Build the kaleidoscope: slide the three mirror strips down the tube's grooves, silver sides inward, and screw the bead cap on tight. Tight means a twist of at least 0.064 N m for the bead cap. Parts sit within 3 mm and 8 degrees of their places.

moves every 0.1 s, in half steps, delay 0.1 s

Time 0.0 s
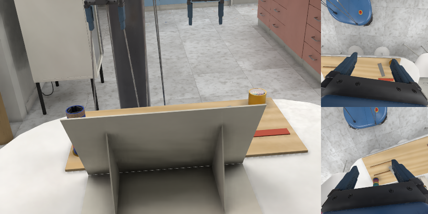C528 R453586548500600500599500490094e416549615 L537594572500600500599500490094e502557641

hold
B502501500
B507504500
B514508500
B521512500
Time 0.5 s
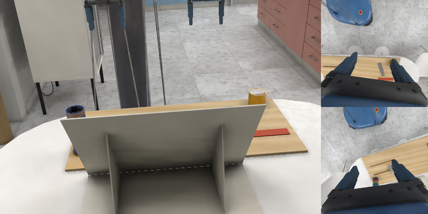C528 R454586546500600500599500490094e416549613 L537593571500600500599500490094e503557639

B527515500
B531518500
B533519500
B533519500
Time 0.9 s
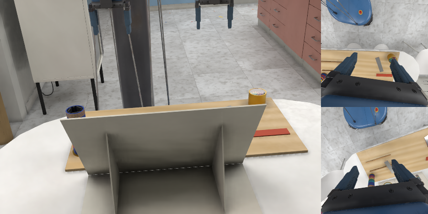C528 R460586532500600500599500490094e422549602 L543594557500600500599500490094e508557628

B533519500
B531518500
B528516499
B523513499
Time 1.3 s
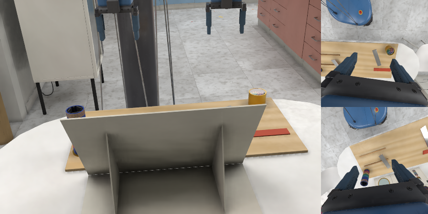C528 R467586517500600500599500490094e429549586 L550594542500600500599500490094e515557612

B517510500
B511506501
hold
hold
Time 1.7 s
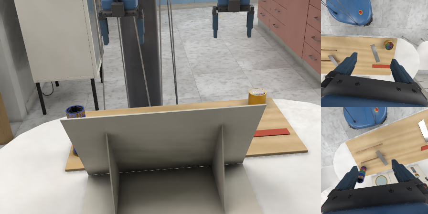C528 R470586509500600500599500490094e432549578 L554594534500600500599500490094e519557603

hold
hold
hold
hold
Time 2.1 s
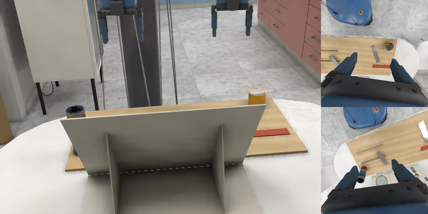C528 R469586511500600500599500490094e432549578 L553593535500600500599500490094e519557604

hold
hold
hold
hold
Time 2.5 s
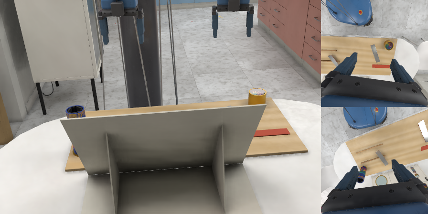C528 R470586510500600500599500490094e432549577 L553594535500600500599500490094e519557603

R500502500 L500502500
R500514500e500514500 L500514500e500514500
R500528500e500530500 L500528500e500530500
R500538500e500540500 L500538500e500540500
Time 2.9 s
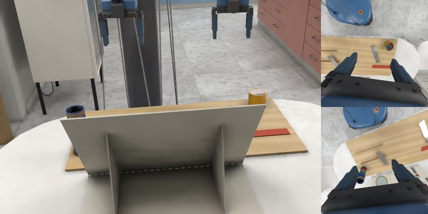C528 R470588511500600500599500490094e432550578 L553596535500600500599500490094e519558604

R500546500e500542500 L500546500e500540500
R500550500e498542501 L500550500e499540503
R500544500e500540500 L500544500e498540501
R500538500e500540500 L500538500e500540500
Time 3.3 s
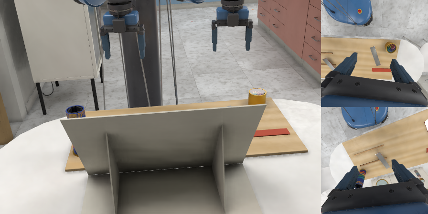C528 R470599510500600500599500490094e432559578 L553606535500600500599500490094e519567604

R500538500e500540500 L500538500e500540500
R500538500e500540500 L500540500e500540500
R500542500e500540500 L500542500e498540501
R500540500e500540500 L500540500e500540500
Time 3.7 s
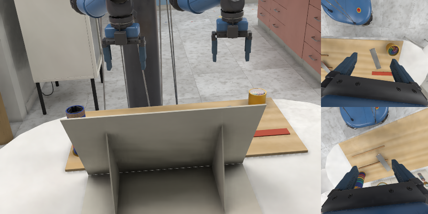C528 R470608510500600500599500490094e432568578 L553616535500600500599500490094e519576604

R500538500e500540500 L498538501e500540500
R500536500e500540500 L500538500e500540500
R500538500e500540500 L501538502e500540500
R500538500e500540500 L501536502e500540500
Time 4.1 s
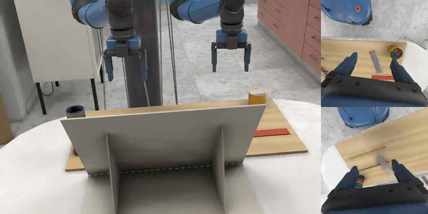C528 R470617510500600500599500490094e432577578 L553625535500600500599500490094e519585604

R500530500e501540497 L500528500e501540497
R500516500e501528497 L500516500e503528496
hold
hold
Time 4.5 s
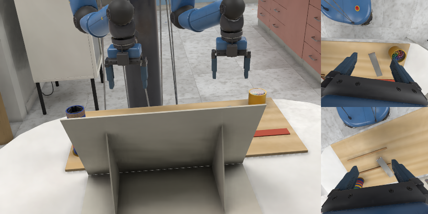C528 R470622510500600500599500490094e432585577 L553630535500600500599500490094e519594603

R499500503
hold
hold
R503526492503488501462
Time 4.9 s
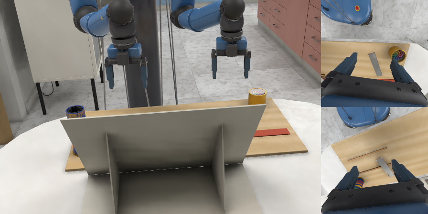C528 R470622510500600500599500490094e432585578 L553630535500600500599500490094e519593603

R508552485505474502500
R511568481507468501500
R510576479509464500500
R507570483506466499500
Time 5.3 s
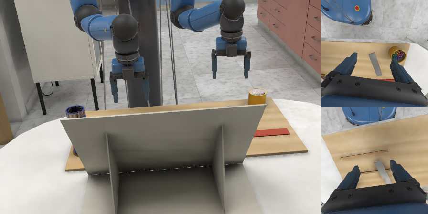C528 R472634507499600505600501510079e434583575 L553630535500600500599500490094e519594603

R507556487504472500500
R505544493503476501500
R504534494502482499500
R501520497
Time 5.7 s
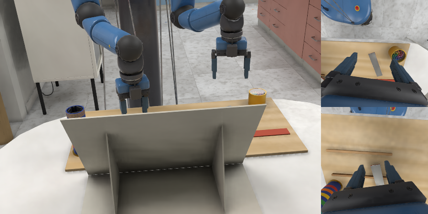C528 R473646505497600509595500530056e436580570 L553630535500600500599500490094e519593603

R500504500500498500500
hold
hold
R501504497
R502510495
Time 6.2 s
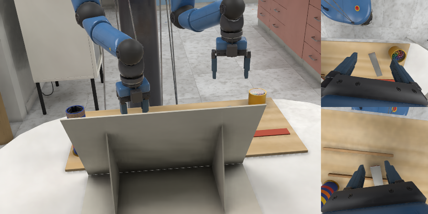C528 R473648504497600509595500533056e437580569 L553630535500600500599500490094e519594603

R503512496
R500512500
R501512502
R499512503
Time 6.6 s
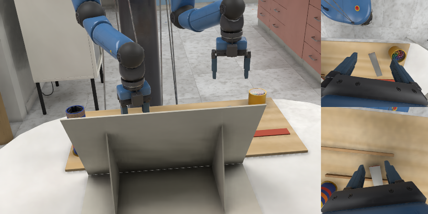C528 R473650504497600509595500533056e437579568 L553630535500600500599500490094e519594603

hold
hold
R500500500499500498465
hold
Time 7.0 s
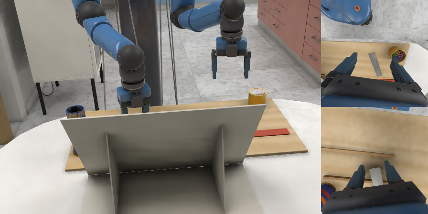C528 R473652504497600509595500533056e437579568 L553630535500600500599500490094e519594603

hold
hold
hold
hold
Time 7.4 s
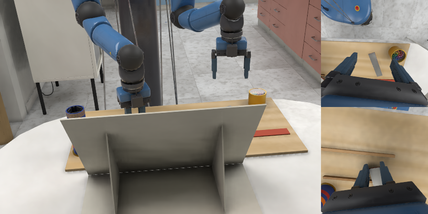C528 R473652504498600509595500533031e437579568 L553630535500600500599500490094e519594603

hold
hold
R501480502501504497500 L479510486500492504500
R503460501503510492500 L457522468502484508500
R503456496505520484500 L440528456504476512500
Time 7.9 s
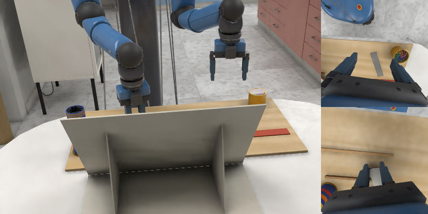C528 R474649504499600509595498530031e437580568 L550631532498600500600502494094e519594603

R501454493508528476500 L425528448505472515500
R499446489509536469500 L409528438511468517500
R496438487510540466500 L397524433514464520500
R489434479511540463500 L394514430517464521500
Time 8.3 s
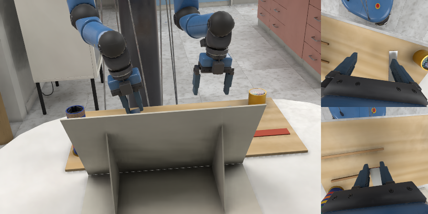C528 R474637502522597512597477506031e431581569 L532638520486599505598513517094e522593595

R485434474509540464500 L392504431521464519500
R480434474509542464500 L393494433523464520500
R476434474509542464500 L392486436523466520500
R471434470509540464500 L390478436525466519500
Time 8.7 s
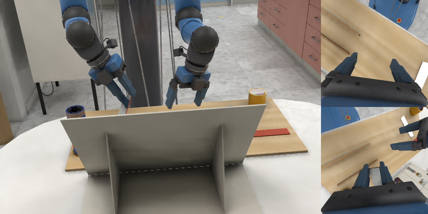C528 R470622497550586507584453474031e424583570 L509639505470594515586520546094e522591578

R469434469507540465500 L391470438528466520500
R467434470507542465500 L392464440530466519500
R467434470509542464500 L392460440530466519500
R465438470509542464500 L392458440530468519500
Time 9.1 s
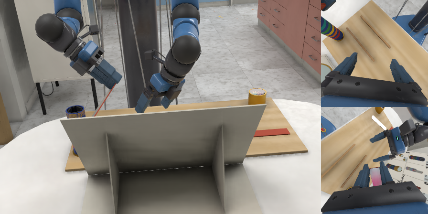C528 R463608490571569492557436448031e417585572 L484632492453584525569517570094e518584559

R465442470509542464500 L394458439529468517500
R468444471509542464500 L404460447525470514500
R469446473509542464500 L418464456522472513500
R472448476510542466500 L433470464517476512500
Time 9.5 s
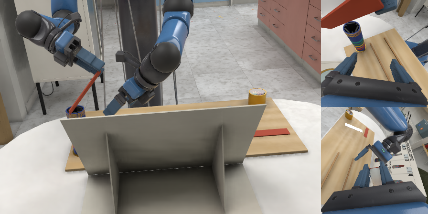C528 R455595483582549471518430431031e412587577 L462624480437572529549507587094e512572542

R473452478512542465500 L447474470513482509500
R473456478512540465500 L457480477510486506500
R472462476511540463500 L465486484507488505500
R473466478513540462500 L482492491
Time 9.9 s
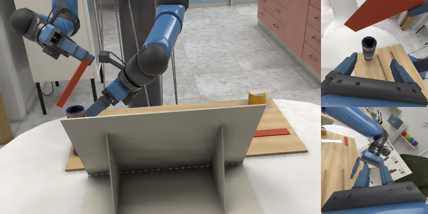C528 R449584478580531449476438425031e410589583 L450619474430565528537500593094e508564534

R472470480513540462500 L496496496
R476474483511538463500
R478480487511538463500
R478488487512538461500
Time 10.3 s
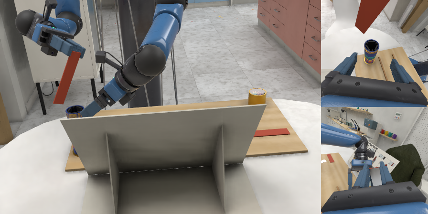C528 R443578474568515428439457433031e411591591 L449618473428564527535500594094e507563533

R479494488512536461500
R480502492510532466500
R484506495507528470500
R489508496505522475500
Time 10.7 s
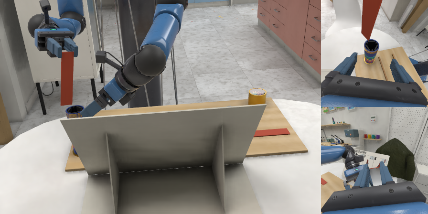C528 R438578471550505414415483450031e413593599 L449618473428564527535500594094e507563533

R495510498504518480500
R496512500503514483500
R497510499501510488500
R499506498501506493500
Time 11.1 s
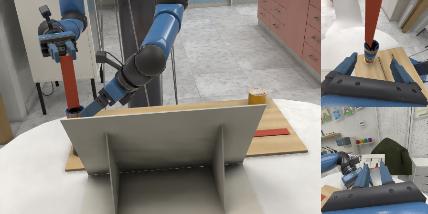C528 R437580471539501408408498461031e413593603 L449618473428564527535500594094e507563533

R500502500
hold
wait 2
R498500501
R496502502500502500500
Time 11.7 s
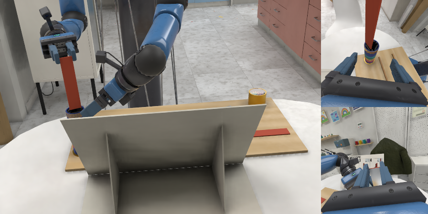C528 R437580471537500407407500463031e413593604 L449618473428564527535500594094e507563533

R497504504
R499506503500502500500
R498508501
R500510500
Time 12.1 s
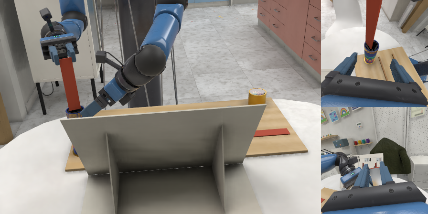C528 R436582471536500407407500464031e413593605 L449618473428564527535500594094e507563533

R500510500
R500510500
R501510502
R501512502
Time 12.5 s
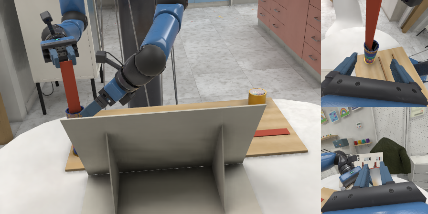C528 R436584471536500407407500464031e413593605 L449618473428564527535500594094e507563533

R500506500
R500502500
hold
hold
R500520500
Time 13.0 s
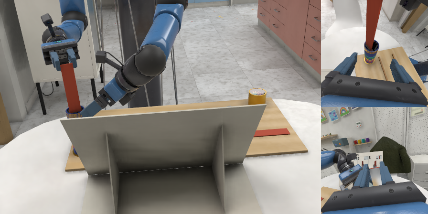C528 R436585471536500407407500464031e413593605 L449618473428564527535500594094e507563533

R500542500
R503556501500492500500
R504564503501484502500
R501568502501478502500
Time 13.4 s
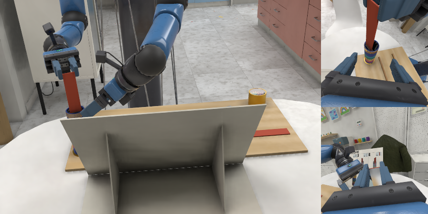C528 R436593471538500408408500462031e413593605 L449618473428564527535500594094e507563533

R501568502500474500500
R502560499500476500500
R503554501500482500500
R501544502500488500500
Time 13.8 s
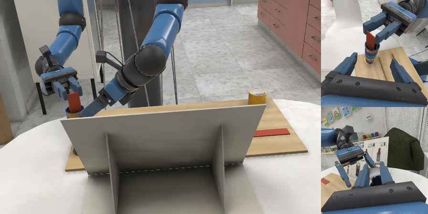C528 R437608471554500416416500446031e412593599 L449618473428564527535500594094e507563533

R501534502498494501515
R501520502
hold
hold
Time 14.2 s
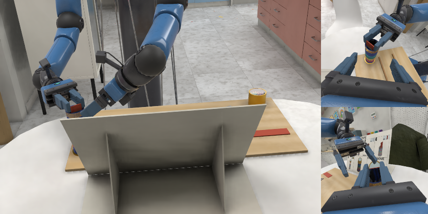C528 R437616472559500419419500441031e411592595 L449618473428564527535500594094e507563533

hold
hold
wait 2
R490482516 L519504506496510500462
R479464530501496502500 L539508512489522501500
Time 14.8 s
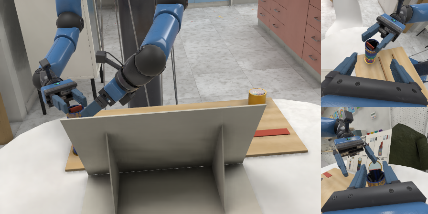C528 R437616472559500419419500441046e411592595 L449618473428564527535500594094e507563533

R478462531502484508500 L556512514483530502500
R480468523503470514500 L568516515480538501500
R479482511508462521500 L579518514479544502500
R473496500511456526500 L585520513476548501500
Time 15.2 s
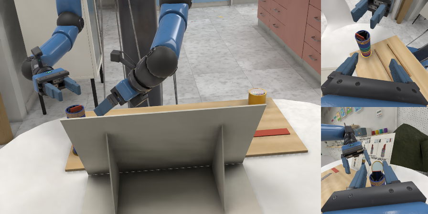C528 R433608478568505427427496432046e410593598 L461621476435567534555511583081e510562532

R472506494512454528500 L586522515474550502500
R472512494513454530500 L585520518474550502500
R478518496513454530500 L585520518476550501500
R484520495513456530500 L584522516476550501500
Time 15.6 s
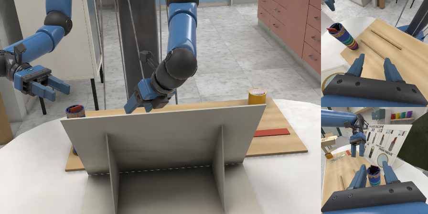C528 R426609477585526454455490411046e403587580 L480626479448574543581526553056e516562531

R487524493511456530500 L583526514476550501500
R490526494511458530500 L584528512476550501500
R492520497512462528500 L583526510477552503500
R491514500510468524500 L583526510477552503500
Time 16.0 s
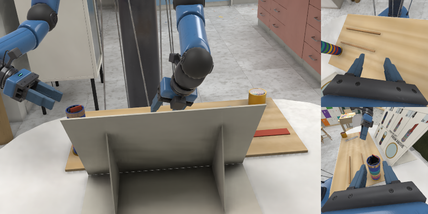C528 R423615476587548486489492401046e397576559 L498631482464582545593534513056e520564533

R492510502508474521500 L582524508476552501500
R495506503506480517500 L580524507476550501500
R495504503504484513500 L579522505477550503500
R496504502503488510500 L580522505477552503500
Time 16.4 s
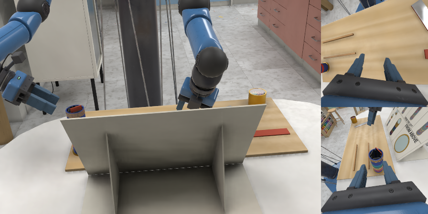C528 R422617476579561507510499401046e396565547 L517637484479589541589534470056e524569538

R500502500501494506500 L580522503477552503500
L577520502476552501500
R501498502500500500500 L574518501476550501500
R499498503 L568518502478550500500
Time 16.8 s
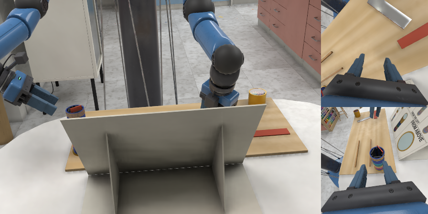C528 R421618476575565512516500401046e396562544 L535642484491595530569527433056e528575545

L563518500478552500500
L555518499479550502500
L542518499480544501500
L529518499482540500500
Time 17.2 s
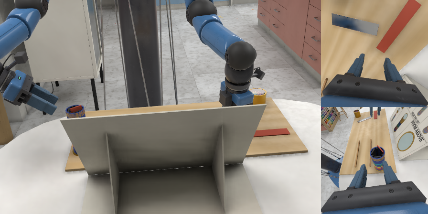C528 R421618476575565512516500401046e396562545 L549646484499599515537514408056e532580553

L517516498485534501500
L508514498487526502500
R500500500 L503512501491520500500
L500510500493516499500
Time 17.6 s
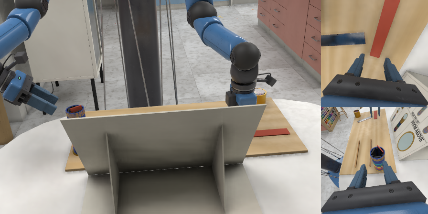C528 R421618476575565512516500401046e396562545 L553650484500600503512503401056e532583559

hold
hold
hold
L498508501501500502500
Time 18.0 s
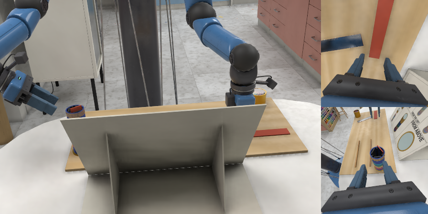C528 R421618476575565513516500401046e396562544 L553651484500600500505500400056e532584560

L496514502499502503500
L498514501
L499512503500500500500
L500510500
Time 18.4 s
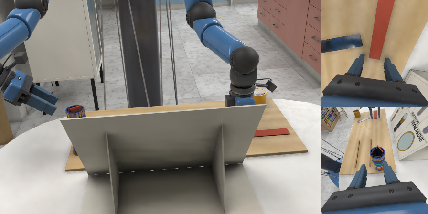C528 R421618476575565512516500401046e396562544 L553654484499600500504500400056e532584560

L500508500
L500504500
hold
L501502502500500500465
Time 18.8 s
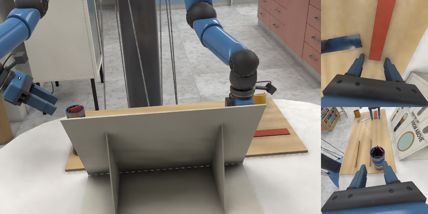C528 R421618476575565512516500401046e396562544 L553655484500600500504500400056e532583560

hold
hold
hold
L500504500
hold
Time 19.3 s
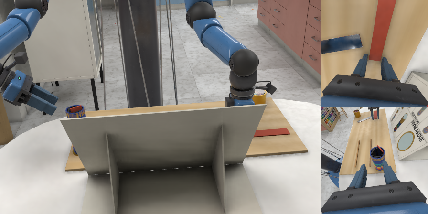C528 R421618476575565512516500401046e396562544 L553655484500600500504500400032e532584560

hold
hold
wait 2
L496478500497496504500
L487450497493492508500
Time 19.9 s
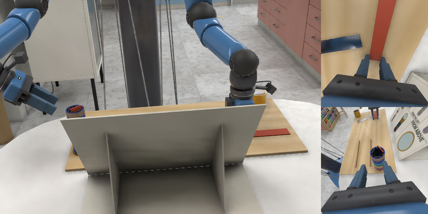C528 R421618476575565512516500401046e396562544 L553655484500600500504500400031e532583560

L465432493487484513500
L437426491481478521500
L411428491477476525500
L393432491474476529500
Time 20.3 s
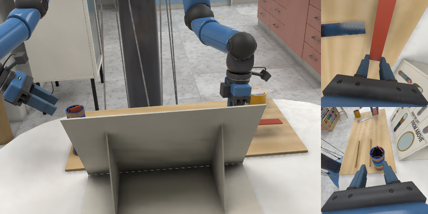C528 R421618476575565513516500401046e396562544 L545642483490599489516491402031e530586566

L385438493475476530500
L383440494477476530500
L382438496476476528500
L384436500476474528500
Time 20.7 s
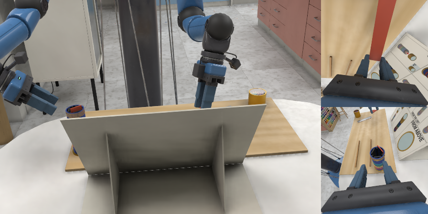C528 R421618476575565513516500401046e396562544 L521628481474591468537479410031e524591577

L386436501477474530500
L388436500475476530500
L389434497475476530500
L389430497475476530500
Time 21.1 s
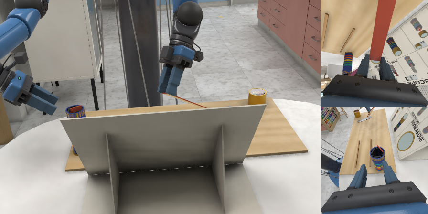C528 R421618476575565513516500401046e396562544 L496613481465577446559474424031e520593588

L391424496475476530500
L393422495474478533500
L392424494472480534500
L391428492472482534500
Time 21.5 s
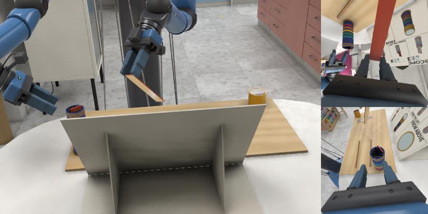C528 R421618476575565513516500401046e396562544 L471597480461556427578477441031e518593593

L388432491469484536500
L389438493467488537500
L406452495470494535500
L431468496474498529500
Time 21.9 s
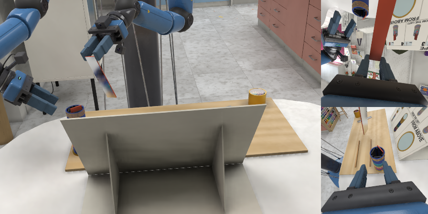C528 R421618476575565513516500401046e396562544 L447582478460527412589488456031e514593591

L459486498479500521500
L479496499484502517500
L492504497488502513500
L499510498493502508500
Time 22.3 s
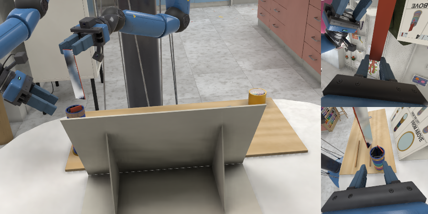C528 R421618476575565512516500401046e396562544 L436578478458505409591498458031e512593590

L500506500496502504500
hold
hold
hold
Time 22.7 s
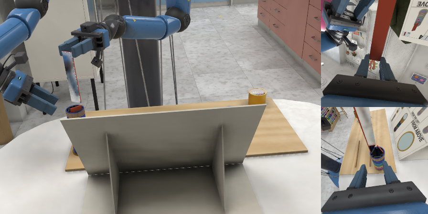C528 R421618476575565512516500401046e396562544 L436579477457500410590500457031e512593591

L500504500
L500506500
L498508501
L498508501
L500508500
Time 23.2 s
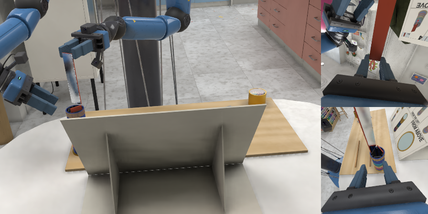C528 R421618476575565512516500401046e396562544 L436580477457500410590500457031e512593591

L502508499
L502510499
L500510500
L500510500
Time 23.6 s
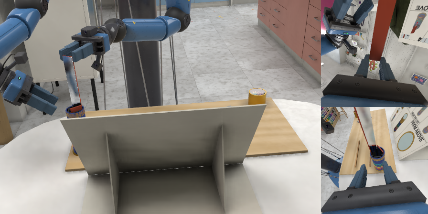C528 R421618476575565512516500401046e396562544 L436583477457500410590500457031e513593591

L500508500
L500512500
L500510500
hold
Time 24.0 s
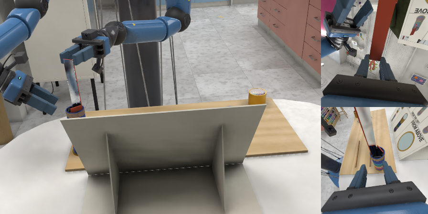C528 R421618476575565512516500401046e396562544 L436585477457500410590500457031e513593591

hold
hold
hold
L500522500
L499544498
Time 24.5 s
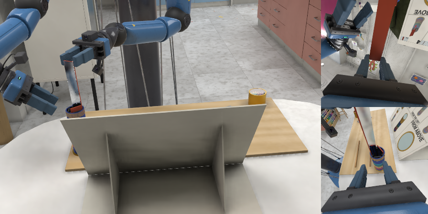C528 R421618476575565512516500401046e396562544 L436586477457500410590500457031e513593591

L499554498501494502500
L500558500501488502500
L498562501500480500500
L498566501500474500500
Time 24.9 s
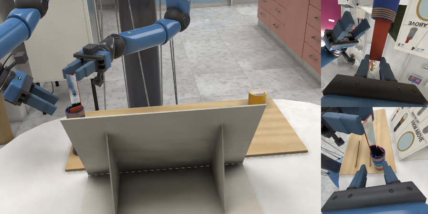C528 R421618476575565512516500401046e396562544 L436597477461500408592500461031e512593591

L496562502500474500500
L496558500501478497500
L498548501502486499500
L501536502501494502515
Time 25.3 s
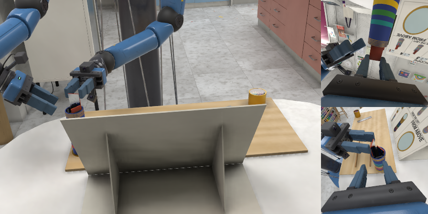C528 R421618476575565512516500401046e396562544 L435611477479500402598499479031e505591586

L501520502
hold
hold
L500500500
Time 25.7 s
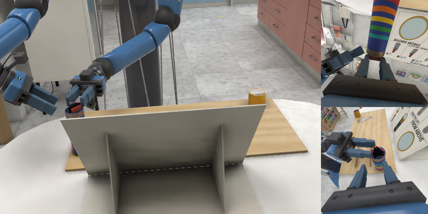C528 R421618476575565512516500401046e396562544 L435616477481500402598500481031e503591585

hold
hold
hold
hold
R496498502500510500500 L504486522
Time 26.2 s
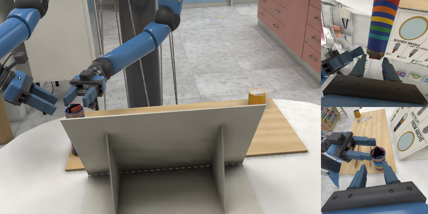C528 R421618476575565512516500401046e396562544 L435616477481500402598500481046e503591585

R495498503500522500500 L512476541503498501500
R498498510500526500500 L531484545515492504500
R502498513499526498500 L555498542526486507510
R504500513499522498500 L585520540534484505500
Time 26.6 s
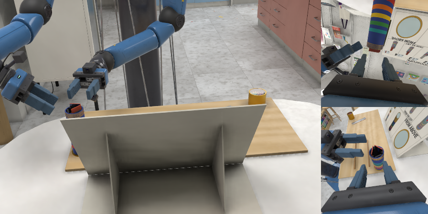C528 R420618477576565503503501400046e397570552 L439613484484505401599502484046e509592591

R506502513500516500500 L609538535540484504500
R505502506500508500500 L621544531542486504500
L621542531542486504500
L619540537542486504500
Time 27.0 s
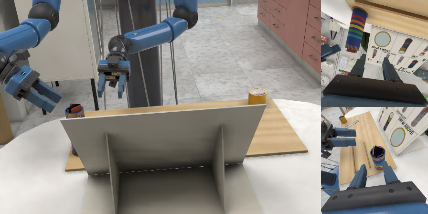C528 R422618480576565493490500400046e399577560 L461620492494533406600509497055e522594602

L616538545544486503500
L616538549544484503500
L618538548544484503500
L619536546544486503500
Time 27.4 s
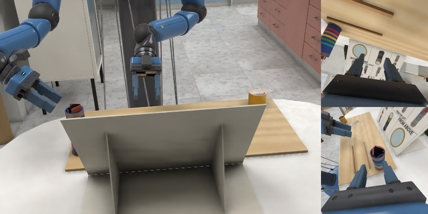C528 R421618479576564493490500400046e399577560 L487628502502562422599510511056e530592614

L619536546546486502500
L619534546546486502500
L618534544544486503500
L618532544542486504500
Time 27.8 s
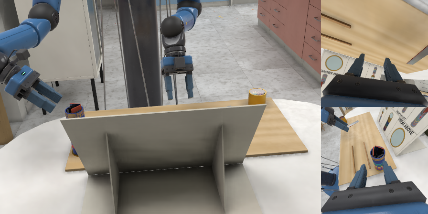C528 R422618479576564493491500400046e399577560 L513636512506585448597507523056e525591621

L617532542542486504500
L608532542539488503500
L593530543536488504500
L572526538530490507500
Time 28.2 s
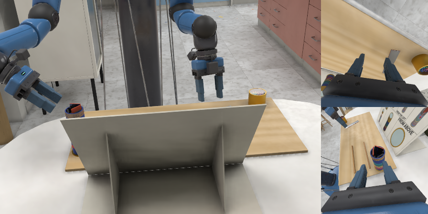C528 R421618479576564493490500400046e399577560 L538643522506597476594502533056e518592614

L553526530526494507500
L534526519522496504500
L516524510517496503500
L506514504510498502500
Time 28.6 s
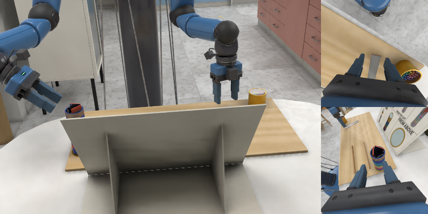C528 R422618479576564493491500400046e399577560 L550649528500600495593501537056e519593605

hold
hold
hold
L499508503501500497500
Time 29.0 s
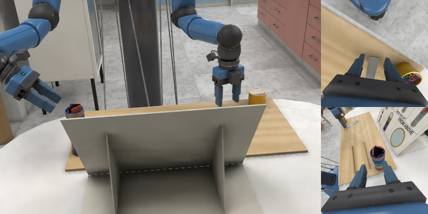C528 R422618479576564493491500400046e399577560 L550651529500600500592501538056e520594603

L497516504
L499516503
L500512500
L500510500
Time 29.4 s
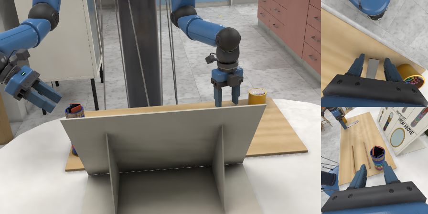C528 R422618479576564493491500400046e399577560 L550653529501600500593499538056e519594603

L502508499
hold
L500502500
L500502500500500500465
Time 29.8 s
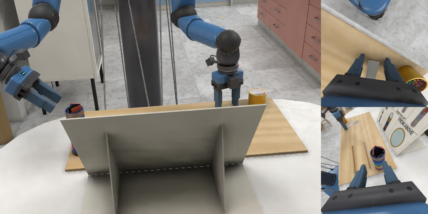C528 R421618479576564493491500400046e399577560 L550655529501600500593499538056e519594603

hold
hold
hold
hold
hold
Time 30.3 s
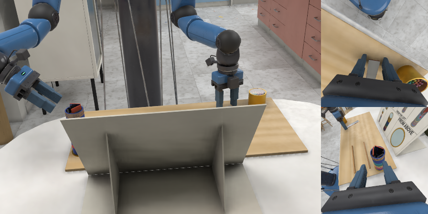C528 R421618479576564493491500400046e399577560 L550655529500600500593500538038e519594603

hold
hold
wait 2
L497478499502496504500
L488454495502488508500
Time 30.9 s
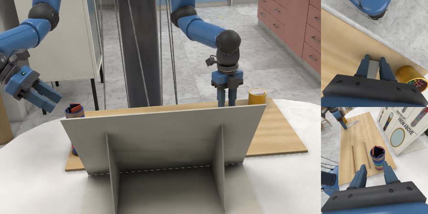C528 R421618479576564493491500400046e399577560 L550655529500600500593500538031e519594603

L463444480501480520500
L434446466502474530500
L407444453504472538500
L390442445505472542500
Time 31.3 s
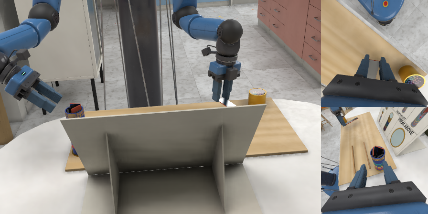C528 R422618479576564493491500400046e399577560 L542644525486599500585512551031e521594599

L384442446505472542500
L383444449508474543500
L384442451510474542500
L384436451513474540500
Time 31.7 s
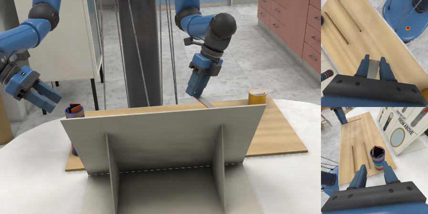C528 R422618479576564493491500400046e399577560 L517632513457590499566532568031e523593590

L386428450516474541500
L392422449516474541500
L396418449516474541500
L397416446516474541500
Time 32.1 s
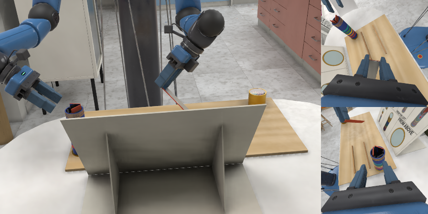C528 R422618479576564493491500400046e399577560 L493616502433574498540539583031e523592581

L398416444518474540500
L398418444517476538500
L398418444515478539500
L397418446516478541500
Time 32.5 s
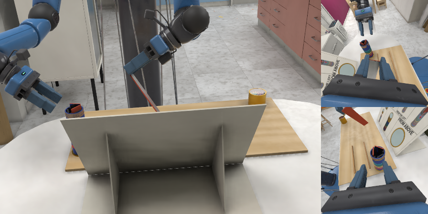C528 R422618479576564493491500400046e399577560 L470599490415553492512534593031e520589572

L396420449517478543500
L395424452517480543500
L402442460517480543500
L411462470518480540500
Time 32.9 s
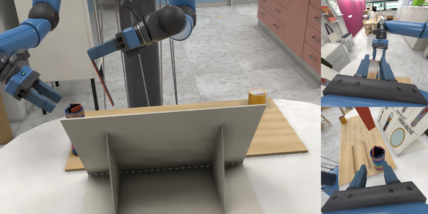C528 R422618479576564493491500400046e399577560 L447581479405526483489522597031e515586565

L437484480516482532500
L460502487513486525500
L480514492510488520500
L493516495509490513500
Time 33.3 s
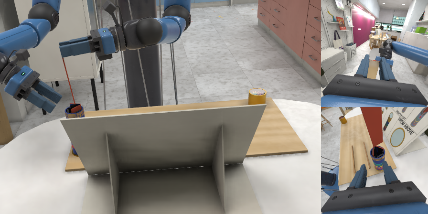C528 R421618479576564493491500400046e399577560 L432577474404505473474506596031e511586566

L496510497505494506500
hold
hold
hold
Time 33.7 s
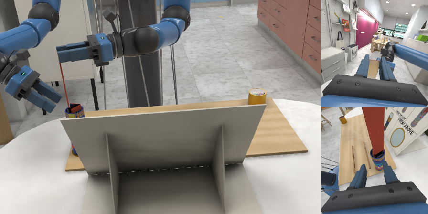C528 R422618479576564493491500400046e399577560 L431579473405500469469500595031e510587567

hold
L502502499
L502506499
L502508499
L502508499
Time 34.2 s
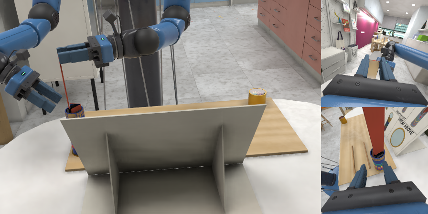C528 R422618479576564493491500400046e399577560 L431580473405500469469500595031e510587567

L500508500
L500508500
L500510500
L501510502
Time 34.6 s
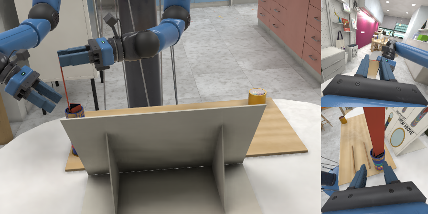C528 R422618479576564493491500400046e399577560 L431582473405500469469500595031e511587567

L501508502
L500508500
L500512500
L500508500
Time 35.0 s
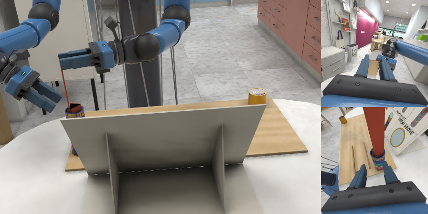C528 R422618479576564493491500400046e399577560 L431584473405500469469500595031e511587568

hold
hold
hold
hold
L500526500
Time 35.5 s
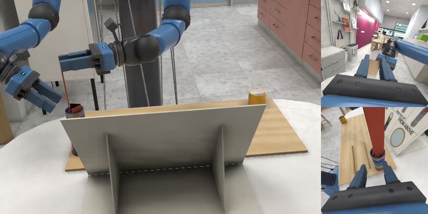C528 R422618479576564493491500400046e399577560 L431585473405500469469500595031e511587568

L500552500
L500568500
L500576500
L500576500
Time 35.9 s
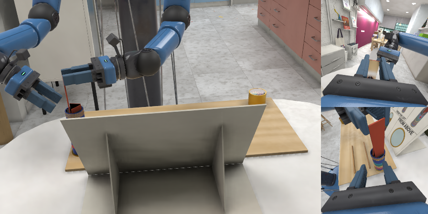C528 R422618479576564493491500400046e399577560 L431597473405500469469500595031e510587567

L500570500
L500556500
L502542499500500500515
L502522499
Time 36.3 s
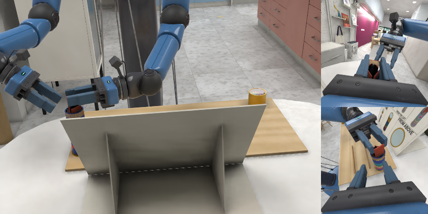C528 R421618479576564493491500400046e399577560 L431612473405500469469500595031e509585564

hold
hold
hold
hold
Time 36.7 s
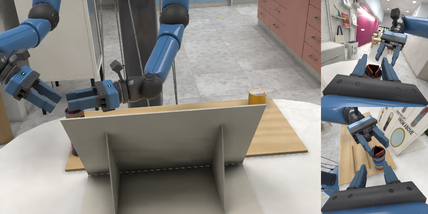C528 R422618479576564493491500400046e399577560 L431613473405500469469500595046e509584562

hold
hold
R504508500496508493540 L519480506
R507516501495516485540 L541460515501500497500
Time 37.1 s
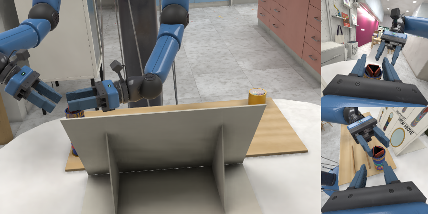C528 R422618479577564492490500401046e399577560 L432613473405500469469500595046e509584562

R511522504492522479540 L566462525501504488500
R513526503489528474540 L588476532503506479536
R515530504487532470540 L606498537507504470500
R514532502488534468537 L614518539510502466500
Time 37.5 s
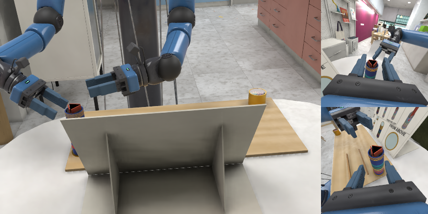C528 R424624480583548473471497404064e400582569 L448606479405512471471502596046e516589572

R512528501489530470500 L616534545512498465500
R507522501489526474500 L618542548513496462500
R504514500492524479500 L617544551514496462500
R504510498494520483500 L618542553515496463500
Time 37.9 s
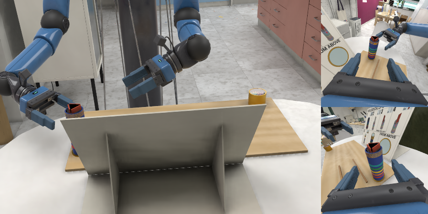C528 R426630480583526450448498414094e403587580 L478615490415544472469501595082e522593586

R504506498494514487500 L619538555515498463500
R502506499496510491500 L620532556514498462500
R500504500497506495500 L623530557514498462500
L624530556514498462500
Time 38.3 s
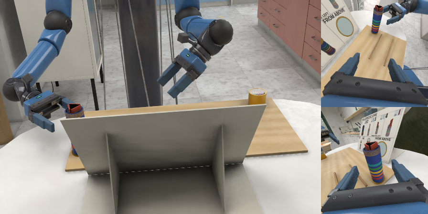C528 R427631479580518443442500419094e403588582 L502621501429566475466500594082e523593592

L624528552513498462500
L625526549513498462500
L628526550514496462500
L629526552515496463500
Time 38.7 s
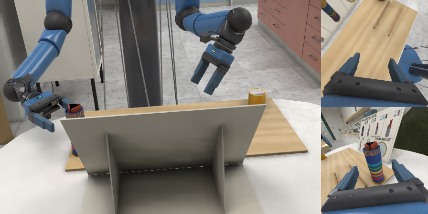C528 R427631479580517442441500419094e404588582 L529627512451585480464501593082e523593594

L628526555515496463500
L626526556515496463500
L615524552516496465500
L601522546516496470500
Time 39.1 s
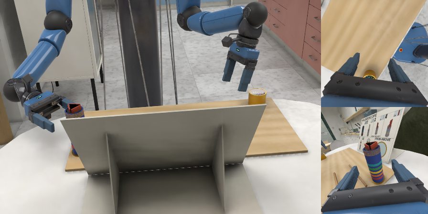C528 R427631479580518442441500419094e404588582 L557633525476596488460501592082e525593594

L584520538513498473500
L566522530511500477500
L545524518510500479500
L526526512508502485500
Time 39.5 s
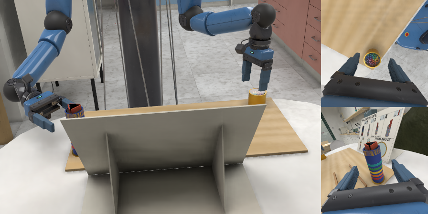C528 R427631479580518442441499419094e404588582 L574638532495600497458500591082e526593594

L510518506504502491500
hold
L500500500
hold
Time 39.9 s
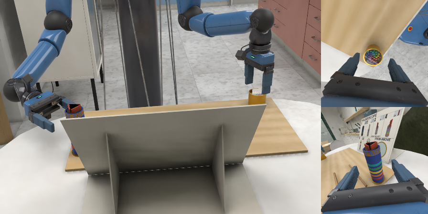C528 R427631479580518442441500419094e404588582 L576641534501600500459500591082e526593594

L502500499
L503510496
L504520494499500503500
L502530495
L499536498
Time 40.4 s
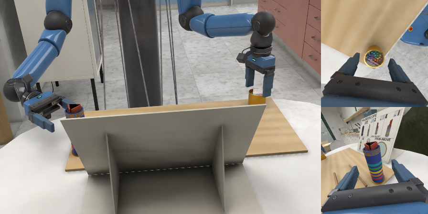C528 R427631479580518442441500419094e404588582 L577644533499600500459500591082e526593594

L498530501
L500518500
hold
hold
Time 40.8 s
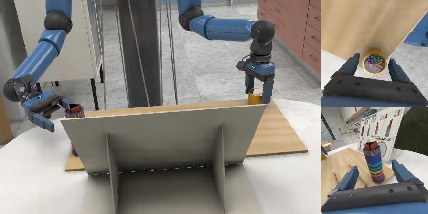C528 R427631479580518442441500419094e404588582 L577650533499600500459500591082e526593594

L500500500500500500468
hold
hold
hold
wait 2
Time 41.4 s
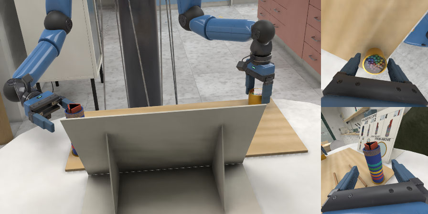C528 R427631479580518442441500419094e404588582 L577650532499600500459500591069e526593594

hold
hold
hold
hold
L497472499
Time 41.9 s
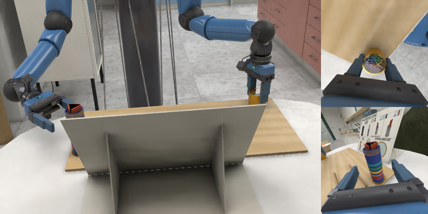C528 R427631479580518442441500419094e404588582 L577650532499600500459500591058e526593594

L489446496499498498500
L464438482497498499500
L437444467496498500500
L414454453496498502500
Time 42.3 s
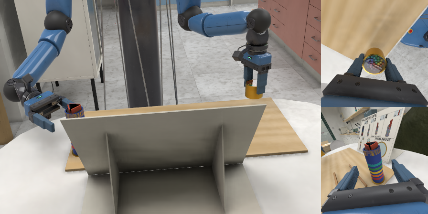C528 R427631479580518442441499419094e404588582 L571639530500600498458502591058e525593594

L395466447496500502500
L387476445496502502500
L383482445496502504500
L381484445
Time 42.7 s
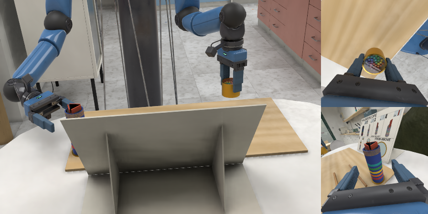C528 R427631479580518442441500419094e404588582 L548632518500600496458504591058e523593594

L382482447497500504500
L386478445497500504500
L388478446
L386476445499500503500
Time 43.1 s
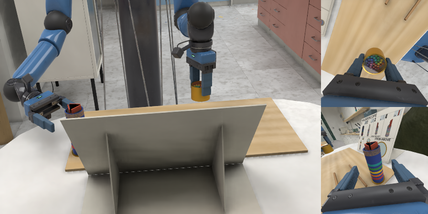C528 R427631479580518442441499419094e404588582 L523627506499600494458505591058e521593587

L384476446
L386474445499500503500
L386470445
L386468447
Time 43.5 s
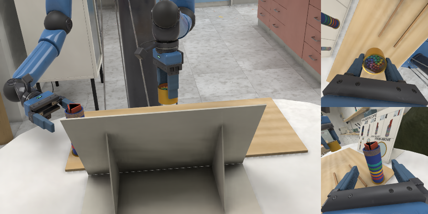C528 R427631479580518442441500419094e404588582 L497622494498600494458505591058e516590574

L387466449498500501500
L387462453
L387460458
L386460461503502501500
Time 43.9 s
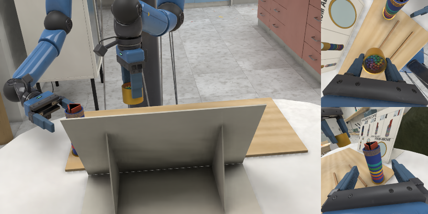C528 R427631479580518442441500419094e404588582 L472614484498600493458505591058e504582559

L386462465
L394468472503502501500
L404474478503502501500
L420486487504502500500
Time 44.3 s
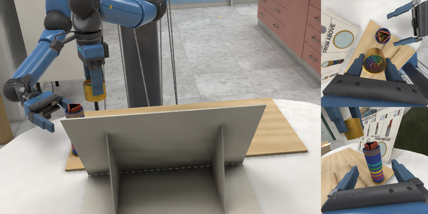C528 R427631479580518442441500419094e404588582 L448607477498600496460503591058e490570547

L436502492504500498500
L458516496504498498500
L479522497504498498500
L493514499
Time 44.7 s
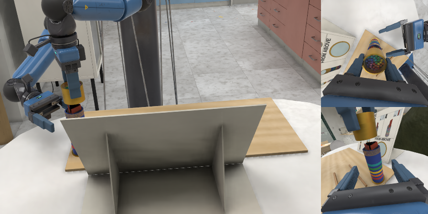C528 R427631479580518442441500419094e404588582 L435608475500600499459500591058e481559541

hold
L501500502
hold
R502498499500500500478 L500500500
R510500493 L500506496498498505500
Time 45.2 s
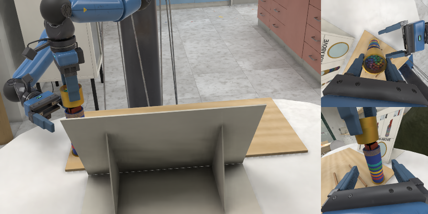C528 R427631479580518442441500419094e404588582 L435610475500600500459500591058e480558541

R518504487 L499510494496498511500
R524506486 L503516496495500512500
R526504485 L504520500496500509500
R524504486502500499500 L503518501496500506500
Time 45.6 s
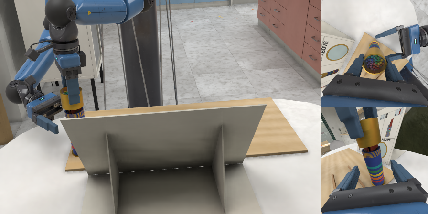C528 R430632477580517442441500419081e404588580 L435612474494600497459500591058e482561542

R521502485 L500512500499500503500
R520504486 L495504498
R516504487 L494500496
R515504490 L495502498502500495500
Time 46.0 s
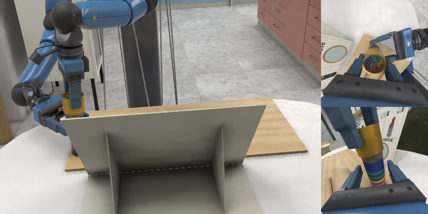C528 R435633473580518442441501419072e405586576 L435615474491600496458500591058e483563543

R513502491 L497504499504500489500
R511502490 L499506498504500489500
R509502491 L499508498503500492500
L501508497502500495500
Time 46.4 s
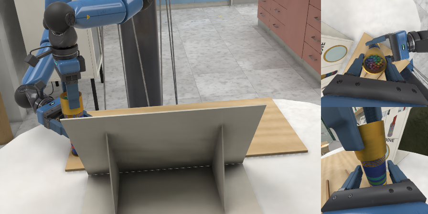C528 R438633471580518442441500419072e406585574 L434615474497600499459499591058e480558540

L502508499
hold
hold
hold
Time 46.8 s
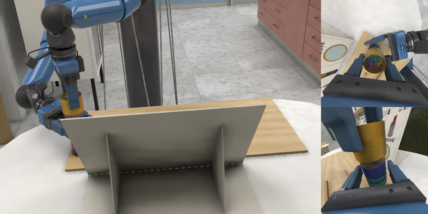C528 R439633471580518442441500419072e406585573 L434615474499600501459499591058e480556539

L499506498
hold
R501500497
hold
R499500498
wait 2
R499500498499500498492 L500508500
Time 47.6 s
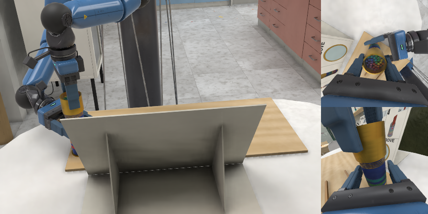C528 R439633471580518442441500419072e406585573 L434615474499600501459499591058e480556539

L501512502496500497500
R500502500500500500500 L504516503
R500502500 L504520503
L501520502
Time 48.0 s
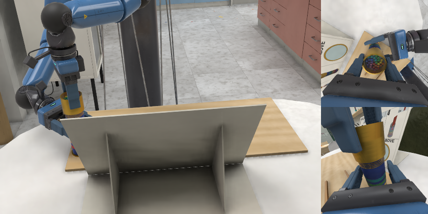C528 R439633471580517442441500419064e406585573 L434615474499600500459500591058e480557540

L500502500
hold
L499502498
hold
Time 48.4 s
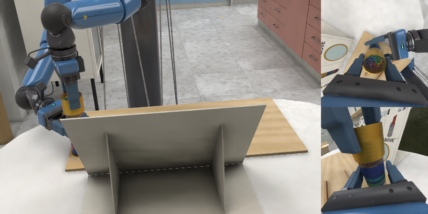C528 R439634470580517442441501419064e406585573 L434615474500600499459501591058e480558541

hold
hold
hold
hold
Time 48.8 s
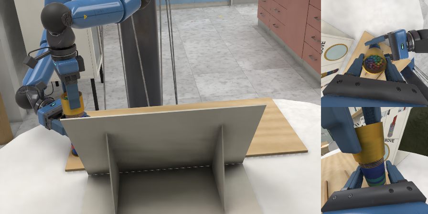C528 R439633471580517442441500419064e406585573 L434615474500600499459501591058e480558540

L501500502501500502500
L502502504
L501502502501500502500
L500502500
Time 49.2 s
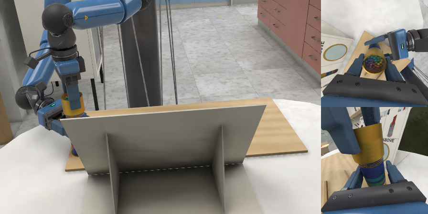C528 R439634470580517442441500419064e406585573 L435615474499600499459500591058e480558541

hold
hold
hold
L501502502500500500505
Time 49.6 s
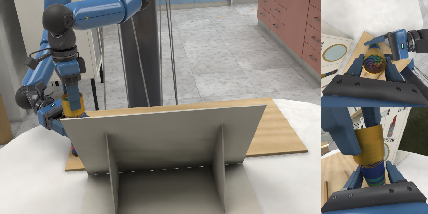C528 R439634470580517442441500419064e406585573 L435616474499600500459500591058e480558540

R503500501 L501504502
hold
hold
R500498500500500500496
hold
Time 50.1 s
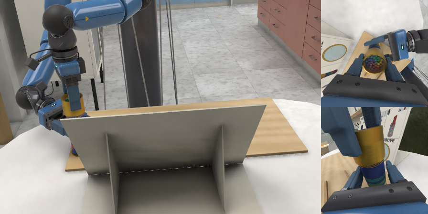C528 R439634471580517442441500419064e406585573 L435616474499600500459500591058e480558541

R500500500
R500500500500500500496
hold
R500500500500500500496
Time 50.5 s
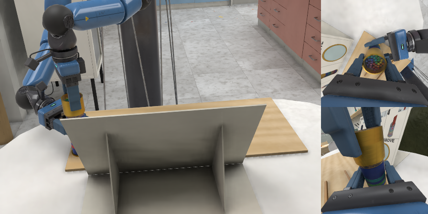C528 R439634470580517442441500419056e406585573 L435616474499600500459500591058e480558541

hold
R500500500500500500496
hold
R500500500500500500496
L500502500502506499500
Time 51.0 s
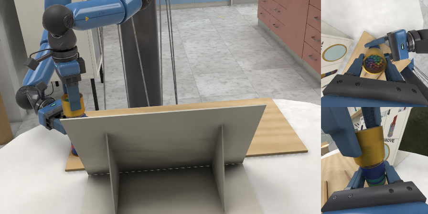C528 R439634470580517442441500419053e406585573 L435616474499600500459500591058e480558541

R500500500500500500505 L500502500500544500500
L501502502500584500500
L501502502500598500500
L500502500497600499500
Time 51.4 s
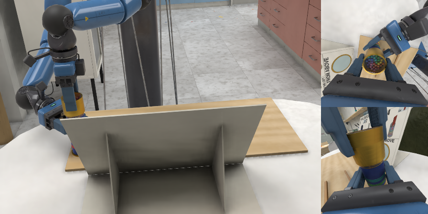C528 R439634471580517442441500419053e406585573 L435616474499600500500500600058e480558540

L500502500497602499500
L500502500498602501500
L500504500498602501500
L500504500497602499500
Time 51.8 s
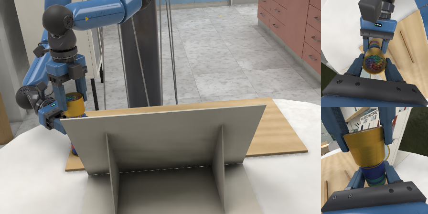C528 R439634471580517442442500419053e406585573 L435616474499600500571501570058e480558540

L500504500497602499500
L499504498498602501500
L500504500498602501500
L500504500498602501500
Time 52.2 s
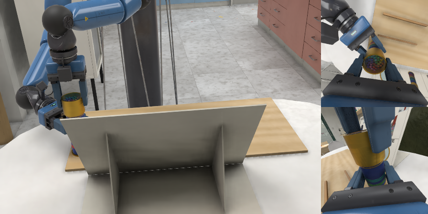C528 R439634471580517442442500419053e406585573 L435616474499600500600501499058e480558540

L500504500498602501500
L500502500498602501500
L501502502498602501500
L501502502498602501500
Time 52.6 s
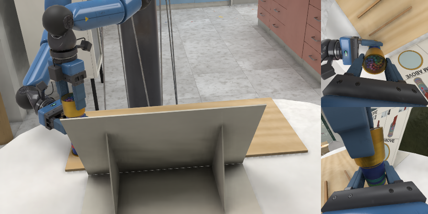C528 R439634471580517442442500419053e406585573 L435616474499600500570501428058e480558540

L500502500498602501500
R499500498 L500502500500602500500
L500502500500602500500
L500502500498602501500
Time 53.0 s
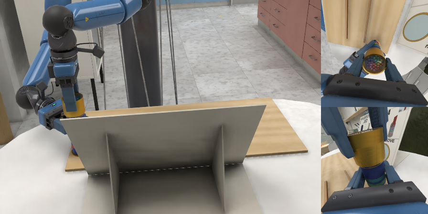C528 R439634471580517442442500419053e406585573 L434617474499600500498500400058e480558540

L500502500498602501500
L500502500498602501500
L500502500498602501500
L500502500498602501500
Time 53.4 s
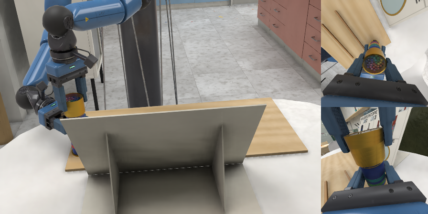C528 R439634471580517442442500419053e406585573 L435617474499600500428499431058e480558540

L500502500498602501500
L501502502498602501500
L501502502498602501500
L498502501500594500500
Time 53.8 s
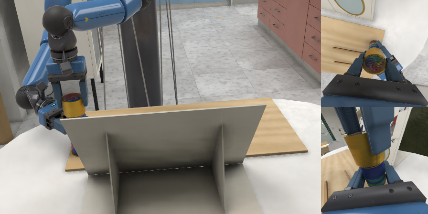C528 R439634471580517442442500419053e406585573 L435617474499600500400499503058e480558540

L498502501500558500500
hold
L501502502501502502500
hold
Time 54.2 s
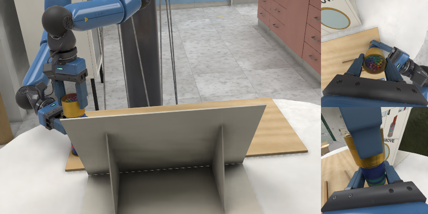C528 R439634471580517442442500419053e406585573 L435617474500600500407500537058e480558540

L500500500500500500500
hold
hold
hold
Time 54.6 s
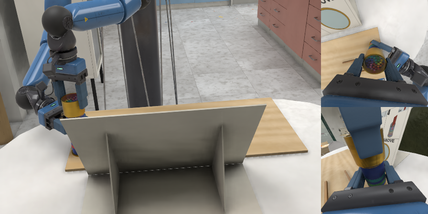C528 R439634471580517442442500419053e406585573 L434617474500600500407500538058e480558540

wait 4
L500500500500500500514
L500500500500500500509
hold
hold
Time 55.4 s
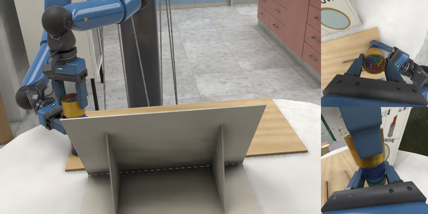C528 R439634470580517442442500419053e406585573 L434617474500600500407500538058e480558540

hold
hold
hold
L500500500501470502500
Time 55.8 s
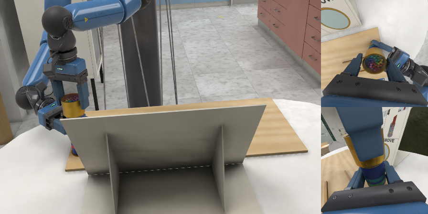C528 R439634470580517442442501419053e406585573 L435617474500600500407500538067e480558540

L500502500501426502500
L500502500500400500500
L500500500500392500500
L500498500500392500500
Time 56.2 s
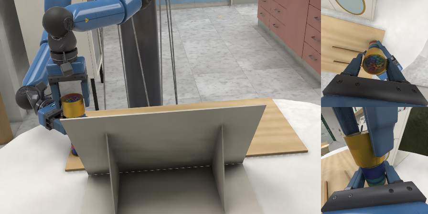C528 R439634470580517442442501419053e406585573 L434617474499600500402499480067e480558540

L500500500500392500500
L500500500500392500500
L500500500502392499500
L500500500502392499500
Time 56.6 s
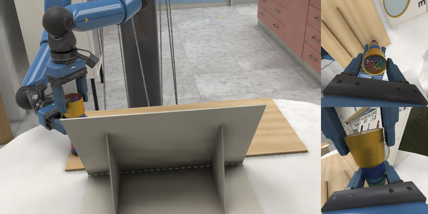C528 R439634470580517442442501419053e406585573 L435617474499600499449499414067e480558541

L500498500500392500500
L500498500500392500500
L500500500500392500500
L501500502500392500500
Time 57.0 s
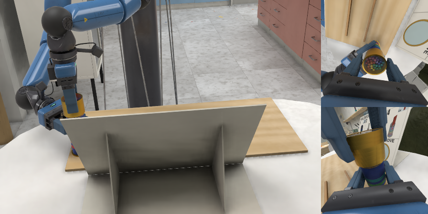C528 R439634470580517442442501419053e406585573 L434617474500600499529499404067e480558540

L501498502500392500500
L503498501500392500500
L503498501501392502500
L501500502503392501500
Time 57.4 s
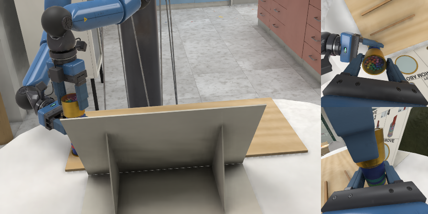C528 R439634470580517442442501419053e406585573 L435617474500600499591499458067e480558540

L500500500502390499500
L500500500500392500500
L500500500500392500500
L500500500500392500500
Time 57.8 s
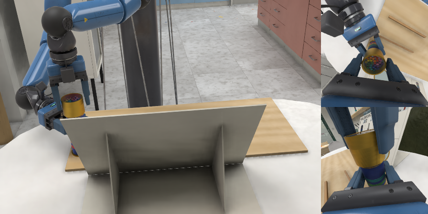C528 R439634470580517442442501419053e406585573 L435617474500600501592500539067e480557540

L498498501500392500500
L499500503500392500500
L498500501500392500500
L500500500501392502500
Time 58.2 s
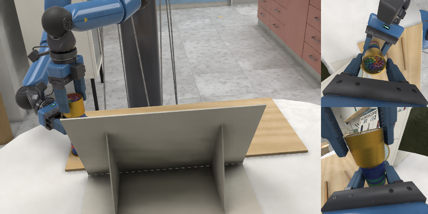C528 R439634470580517442442501419053e406585573 L435617474500600501533499594067e480557540

L500498500501392502500
L500500500502392499500
L500500500502392499500
L500500500500420500500
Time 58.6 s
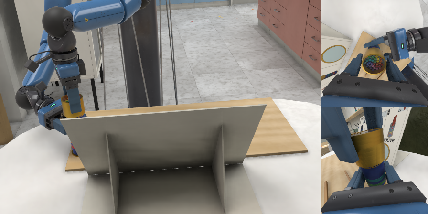C528 R439634470580517442442501419053e406585573 L434617474499600501452498588067e480557540

L500500500500466500500
hold
L500498500500500500483
hold
hold
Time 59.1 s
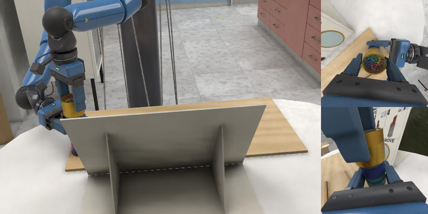C528 R439634470580517442442501419053e406585573 L434617474499600501431498572067e480557540

hold
hold
hold
hold
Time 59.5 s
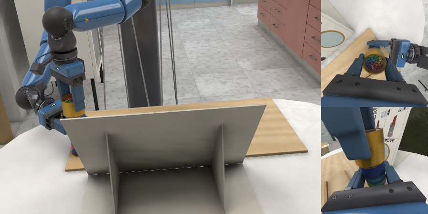C528 R439634470580517442441501419053e406585573 L434617474499600501431498572058e480557540

L501500502500528500500
L501502502500570500500
L501502502500594500500
L501502502498600501500
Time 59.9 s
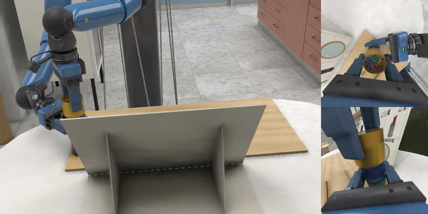C528 R439634470580517442441500419053e406585573 L435617474499600501460499592058e480557540

L500500500498600501500
L500500500500600500500
L500500500500602500500
L500502500500602500500
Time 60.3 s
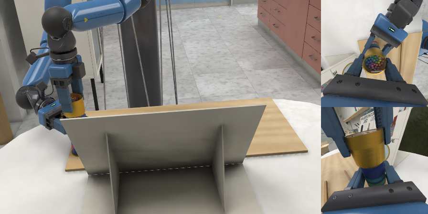C528 R439634471580517442442500419053e406585573 L435617474500600501536499593058e480557540

L500502500501600502500
L498502501501600502500
L498500501501602502500
L498500501501602502500
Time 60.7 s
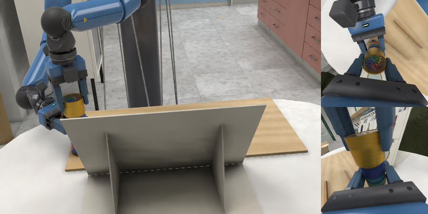C528 R439634470580517442441500419053e406585573 L435617474501600500591499541058e479557540

L499500503501600502500
L499500503501600502500
L499500503501602502500
L501500502501602502500
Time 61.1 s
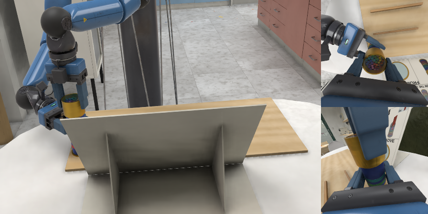C528 R439634470580517442441500419053e406585573 L435617474501600499594499465058e479557540

L501500502503600501500
L501500502503600501500
L502500504503602501500
L502502504502600499500
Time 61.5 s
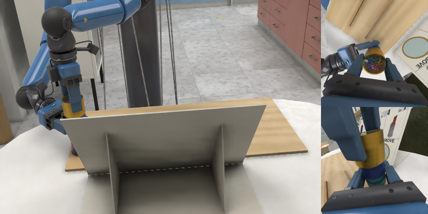C528 R439634470580517442441500419053e406585573 L434618474500600499541499409058e480558540

L500502504502600499500
L502502504502600499500
L502502504502600499500
L503502501502602499500
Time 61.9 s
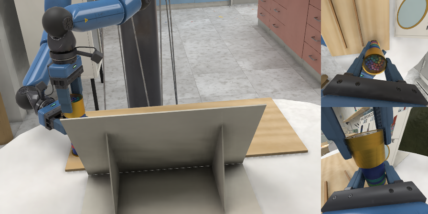C528 R439634470580517442441501419053e406585573 L434618474499600498466498406058e480558541

L503502501502602499500
L503502501502600499500
L503502501502600499500
L503502501502602499500
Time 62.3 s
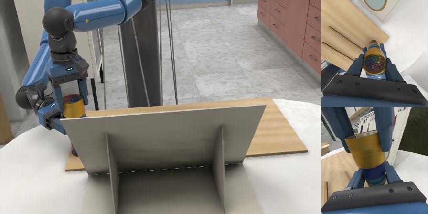C528 R439634470580517442441501419053e406585573 L434618474498600499409498458058e480558541

L503502501499602498500
L501502502499600498500
L503502501499574498500
L502502499500532500500
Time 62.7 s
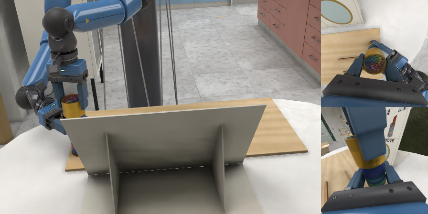C528 R439634470580517442441501419053e406585573 L434618474498600500405498531058e480558541

hold
hold
L500502500499498498515
L500502500499498498509
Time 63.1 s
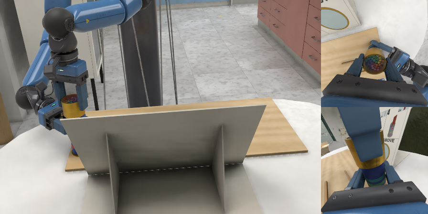C528 R439634470580517442441501419053e406585573 L434618474498600500408498538058e480558540

hold
hold
L500498500500490500500
L500498500502452499500
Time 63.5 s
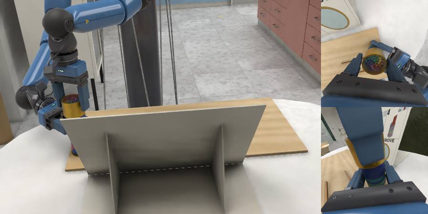C528 R439634470580517443442501419053e406585573 L434618474499600500407499537067e480558540

L500498500502416499500
L500498500502402499500
L501500502502398499500
L501500502502398499500
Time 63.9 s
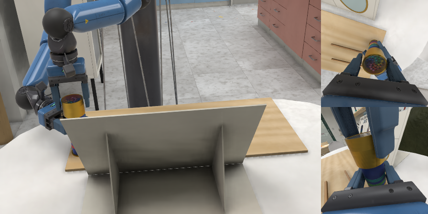C528 R439634470580517442442501419053e406585573 L434618474499600501403499475067e480557540

L500500500503398501500
L500498500503400501500
L500498500502400499500
L500500500502398499500
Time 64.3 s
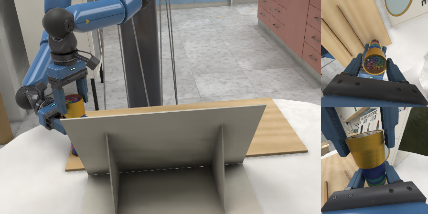C528 R439634470580517442442501419053e406585573 L434618474498600501449500414067e480558540

L500500500502398499500
L500500500502400499500
L498498501502400499500
L498498501503398501500
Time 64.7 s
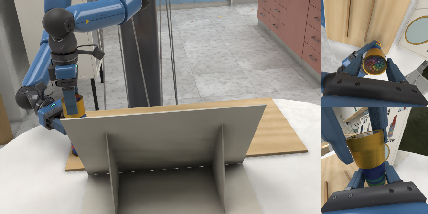C528 R439634470580517442442501419053e406585573 L434618474498600501524501403067e480558540

L500500500503398501500
L502500499502400499500
L500500500502400499500
L498498501503398501500
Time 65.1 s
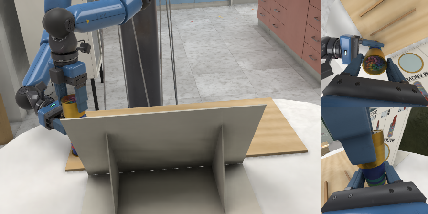C528 R439634470580517442442501419053e406585573 L434618474497600500586502448067e480558540

L500498500503398501500
L500500500502400499500
L501500502502400499500
L500498500503398501500
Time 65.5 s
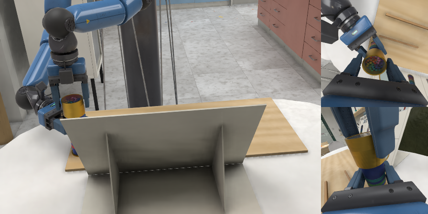C528 R439634470580517442442501419053e406585573 L434618474497600500597503524067e480558541

L502500499503398501500
L502500499502400499500
L500500500502400499500
L500498500502398499500
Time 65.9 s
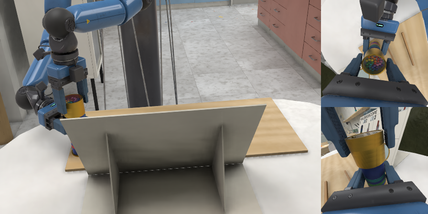C528 R439634470580517442442501419053e406585573 L434618474498600500552502585067e481559541

L500500500502398499500
L500500500503400501500
L500498500503400501500
L500498500502398499500
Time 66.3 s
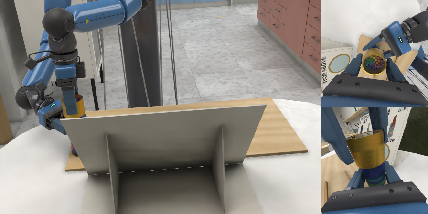C528 R439634470580517442442501419053e406585573 L434618474498600500477500597067e480558541

L501500502502408499500
L501500502500448500500
L500500500500484500500
hold
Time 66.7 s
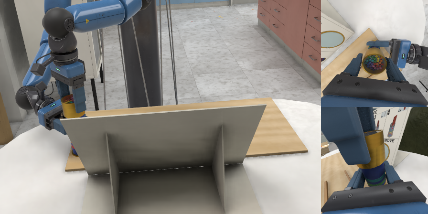C528 R439634470580517442442501419053e406585573 L434618474499600500431499572067e480558541

L500498500500500500483
hold
hold
hold
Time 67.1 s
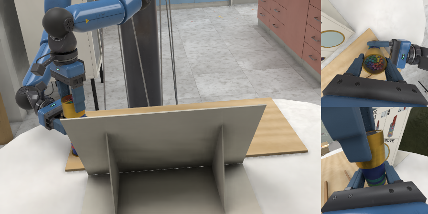C528 R439634470580517442442501419053e406585573 L434618474499600500430499572059e480558540

L500500500500510500500
L500500500500548500500
L501500502498584501500
L501500502498598501500
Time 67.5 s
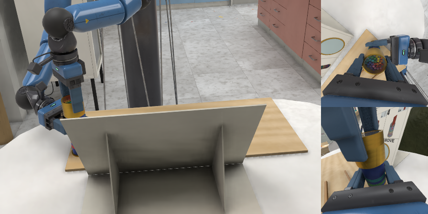C528 R439634470580517442441501419053e406585573 L434618474499600500451499587058e480558540

L500500500498602501500
L498500501496602502500
L498502501496600502500
L498502501496600502500
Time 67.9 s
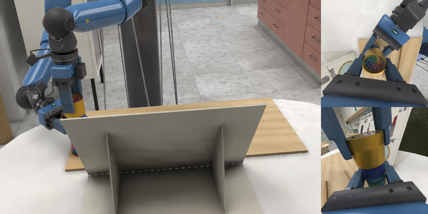C528 R439634471580517442442500419053e406585573 L435618474499600500526500597058e480558540

L498502501497602504500
L498502501497602504500
L496502500497602504500
L496502500497600504500
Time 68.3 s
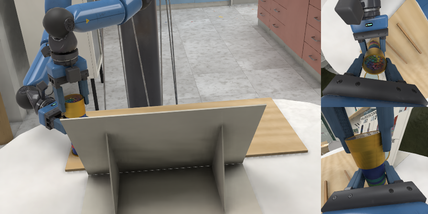C528 R439634471580517442442499419053e406585573 L435618474499600500587501550058e480558541

L496502500498600505500
L496502502498602505500
L496502502498602505500
L496504502500600504500
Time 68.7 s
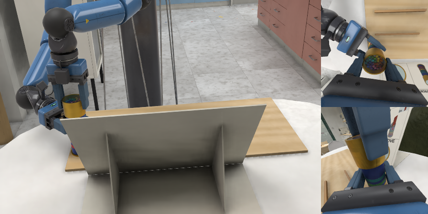C528 R439633471580517442442499419053e406585573 L435618474499600500597501475058e480558540

L496504502500600504500
L497504504500602504500
L497504504502602504500
L497504504502602504500
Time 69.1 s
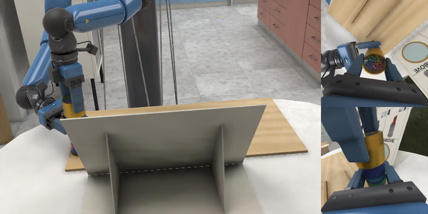C528 R439634470580517442441500419053e406585573 L435618474499600499551500414058e480558540

L498504505502600504500
L498504505502600504500
L500504504503602501500
L500504504503602501500
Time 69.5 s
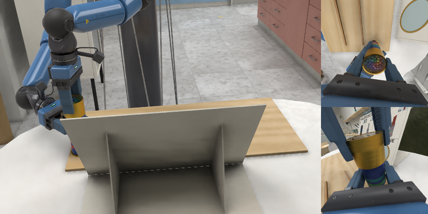C528 R439634470580517442441501419053e406585573 L434618474498600499476499403058e480558541

L502502504503600501500
L502502504503600501500
L502502504502602499500
L502502504500602500500
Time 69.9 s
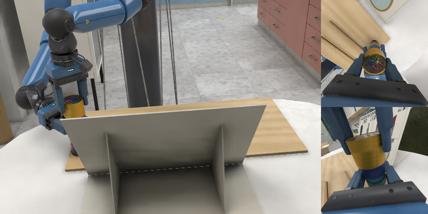C528 R439634470580517442441501419053e406585573 L434618474498600500414498448058e480558540

L501502502500600500500
L501502502499600498500
L500502500499592498500
L500502500500554500500
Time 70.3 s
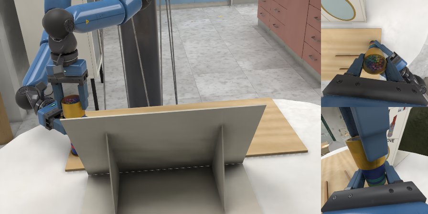C528 R439634470580517442441501419053e406585573 L434618474498600500403498523058e480558541

hold
hold
L500502500500500500514
L500502500500500500509
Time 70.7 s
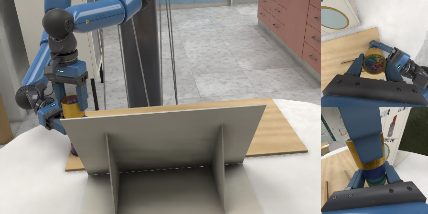C528 R439634470580517442441501419053e406585573 L434618474498600500407498537058e480558540

hold
hold
hold
hold
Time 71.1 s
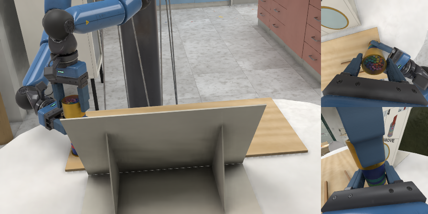C528 R439634470580517443442501419053e406585573 L434619474498600500407498538067e480558540

hold
L500500500502474499500
L500500500502438499500
L501500502500416500500
L501498502500410500500
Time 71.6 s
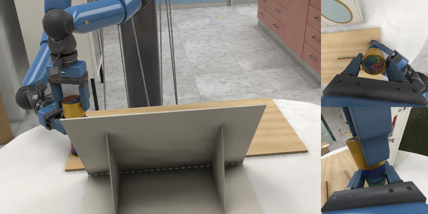C528 R439634470580517442442501419053e406585573 L434619474499600501401499515067e480557540

L501498502502410499500
L500498500502410499500
L500498500502410499500
L500498500503410501500
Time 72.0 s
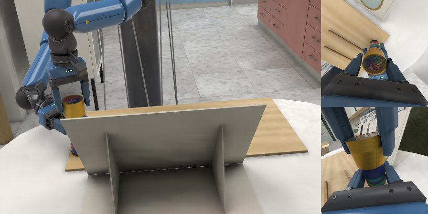C528 R439634470580517442441501419053e406585573 L434619474499600500414499448067e480558540

L500500500503410501500
L500500500502410499500
L500498500500410500500
L500500500500410500500
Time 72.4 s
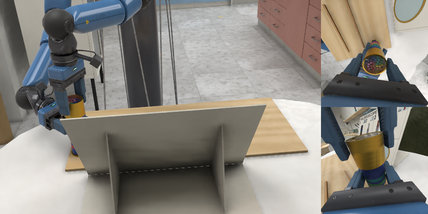C528 R439634470580517442442501419053e406585573 L434619474498600501468500405067e480558540

L501500502502434499500
L500498500502472499500
hold
L500500500500500500483
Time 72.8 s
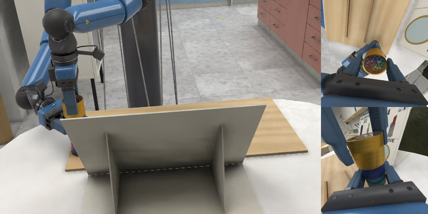C528 R439634470580517442441501419053e406585573 L434619474498600501514501401067e480558540

hold
hold
hold
hold
hold
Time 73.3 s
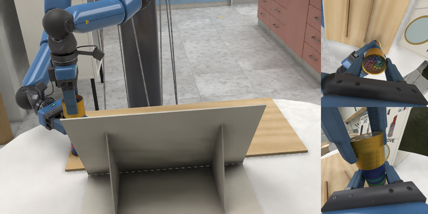C528 R439634470580517442442501419053e406585573 L434619474498600500515501401059e480558540

hold
L501500502500524500491
L501500502500562500500
L501500502498584501500
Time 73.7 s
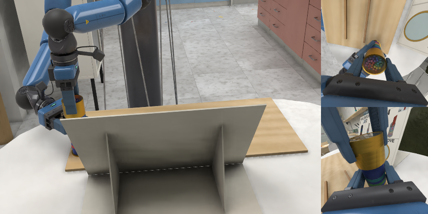C528 R439634470580517442442500419053e406585573 L434619474498600500500500400058e480558540

L501500502498590501500
L498502501498590501500
L498502501498590501500
L500502500498586501500
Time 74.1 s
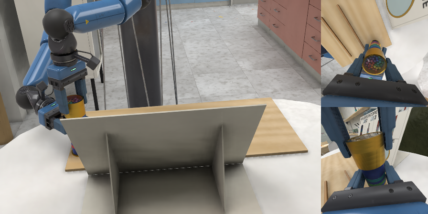C528 R439634470580517442441500419053e406585573 L435619474499600500436500423058e480558540

L500502500499578503500
L498502501499568503500
L498502501499558503500
L498502501499548503500
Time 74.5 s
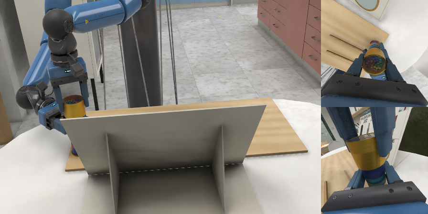C528 R439634470580517442441500419053e406585573 L435619474500600500405500470058e480557540

L498502501499538503500
L498502501501524502500
hold
hold
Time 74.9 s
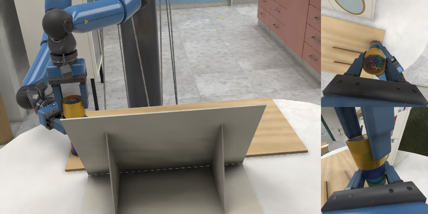C528 R439634471580517442441500419053e406585573 L435619474500600500400500492058e480557540

R502500499500498500537 L498502501499502503515
hold
hold
hold
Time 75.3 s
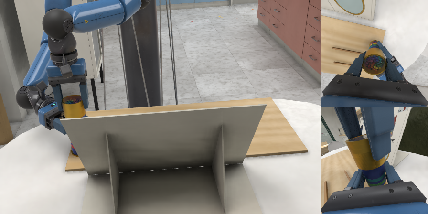C528 R439634471580517442441500419061e406585573 L435619474500600500400500493058e480558540

hold
hold
hold
R483496511 L502486499
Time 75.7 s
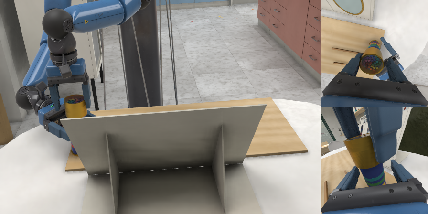C528 R439634470580517442442500419090e406585573 L434619475499600500400499494073e480558540

R458492528 L503460501
R443488542 L500438500
R436486547 L499434498
R444486544 L499440498
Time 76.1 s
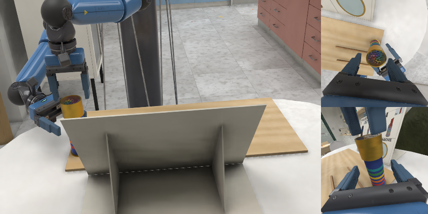C528 R430632477580517442442500419090e404587579 L435609474499600500400499494073e480558541

R456490533 L500452500
R472494521 L503468501
hold
hold
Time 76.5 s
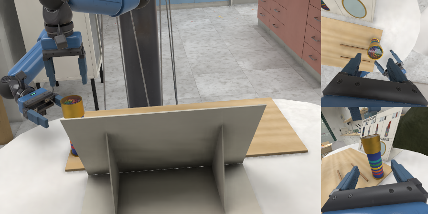C528 R421630484580517442441500419090e403589585 L435600474499600500400499493073e480557540

hold
hold
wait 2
R499498503
hold
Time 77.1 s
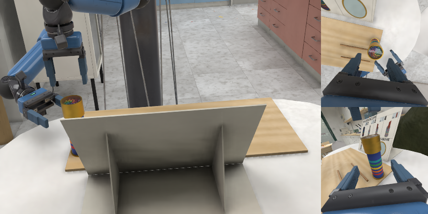C528 R421630483580517443442500419090e403589585 L435600474499600500400499493073e480556539

hold
hold
hold
hold
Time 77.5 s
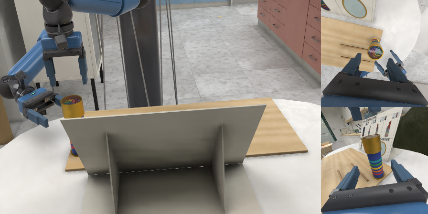C528 R421630484580517442442500419090e403589586 L435600474499600500400499493073e480556539

hold
hold
hold
hold
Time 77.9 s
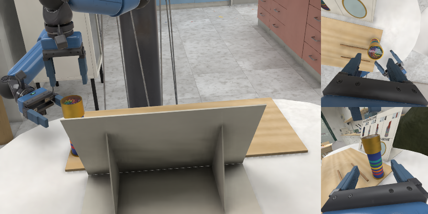C528 R421630484580517442442500419090e403589586 L435600474499600500400499493073e480556539

done
